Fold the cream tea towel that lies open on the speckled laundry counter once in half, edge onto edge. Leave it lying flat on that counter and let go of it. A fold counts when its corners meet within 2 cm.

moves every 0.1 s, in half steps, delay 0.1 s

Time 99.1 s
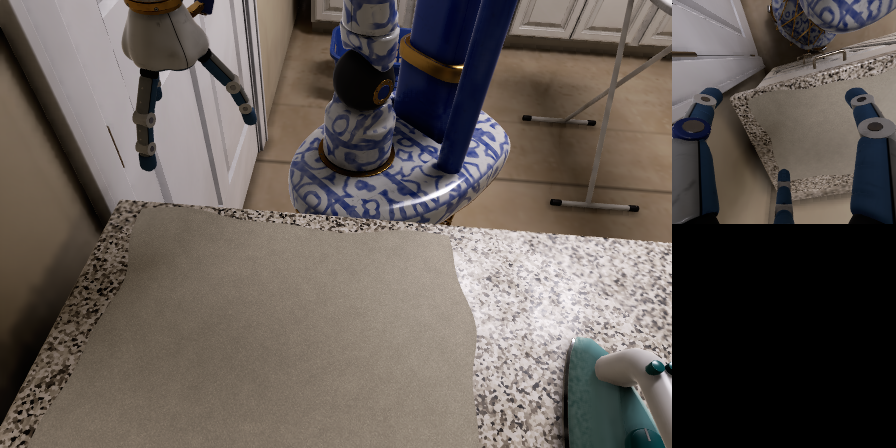C549 R455591373500600500566500425142t500418647i571541647m429541647e511529432

hold
R519508490500508500500t500506500i495497500m505497500
R550520475500522500500t500512500i490494500m510494500
R569528466500532500500t500511500i490494500m510494500
R575530463500534500500t500509499i491495499m509495499
R573530463500532500500t500506500i491495500m509495500
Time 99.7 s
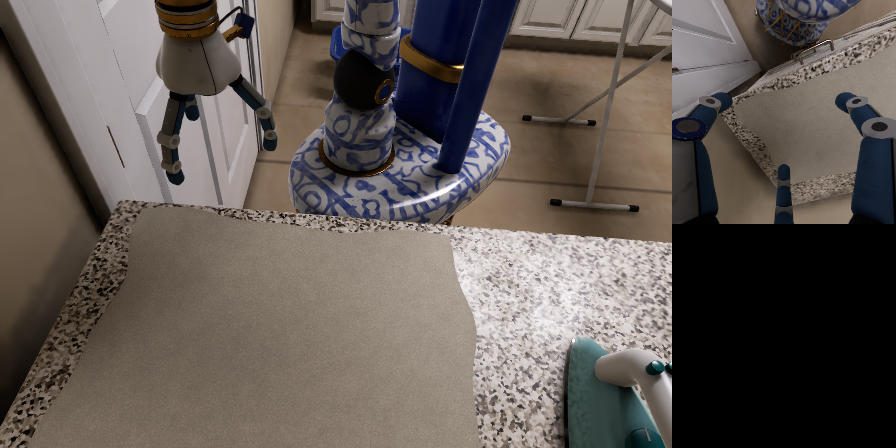C549 R468597367500600500549501413122t500431647i559534647m441534647e514529433

R573530463498532500500t500505500i490495500m510495500
R571530462499532498500t500506500i490494500m510494500
R573530465499532498500t500507500i490494500m510494500
R571530464500532500500t500508500i491495500m509495500
R573528465500534500500t500508500i496498500m504498500
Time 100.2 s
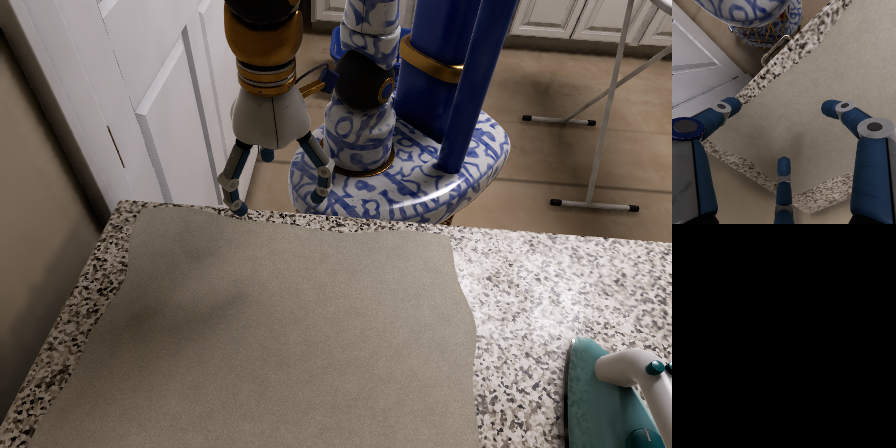C549 R488605356499600501520501402093t500441647i545526647m455526647e516529432

R573530463499534498500t500508500i497498500m503498500
R571530464499532498500t500504500i500499500m500499500
R571530462498532500500t500503500i489494499m511494499
R571530462498532500500t500499500i499500500m501500500
R573530465499534498500t500504500
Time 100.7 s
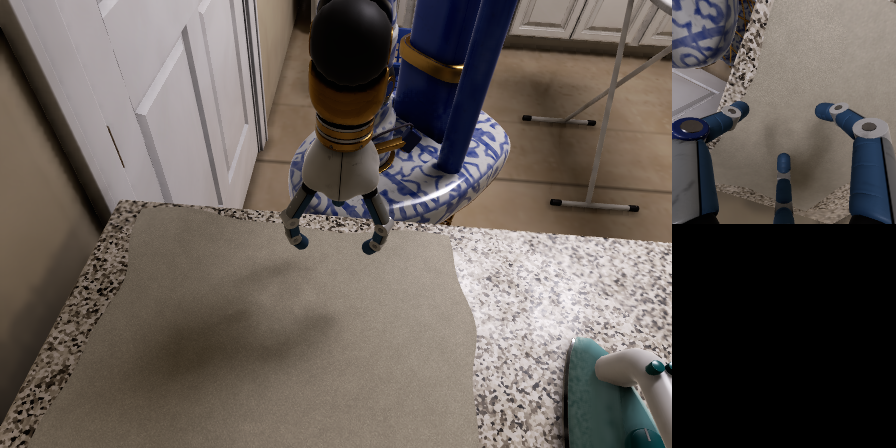C549 R508614346499600500489500401077t500448647i538522646m462522646e514530424

R573530465499534498500i504502500m496502500
R562524468500532500500t500503500
R548518475500532500500
R528512487498524500500
hold
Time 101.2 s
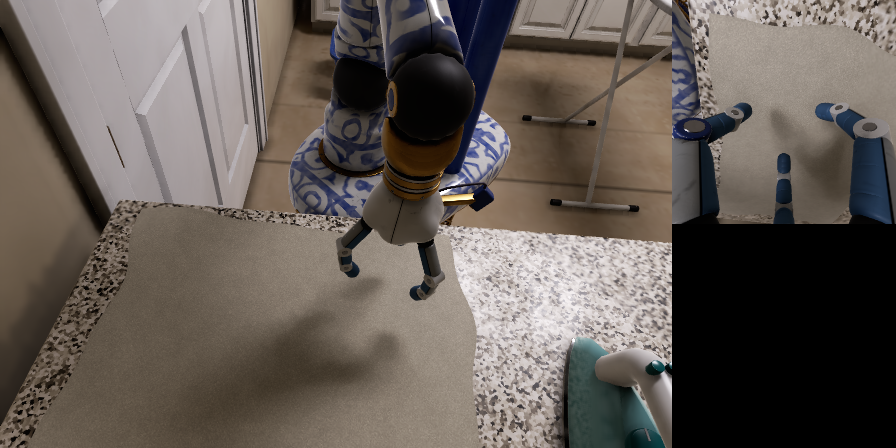C549 R523620338499600500460500408081t500451647i542524647m458524647e512532415

R500500500499502498500
hold
R498500500500500500500
R500514498
R500538494
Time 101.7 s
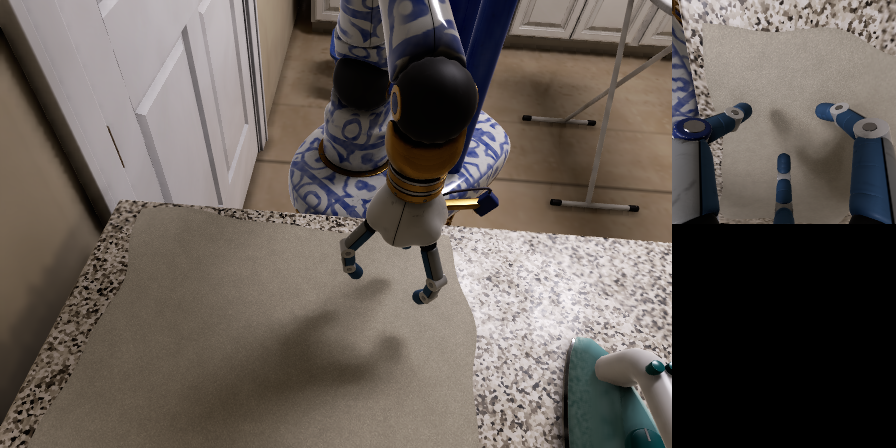C549 R523621338500600500460500409081t500451647i542524647m458524647e512533414

R499548496
R500544498
R500532500
R500524500
R500514500
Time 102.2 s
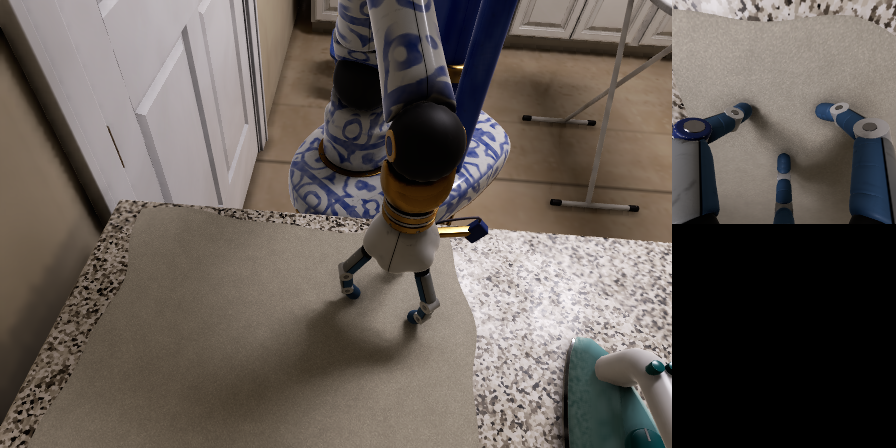C549 R523631337500600500460500409081t500451647i542524646m458524646e511534410

hold
hold
R514512512500496500500m500501501
R527510523500492500500
R534510529502492499500i501500501
R534510529502492499500m501498501
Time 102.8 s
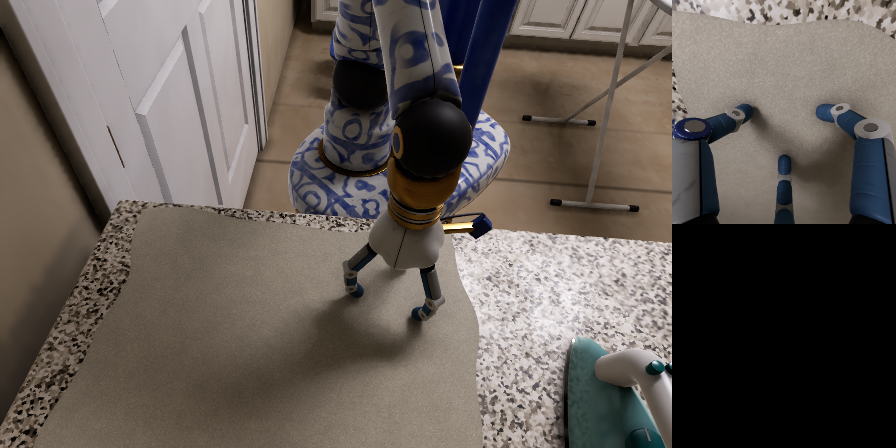C549 R527631340500600499463499407081t500453646i541525646m457526646e512533412

R533510531500490498500i502499501
R532510529500490498500t500497500i503497501m502497501
R520510519m502496501
R508510508502498499500t500496501m503496501
Ri503497501
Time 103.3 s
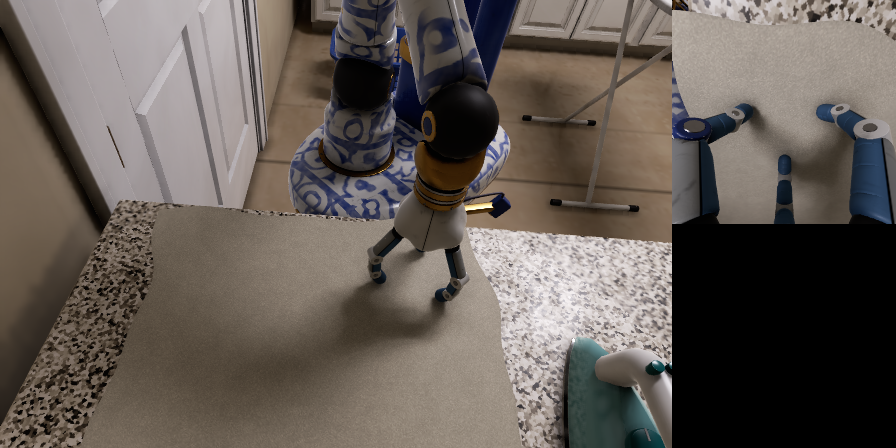C549 R533631346500600499469499405082t500452646i542525647m457526647e515532417

Rm503496501
hold
R501512502
Re513500497
Rm502497500e521500499
Rt500498500i502499500m502497500e519500499
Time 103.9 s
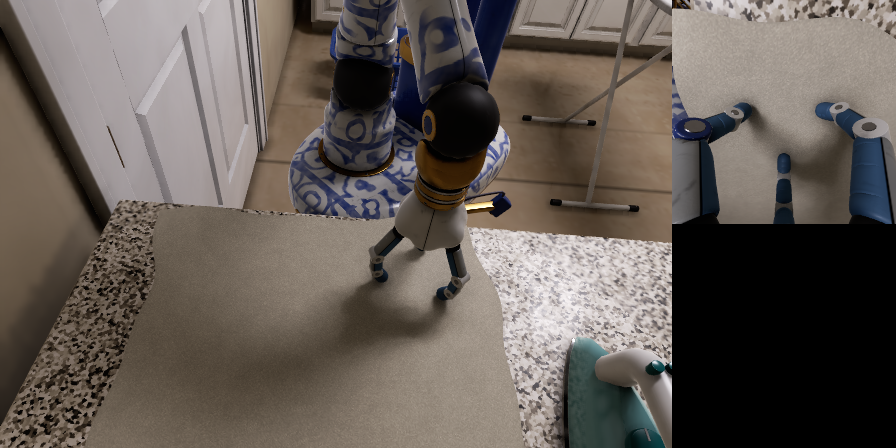C549 R533631346500600499469499405081t500451647i542524647m458524647e517532417

hold
Re517502498
hold
Re519502499
R500510502t500501500i499499500m503498500
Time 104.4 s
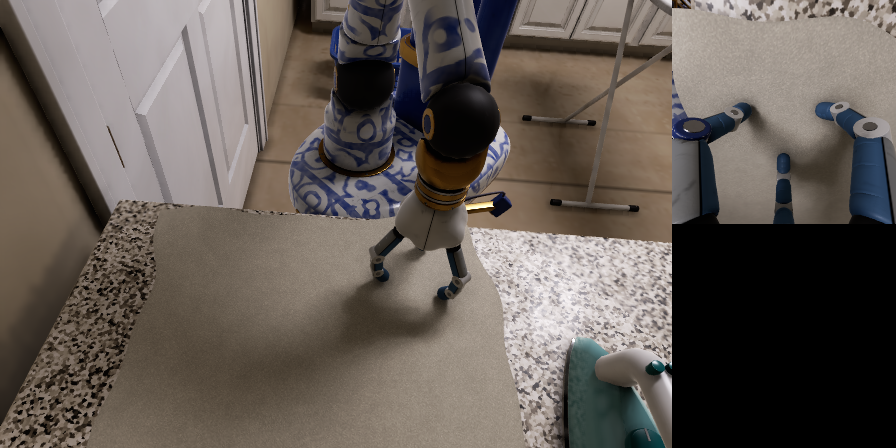C549 R533631346500600499469499405081t500450647i543523646m459523646e521532418

R501498502t500508500i493497500m507496500e512500503
R503484505t500512500i489495500m511494500
R516468518498502501500t500512500i489495500m511495500
R526458536491506504500t500507500i491496500m504498500
R533460548483512508500t500505500i496498500m504498500
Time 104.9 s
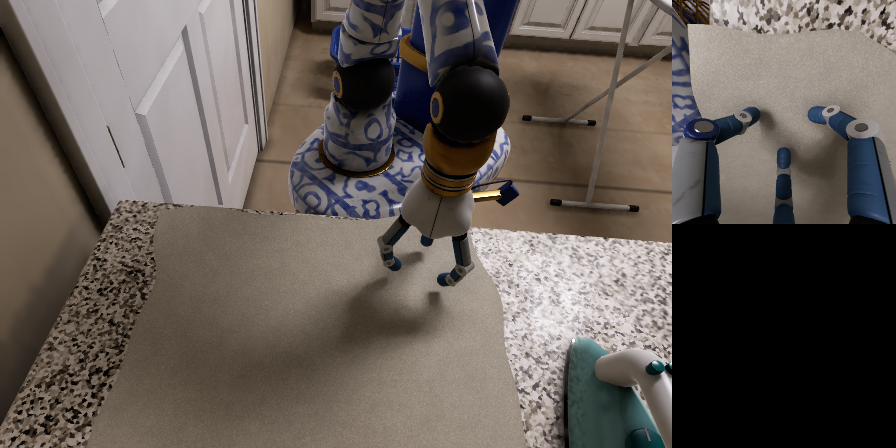C549 R536625350499600497467496406057t500463647i532518647m469518646e521530425

R539464551478516513500t500504499i495497499m505497499
R540474553476518514500t500514496i484491494m517490494
R543486556474518514500t500503499i497498499m502499499
R543498558474518512500t500498501i503502501m496502501
R541508558476520513500m492505503
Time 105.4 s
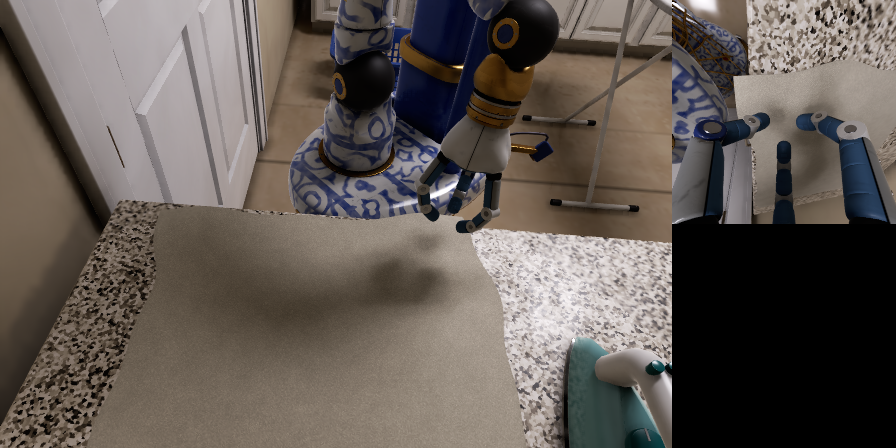C549 R547620365484595474455470416041t500470645i524514645m476514645e515529443

R536516553476520513500
R530518543476518513500
R521514530481514510500
R515510520488510505500
R507506512495506503500
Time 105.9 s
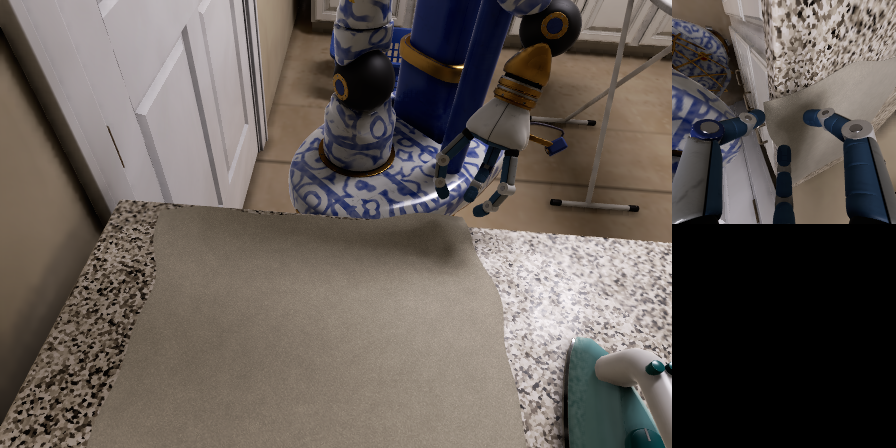C549 R555623375469586460448449431050t500467647i529517646m472517646e517529443

hold
R500500500
hold
R500502500
R500522500
R502544499
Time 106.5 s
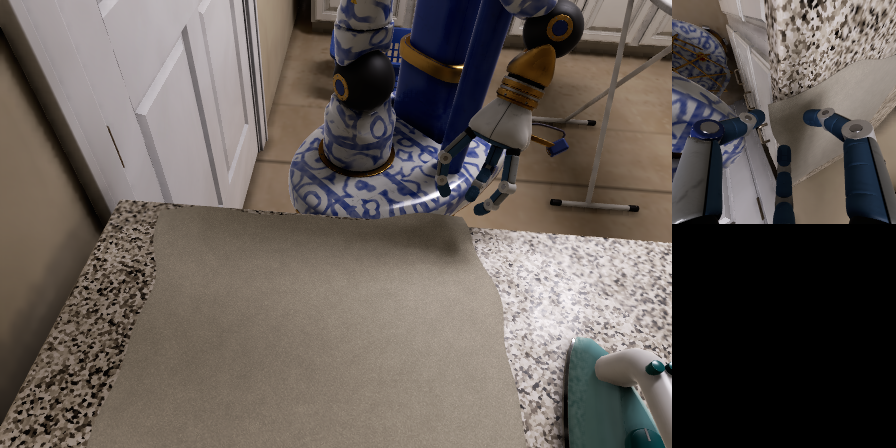C549 R555625375468586460447449432050t500467647i529517646m472517646e518529441

R503544497
R502532500
R502518500
R500506500
hold
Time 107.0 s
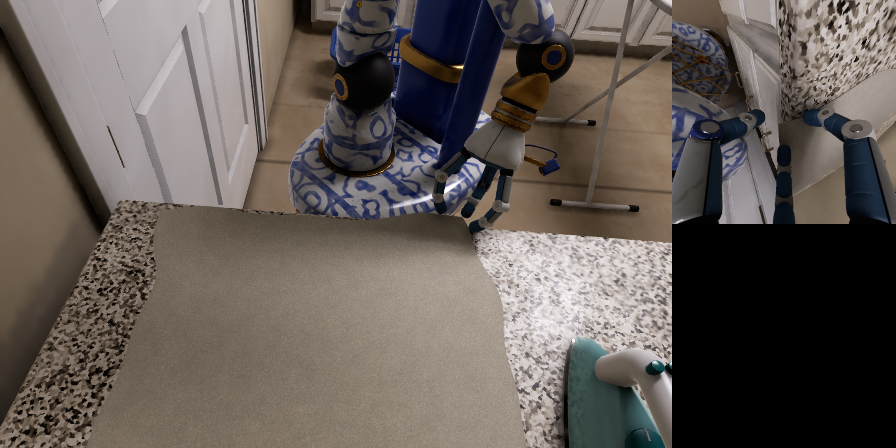C549 R555633375468586460447449432050t500467647i529517646m472517646e522529437

hold
R498498500t500502500i499499500m501499500
R499498498t500505500i497498500m504498500
R499498498
R499498498t500505500i497498500m504498500
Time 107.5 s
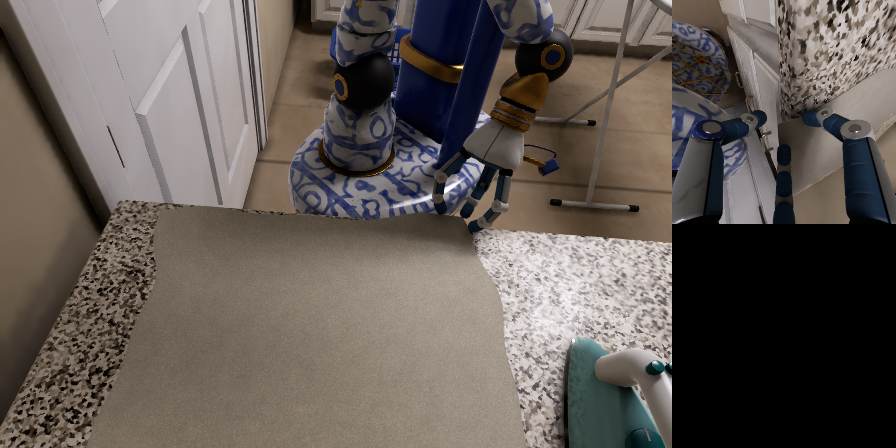C549 R555633374468586460447449432044t500471647i527515646m474515646e522529437

R499498498t500505500i497498500m503498500
R499498498t500505500i497498500m503498500
R499498498t500505500i497498500m503498500
R499498498t500505500i497498500m503498500
R499498498t500505500i497498500m503498500
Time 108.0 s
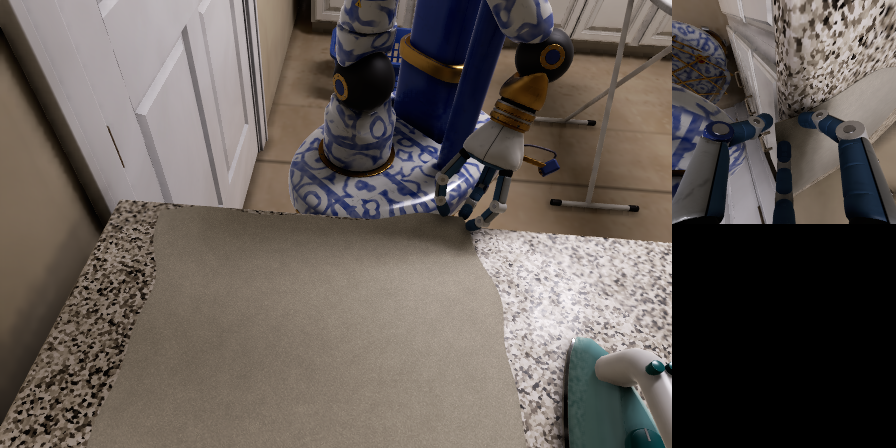C549 R555632374468586460447449432032t500478647i523513646m479513646e522529437

R499498498t500505500i497498500m503498500
R496496499t500505500i496498500m504498500
R496496499t500505500m504498500
R499496498t500505500i496498500m504498500
R499496498t500505500i496498500m504498500
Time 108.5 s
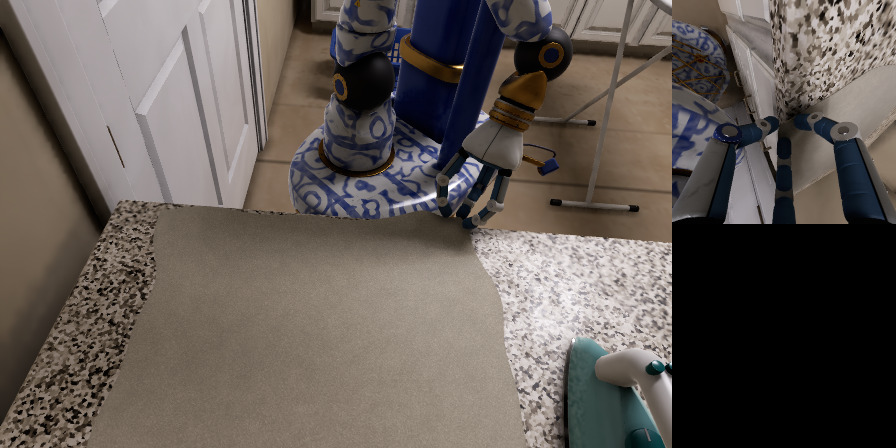C549 R554631373468586460447449432020t500486647i518510646m484510646e521529438

R499496498t500505500m504498500
R499496498t500505500i496498500m504498500
R499496498t500505500i496498500m504497500
Rt500505500i496498500m504497500
R498498500t500505500i496498500m504497500
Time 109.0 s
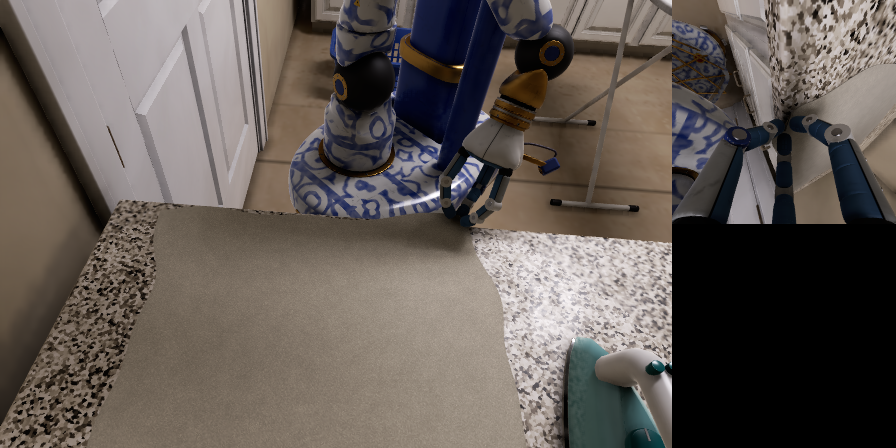C549 R554630373468586460447449432007t500493647i513508646m489507647e521529438

R500498500t500506500i496498500m504497500
R500498500t500506499i496497500m505497499
R500496500i496497500m506496499
R500484498t500503498i495497499m507495498
R498470493t500503498i494496499m502497498
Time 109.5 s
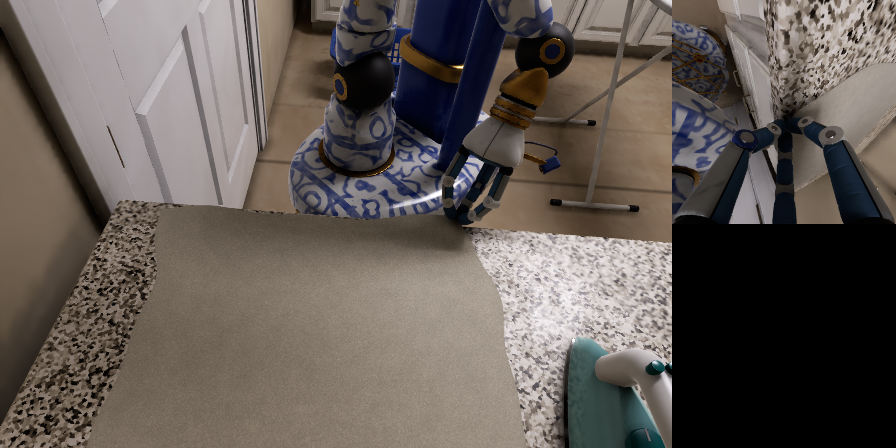C549 R554629372468586460447449432002t500495648i509505647m491507649e520529439

R484456482
R472452472i494497499
R480468481i493496499
R494488492
Rt500507497i492495495m507496496
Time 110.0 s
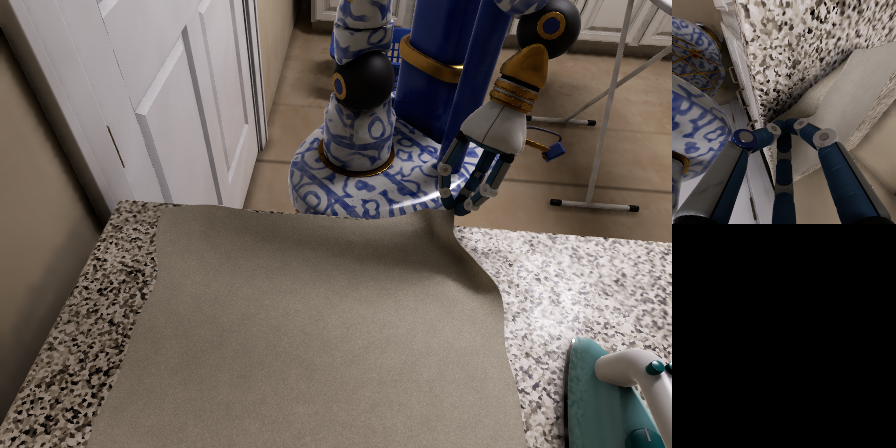C549 R550620368469586460447449432000t500495648i507505649m491506647e517529444

Rt500515491i482488486m517490489
Rt500522485i473484477m525485481
Rt500524484i472482475m526485480
hold
hold
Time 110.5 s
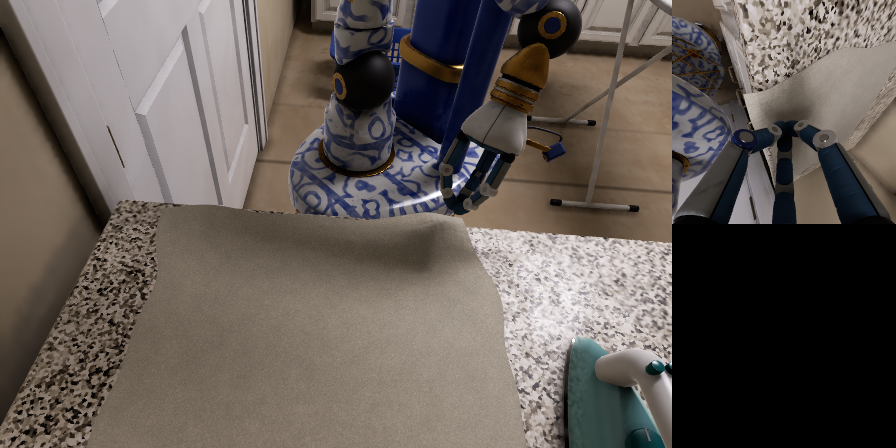C549 R550620368468586460447449432000t500495646i505505648m494504646e517529443

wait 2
Rt500517488i477484481m521487485
Rt500515489i478485482m519488486
Rt500510492i484489488m513492491
R500500500t500507494i488492491m509495494
R503504503t500502497i494495494m505498497
R510510509t500487500i508504498m492506500
R514512512t500479500i521512500m480513502
R512514511t500477501i524514501m478514502
R512514509t500481500i519511501
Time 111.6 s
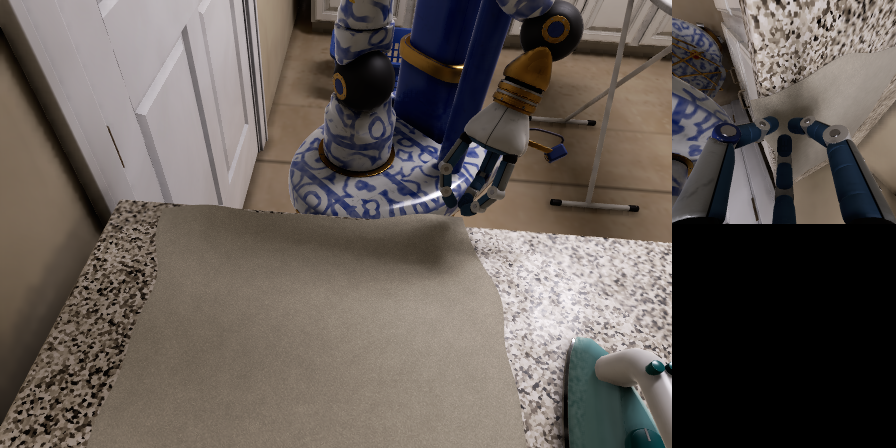C549 R552622370468586460447449432033t500476646i520513647m479513647e518529442

R512514509i509505500
R512516509t500495500m497501500
R510518509
R507518506
R505518505t500501500i500499500
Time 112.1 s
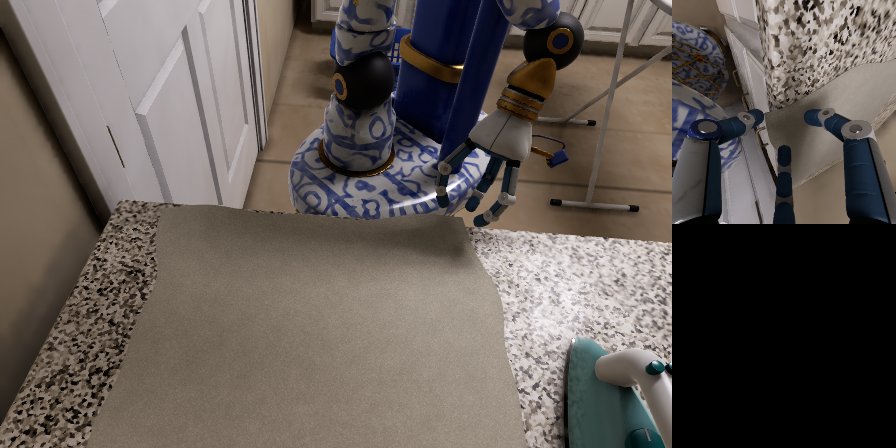C549 R555627372468586460447449432053t500465646i529518647m471517647e520529439

R501520502m501499500
R500522500
R498518500
R498512500
R495508495
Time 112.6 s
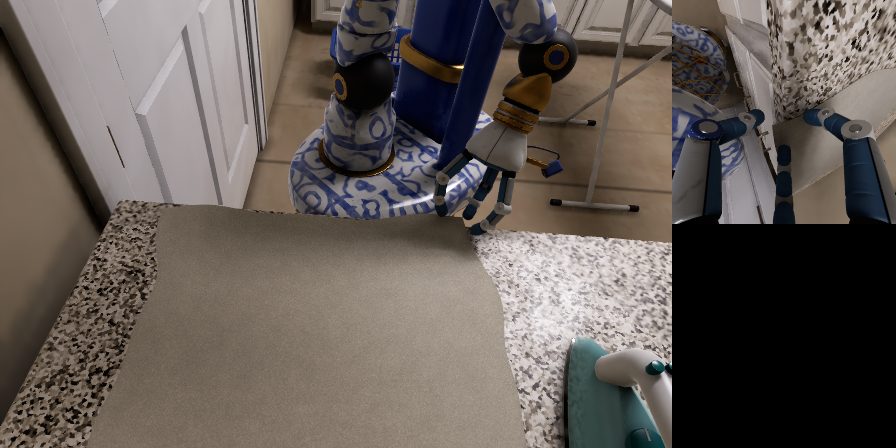C549 R555632373468586460447449432051t500466646i529517647m472517647e522529436

R488502489
R484500483
R482500483
R488500489
R495498497
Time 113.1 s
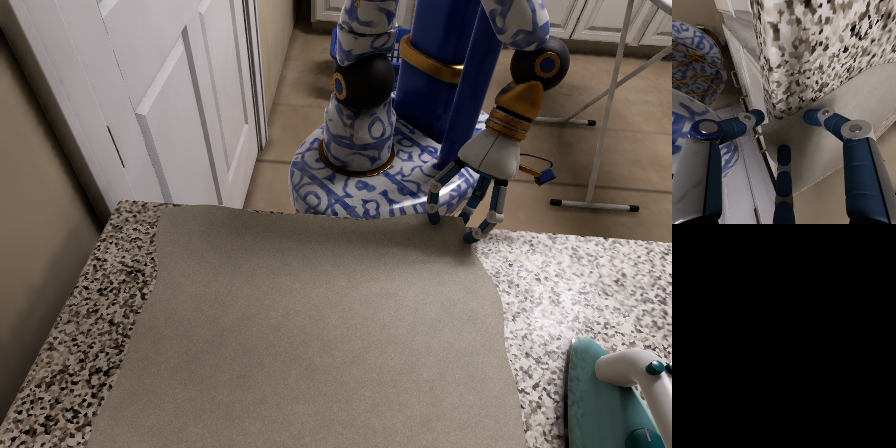C549 R552633369468586460447449432051t500466646i529517647m472517647e522529436

hold
hold
R501500502i498499500m502499500
R501498502t500504501i495497500m505497500
R501498504
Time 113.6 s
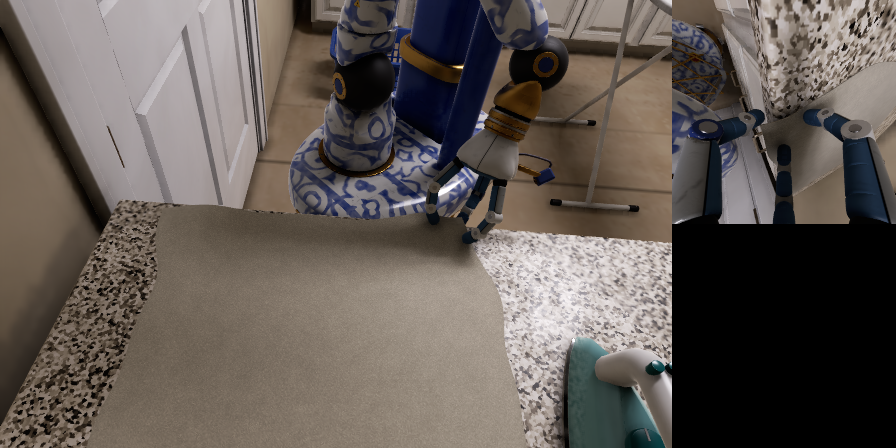C549 R552632369468586460447449432048t500467647i528516647m473516647e522529436

R501498504t500505500i495497500m505497500
R501498504t500506500i495497500m505497500
R503498505t500506500i495497500m505497500
R503496505t500506500i495497500m505497500
R501496504t500506500i495497500m505497500
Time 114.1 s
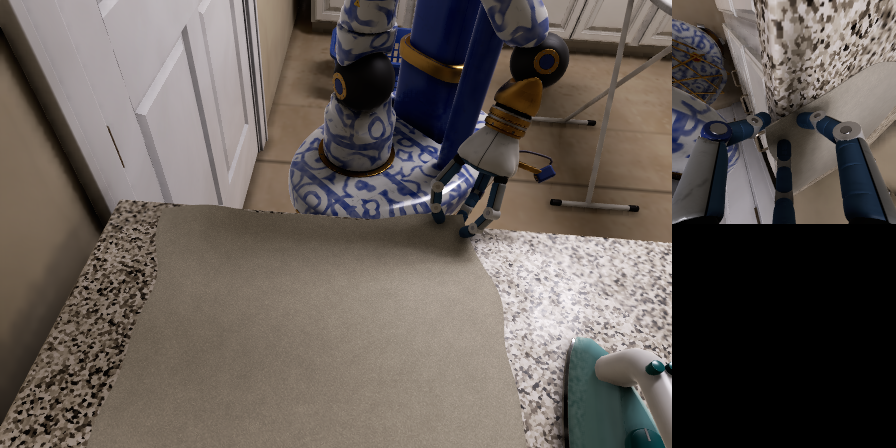C549 R552632370468586460447449432031t500476647i520512647m481511647e521529437

R501496504t500506500i495497500m505497500
R501496504t500506500i495497500m505497500
R500496502t500506500i495497500m505497500
R498494500t500506500i495497500m505497500
R499494498t500506499i495497499m505497499
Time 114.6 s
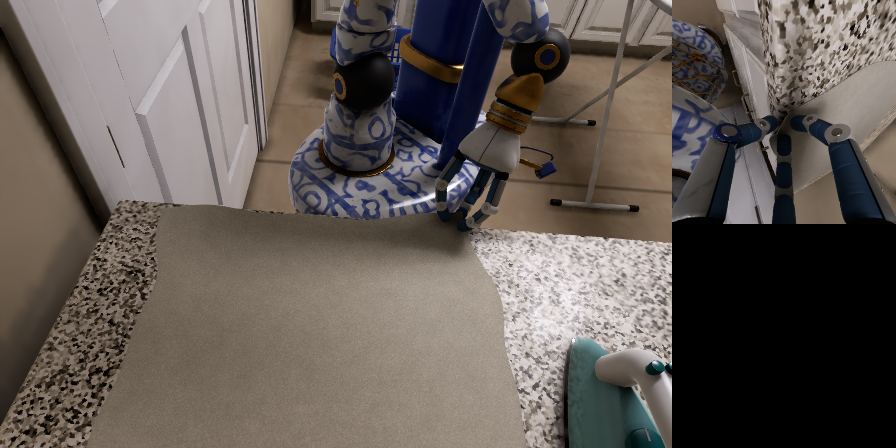C549 R552631371468586460447449432014t500485647i513508647m487507647e521529438

R499496498t500506499i495497499m506497499
R499498498t500506500i495497500m505497500
R499498498i496497500m504497500
R499498498t500506500i496497500m505496500
R499498498t500502499i495496499m506495499
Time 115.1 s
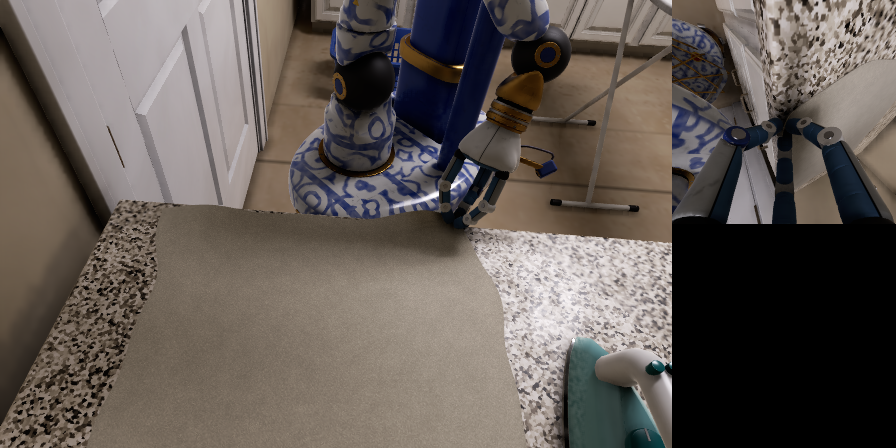C549 R552630371468586460447449432003t500490648i508506648m493506648e521529438

Ri494495499m507495498
Ri494495499m507495498
Ri493495499
Rt500512495i488492492m514491491
Rt500521489i478486482m524486481
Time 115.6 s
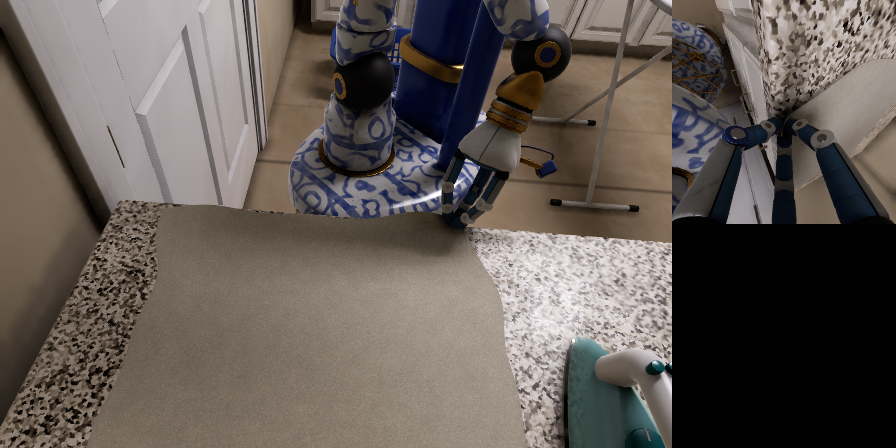C549 R552630370468586460447449432000t500489648i505504649m494503649e520529438

R498498500t500527484i471482474m531482473
R495486497i472483475
R492472492
R484460483
R477458478
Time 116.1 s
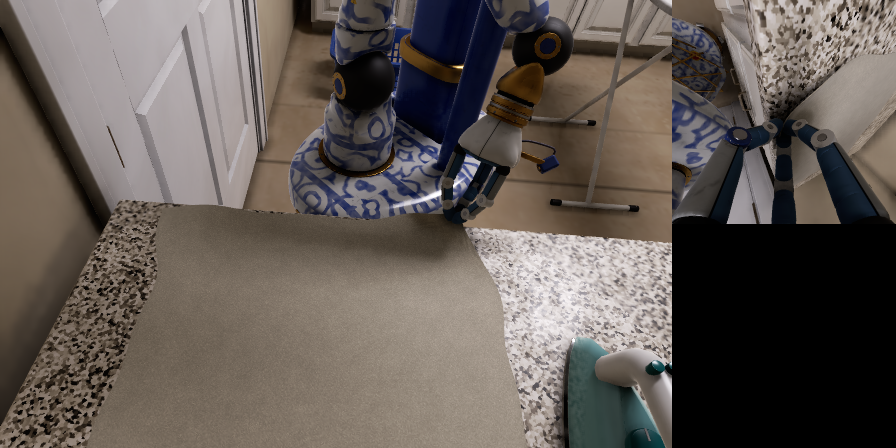C549 R550624368468586460447449432000t500491648i505503648m495503648e518529442

R485472486e485500509
hold
hold
R500500500
hold
R497496497498502500500
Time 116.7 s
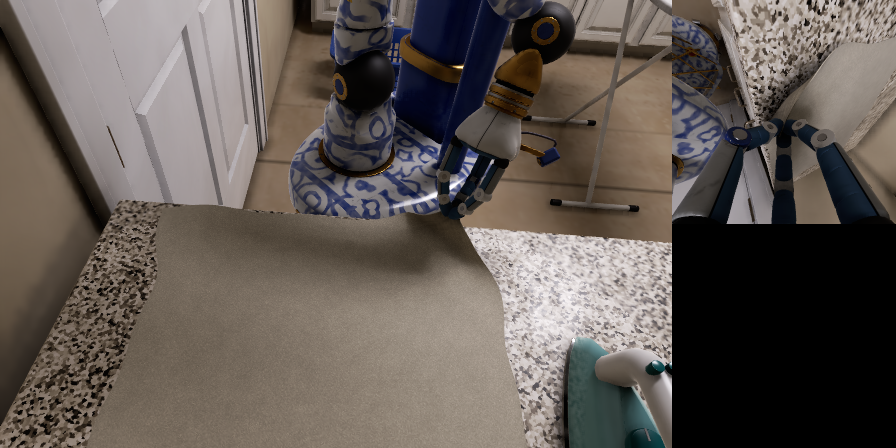C549 R548621366468586460447449432000t500491648i505503648m495503648e517529443

R478480480497510495500
R458464461499518489500
R451460450499522487500
R449462450497524489500
R447466449497524489500
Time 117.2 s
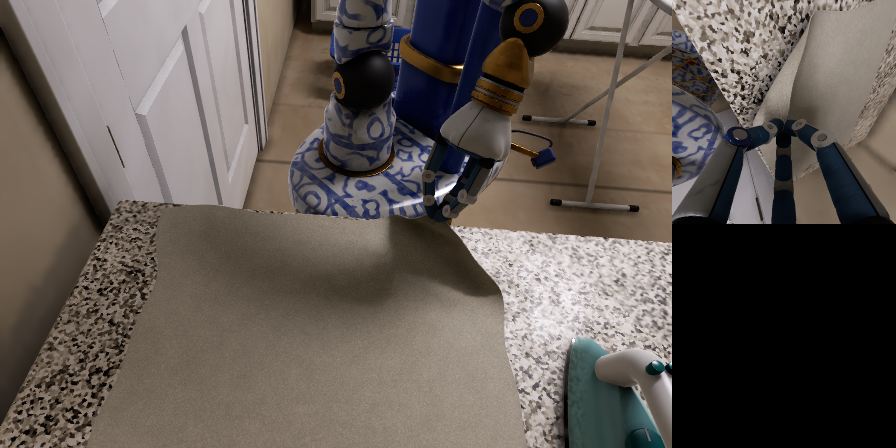C549 R537613356470588464433453443000t500491648i504503647m495502649e515529444

R445470449497522489500
R441476446497522489500
R441480448497522489500
R441482448497522489500t500524485
R441482448496524491500i473484477
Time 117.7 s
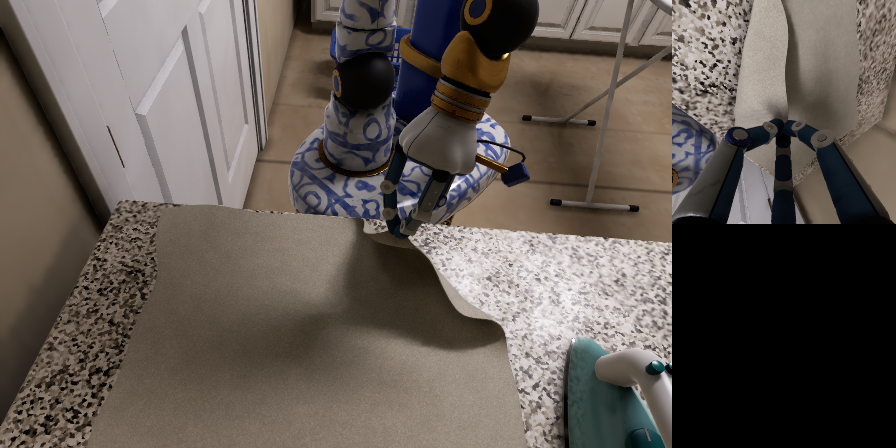C549 R521606342473591468417461460000t500492647i504503647m494502649e517529438

R441484448497524489500
R442488450497522489500
R450490461497522489500
R464492470497522489500
R483496485
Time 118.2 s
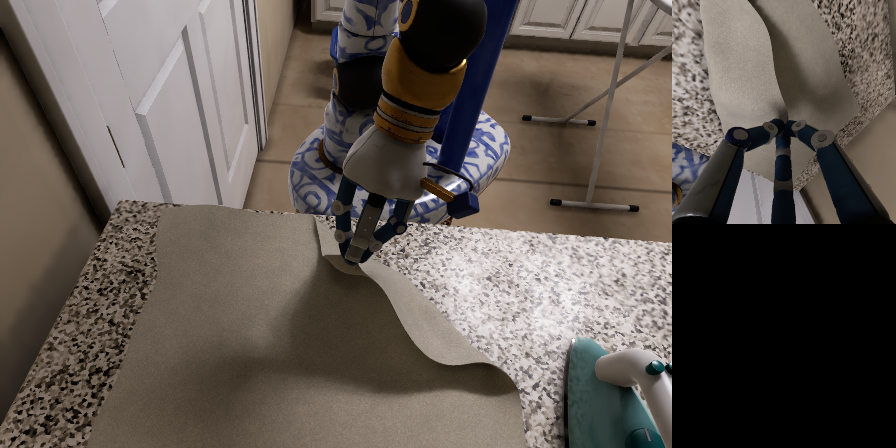C549 R507603330477593472406471480000t500492647i504503647m494502649e518530428

R495498497498504500500
hold
hold
hold
R500500500
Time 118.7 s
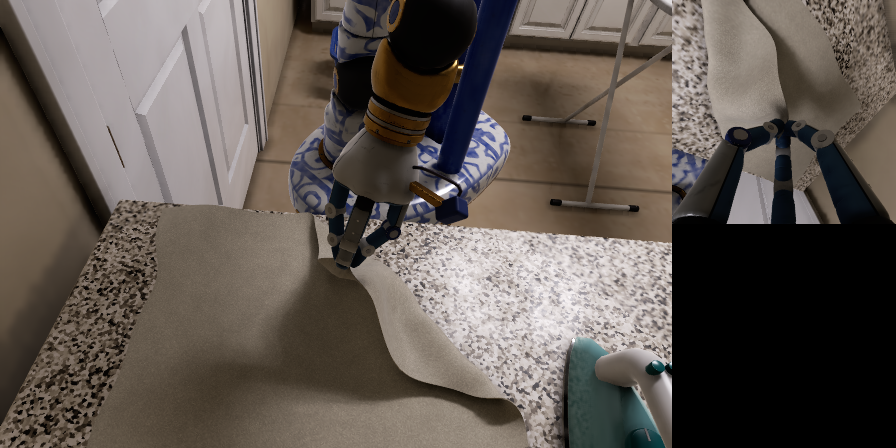C549 R507603330477593472406471482000t500492647i504503647m494502649e518530428

hold
hold
hold
hold
hold
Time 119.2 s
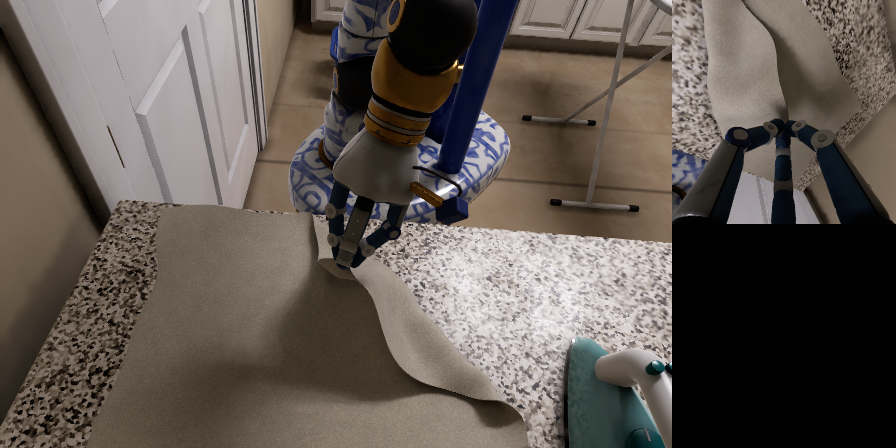C549 R507603330477593472406471482000t500492647i504503647m494502649e518530428

hold
hold
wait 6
R474512479499508496500
R450524461498516491500
R440530454499520489500
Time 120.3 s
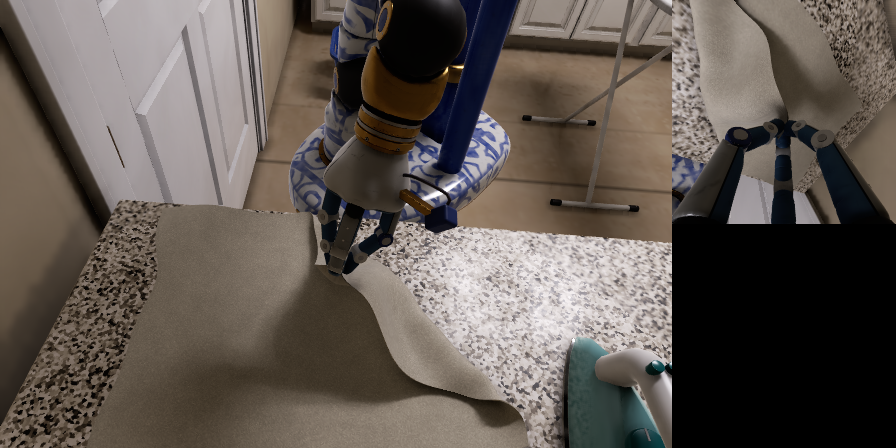C549 R501606326478594473404474488000t500492647i504503647m494502649e518531422

R437528457497520489500
R436526461496518491500
R433526464498518491500
R431526472498518491500e490516450
R427524477496520491500
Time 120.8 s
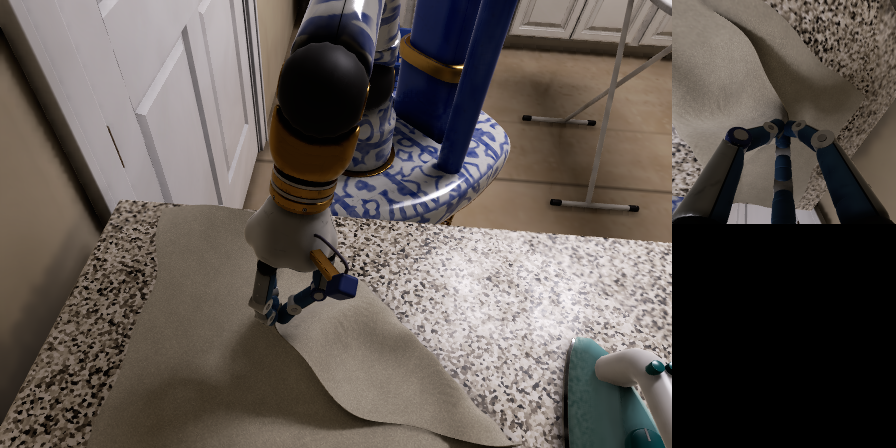C549 R483613315482595475402483506000t500492647i503503647m494502649e515535407

R426520483496520491500
R424518489496518491500
R440516493497518489500
R458510495498518491500
R478506498499512496500
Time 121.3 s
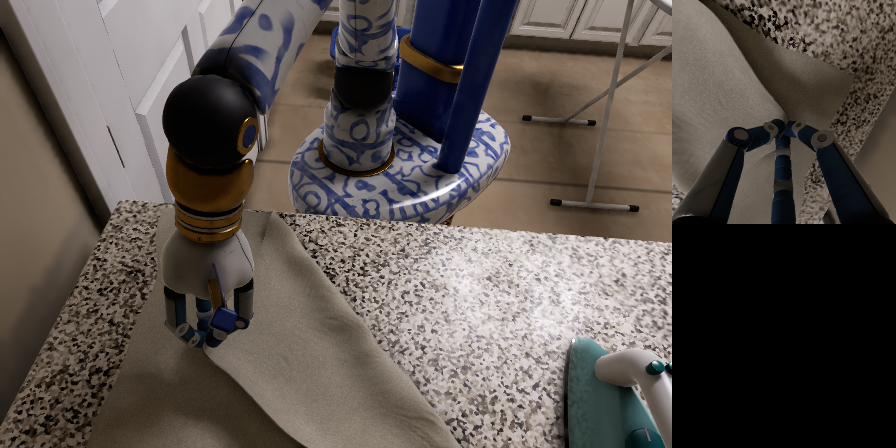C549 R466618312487596476403493523000t500492647i503503647m494502649e509539399

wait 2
R500498500
hold
R500500500
hold
R497498503
R476490523499508496500
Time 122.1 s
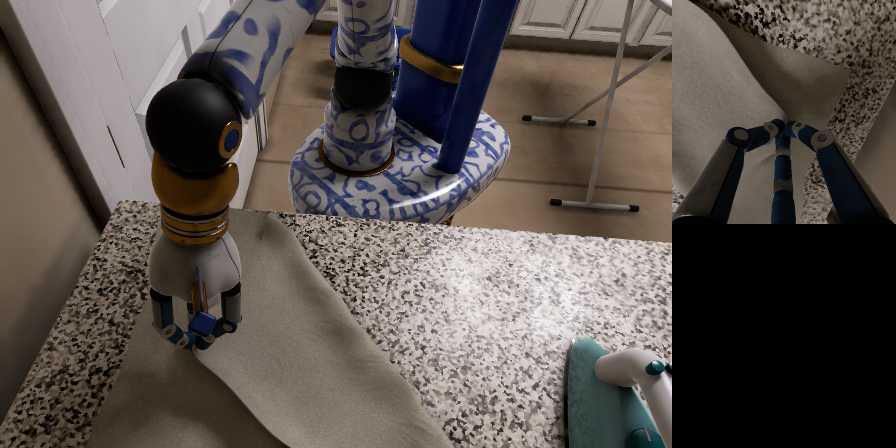C549 R465618312487596476403493525000t500492647i503503647m494502649e509539398

R454482544498516491500
R445480556499518489500
R446480559499518489500
R448486559498518491500
R451490562498518491500
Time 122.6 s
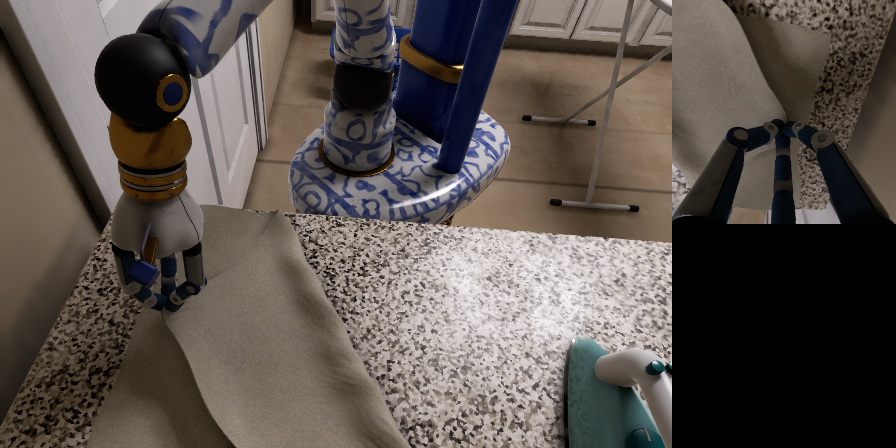C549 R453614325492597475408502539000t500493647i503504647m494502649e504536406

R454498567501518490500
R458504570501518490500
R464510569498520491500
R471516573498520491500
R479520573499518489500
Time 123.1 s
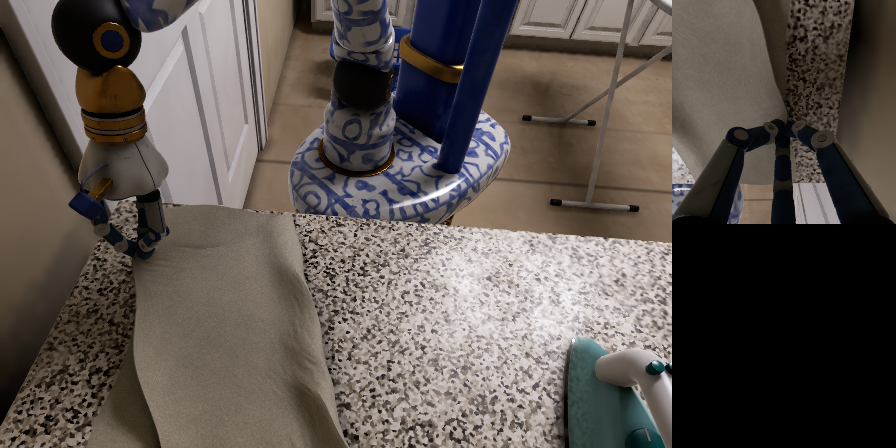C549 R441615344496597475417511554000t500493647i503504647m493502649e502534414

R484524570501518490500
R489522559501518490500
R495516542500516492500
R498508522499510496500
hold
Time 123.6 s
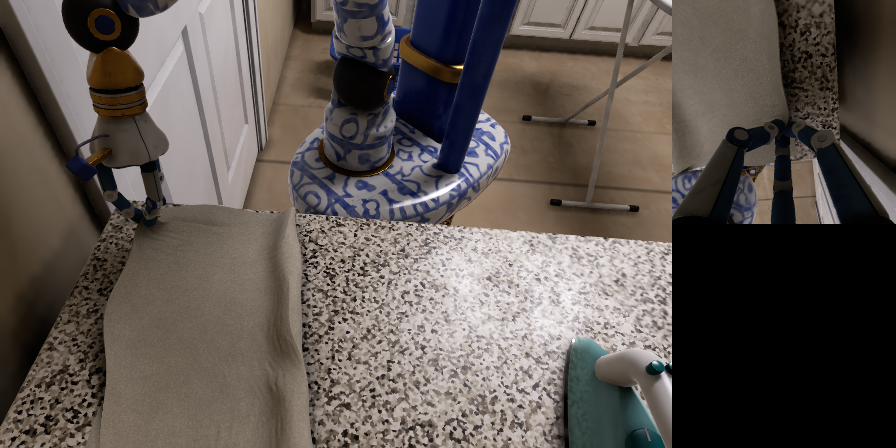C549 R439620359500597474427518566000t500493647i503504647m493502649e502532419

hold
hold
hold
hold
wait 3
R519492505506492501500
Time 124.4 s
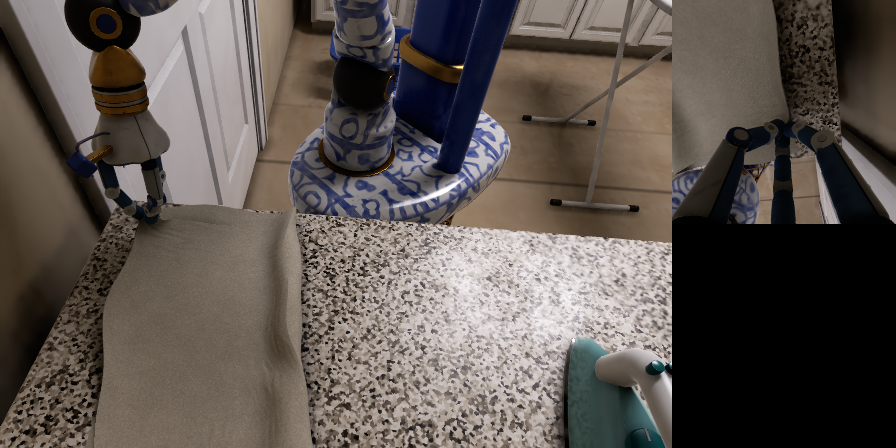C549 R438620360500597474428518567000t500493647i503504647m493502649e502532419

R536484511509484504500
R543482517511482507500
R540490521511482505500
R525506525511482505500
R503520530513482505500
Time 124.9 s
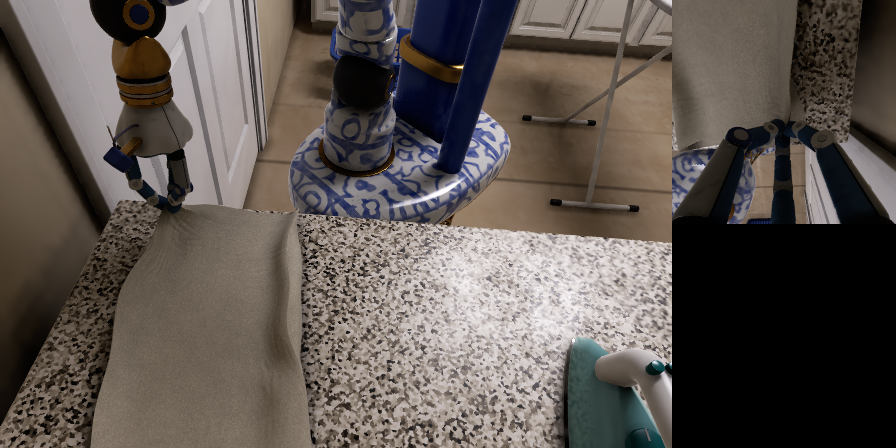C549 R448618364499598482418509556000t500493647i503504647m494502649e507530426

R488528530513480505500
R481532526511480505500
R481528518511482505500
R485520511511484507500
R493510504507490504500
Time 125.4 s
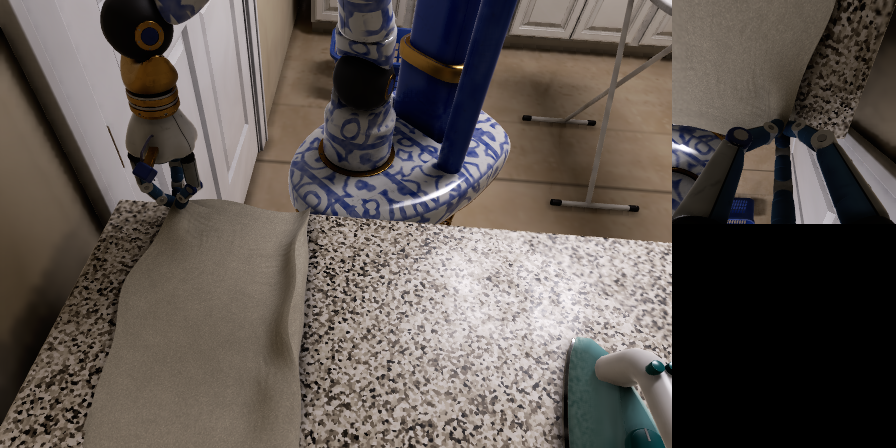C549 R444625371496600493409500541000t500492647i503503647m494502649e505531422

hold
hold
hold
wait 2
R506478500
R513456499498502500500
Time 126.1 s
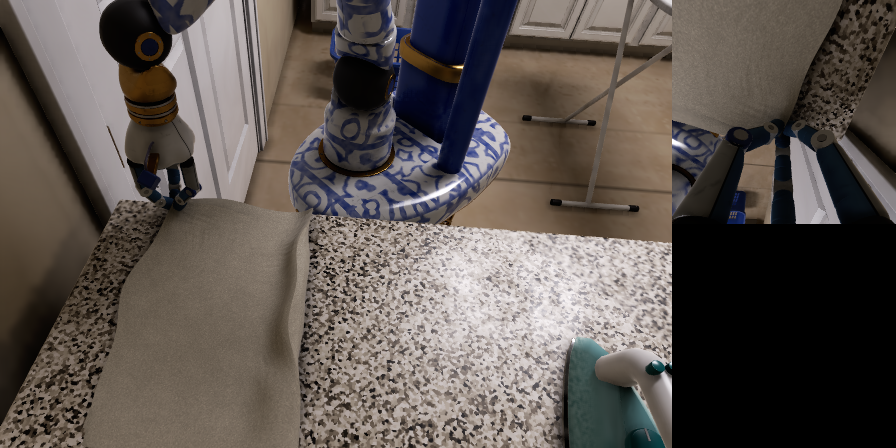C549 R444626371496600495408498539000t500492647i503503647m494502649e506531422

R517448498496502499500
R515450498497502497500
R515450498497504497500
R515456500497504497500
R508486508497502497500
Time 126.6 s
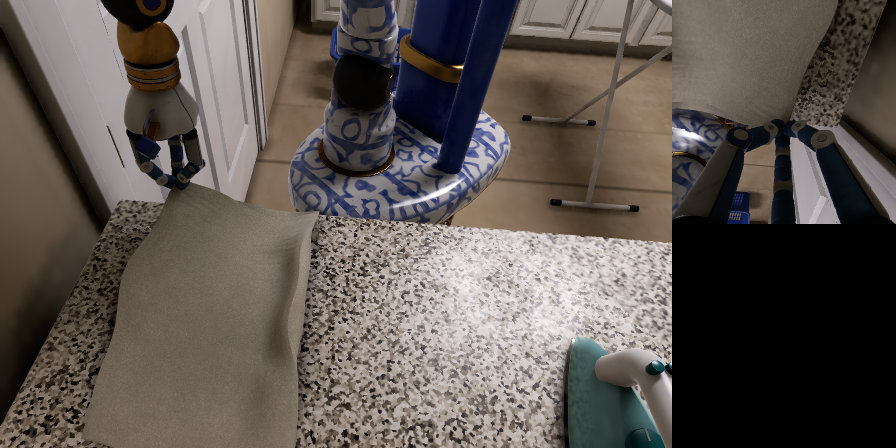C549 R448612371497600491409501541000t500493647i503503647m494502649e509530430

R498518514497502497500
R490536514497504497500
R488546515
R486548513499502498500
R486548513497504497500
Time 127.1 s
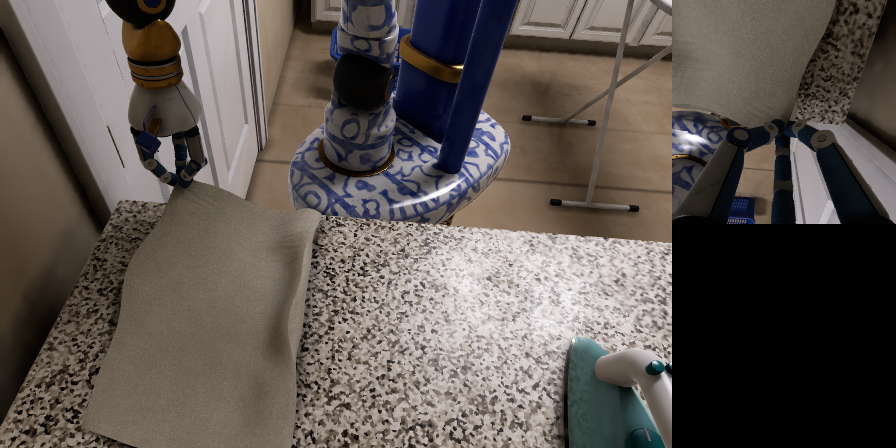C549 R447619374499599489410504544000t500493647i503503647m494502649e508530428

R489540510496504499500
R492526508496502499500
R497512505498502500500
hold
hold
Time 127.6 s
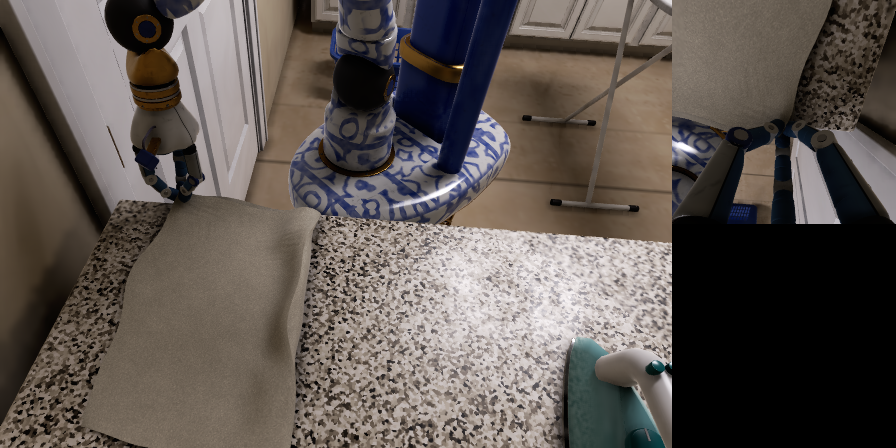C549 R445627376500599486411506546000t500493647i503504647m494502649e506530426

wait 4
Rt500522486i475484478m531484475
Rt500511491i486490486m519491484
Rt500489499i508503497m495505497
Rt500479500i524512500m478515499
Rt500474500i528514501m478514499
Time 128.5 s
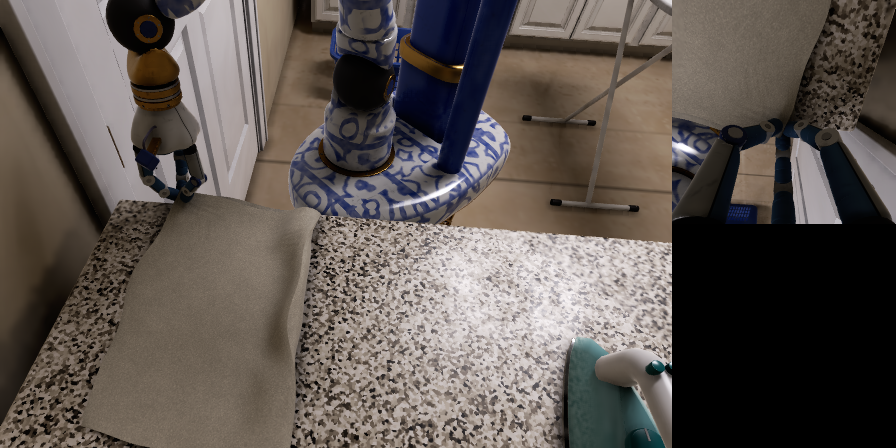C549 R445626376500599486411506546011t500483646i509506645m489506646e506530426

Rm479513500
Rt500491500i510506501m490506500
Ri503502500
Rm499500500
Rt500501500
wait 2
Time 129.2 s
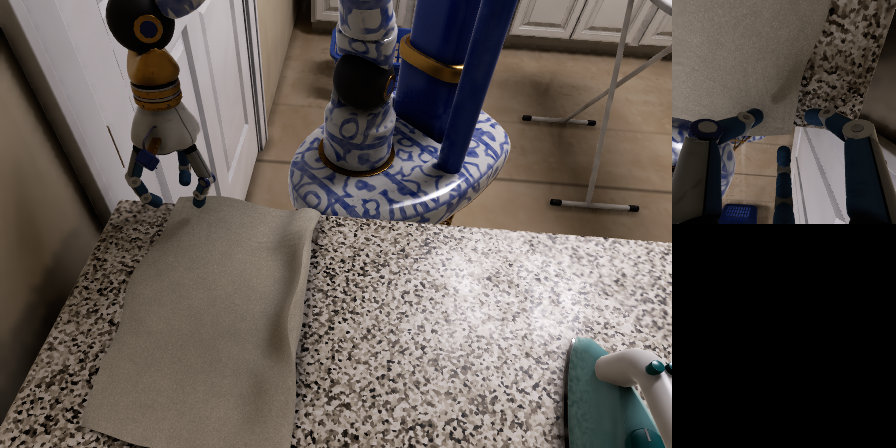C549 R445626376500599486411506546054t500465647i530518647m470517646e506530426

R500498500
R500492500
R500486500
R500478502
R499470504
R499460504
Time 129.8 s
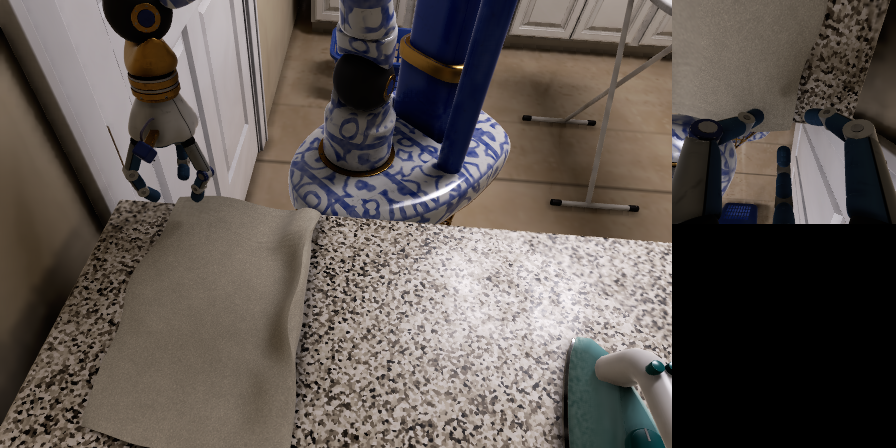C549 R445622376500599486411506546054t500465647i530518647m470517646e507530428

R502452499
R512456470502500499500
R522468438504500499500
R528482422506500500500
R528488421506500500500
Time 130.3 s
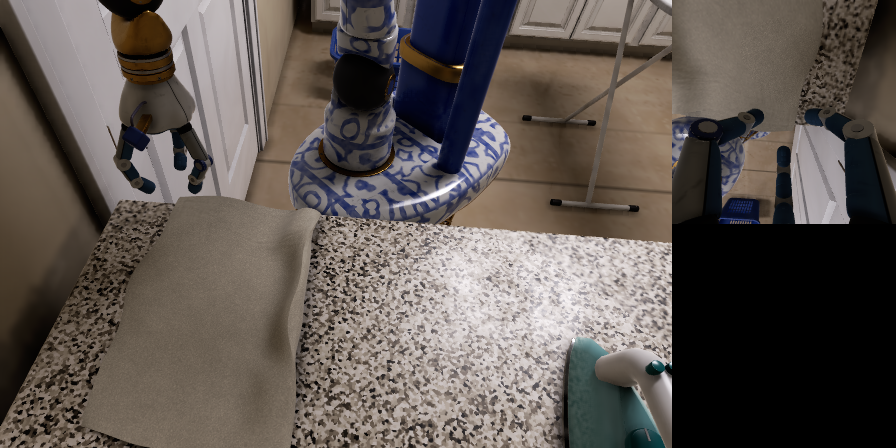C549 R449612366500599489411505546054t500465647i530518647m470517646e507530426

R529498419506500500500
R529506419506500500500
R528514421504500501500e499518440
R530522423504500501500e499520438
R529530425504500499500
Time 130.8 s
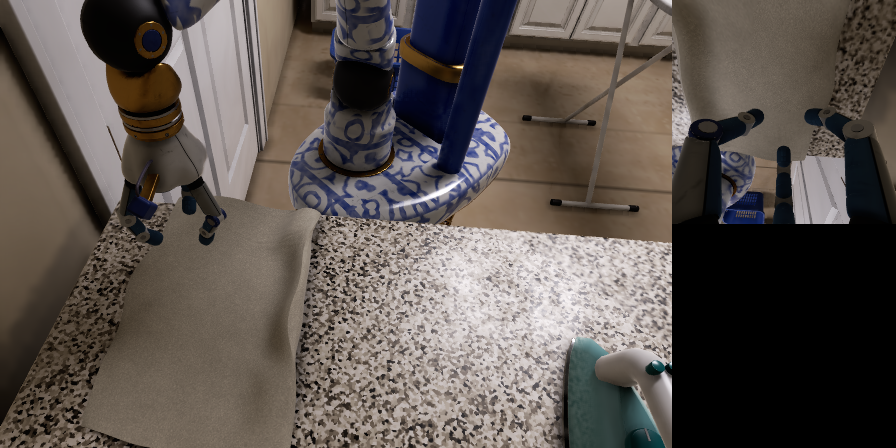C549 R457614344500600496411502546054t500465647i530518647m470517646e506535409

R524534430504500499500
R520530445504500501500
R516522463504500501500
R507512481
hold
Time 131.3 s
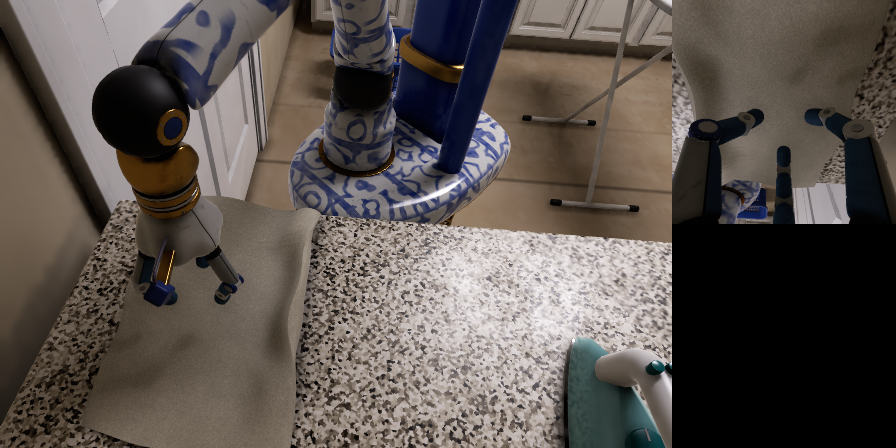C549 R462621330500600500412500547054t500465647i530518647m470517646e505540397

R500500500
hold
R500504500
R500522502
R500542502
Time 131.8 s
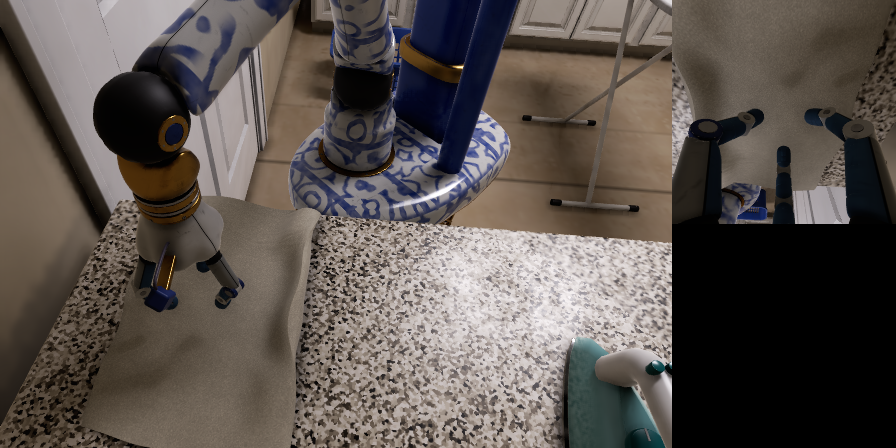C549 R462623330500600500411500547054t500465647i530518647m470517646e504541397

R500542500
R500532500
R500522500
R500516500
R501508490
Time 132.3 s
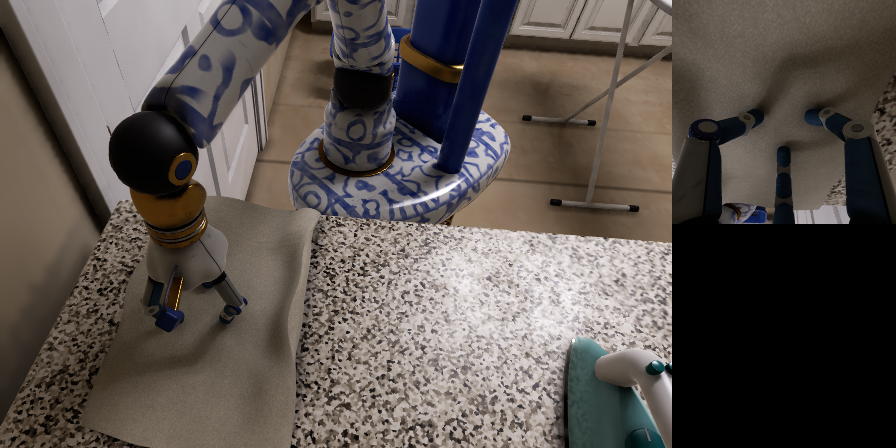C549 R462631330500600500411500547054t500465646i530518646m470517646e504542395

R500508477
R497508470i500499501m501500501
R497508470i501499501
R499508471t500499501i502499501m502500501
R499508473
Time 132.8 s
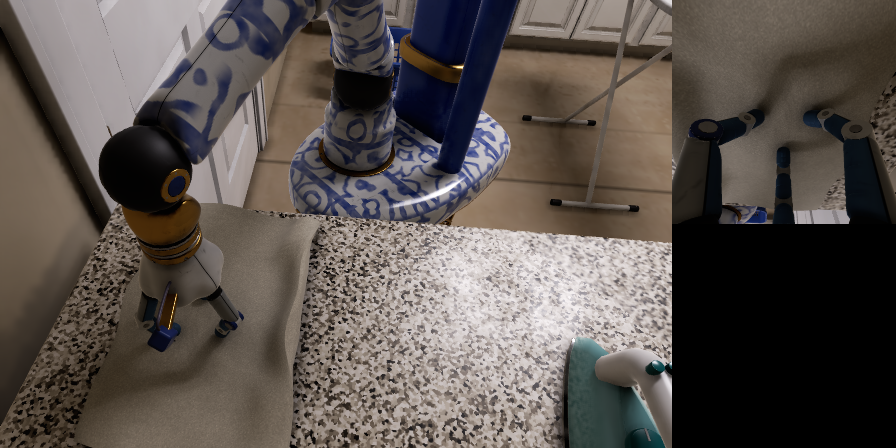C549 R461631324500600500412500547053t500466646i528517646m468518646e503546390

R499508481i503499501m503500500
Rt500498500i503500501m503500500
Ri504500501
Rm503500500
hold
R501506496i505500502m503500501
R501490496m503500501
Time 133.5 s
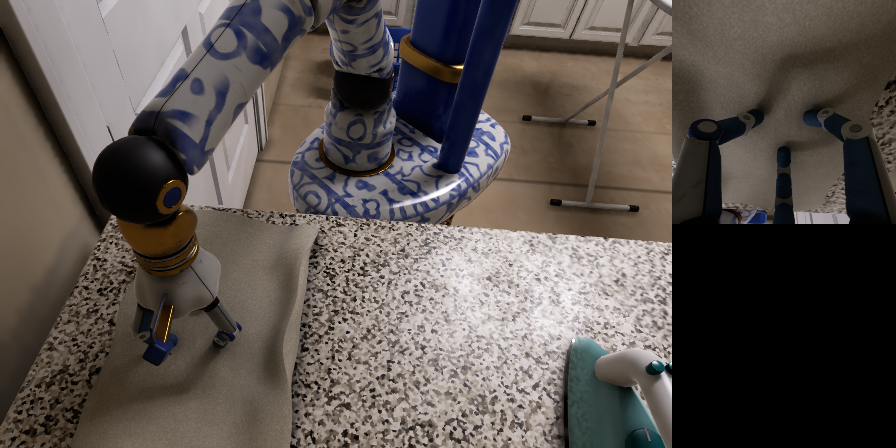C549 R461631322500600500412500547053t500465646i529517646m470517646e502547388

R500470498
R499444506i501501500m500499500
R499424512t500501500i498501499m499500500
R505418520m498500499
R512422528i498500499
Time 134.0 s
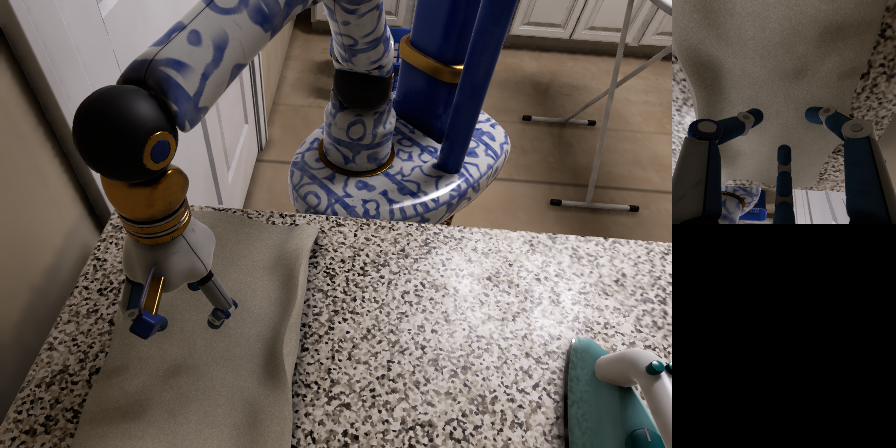C549 R461615324500600499411500547054t500465647i531518647m471517647e504543393

R518426534
R521428538
R524432543
R526438544
R522450536
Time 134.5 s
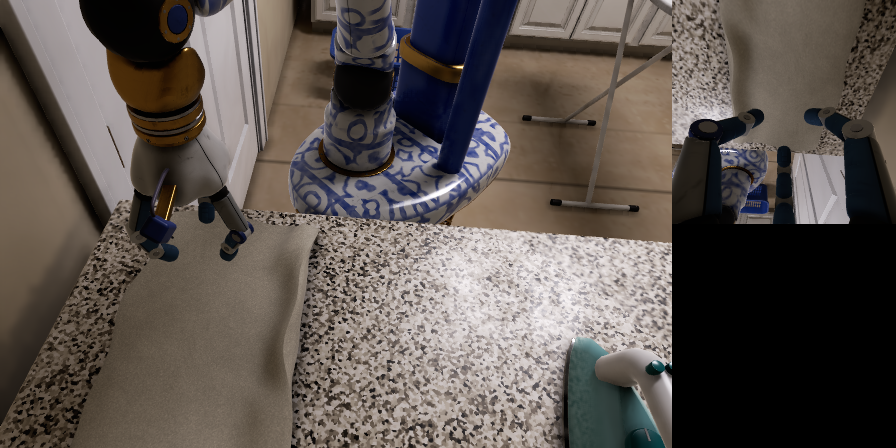C549 R468596335500600499412500547053t500466647i530517647m470517646e508536406

R516464525
R507482512
hold
R500500500
R500500500
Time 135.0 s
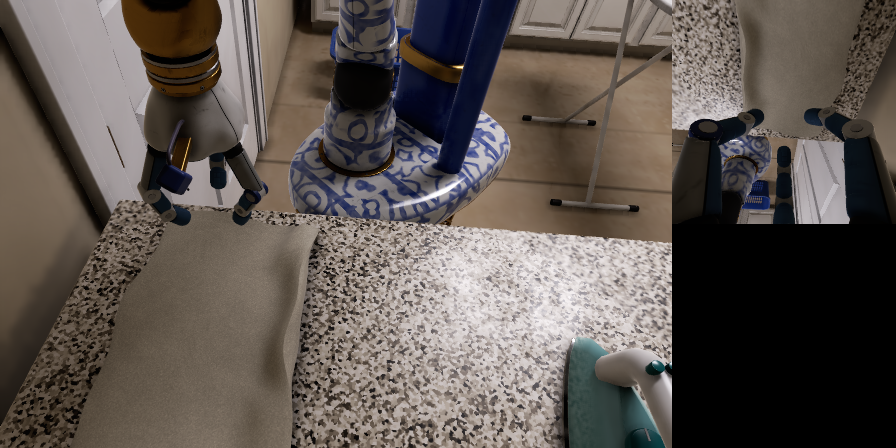C549 R470591338500600500412500547053t500466647i530517647m470517646e509534410

hold
hold
hold
hold
hold
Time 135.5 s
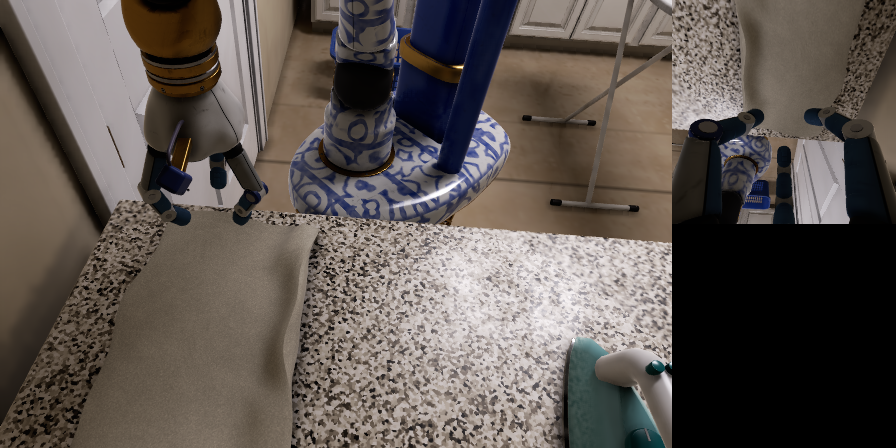C549 R470591338500600500412500547053t500466647i530517647m470517646e509534410

hold
hold
hold
hold
hold
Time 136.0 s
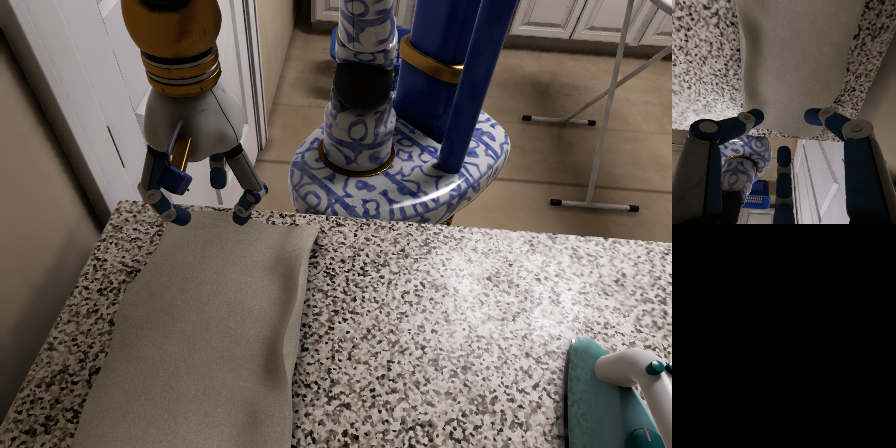C549 R470591338500600500412500547053t500466647i530517647m470517646e509534410

done
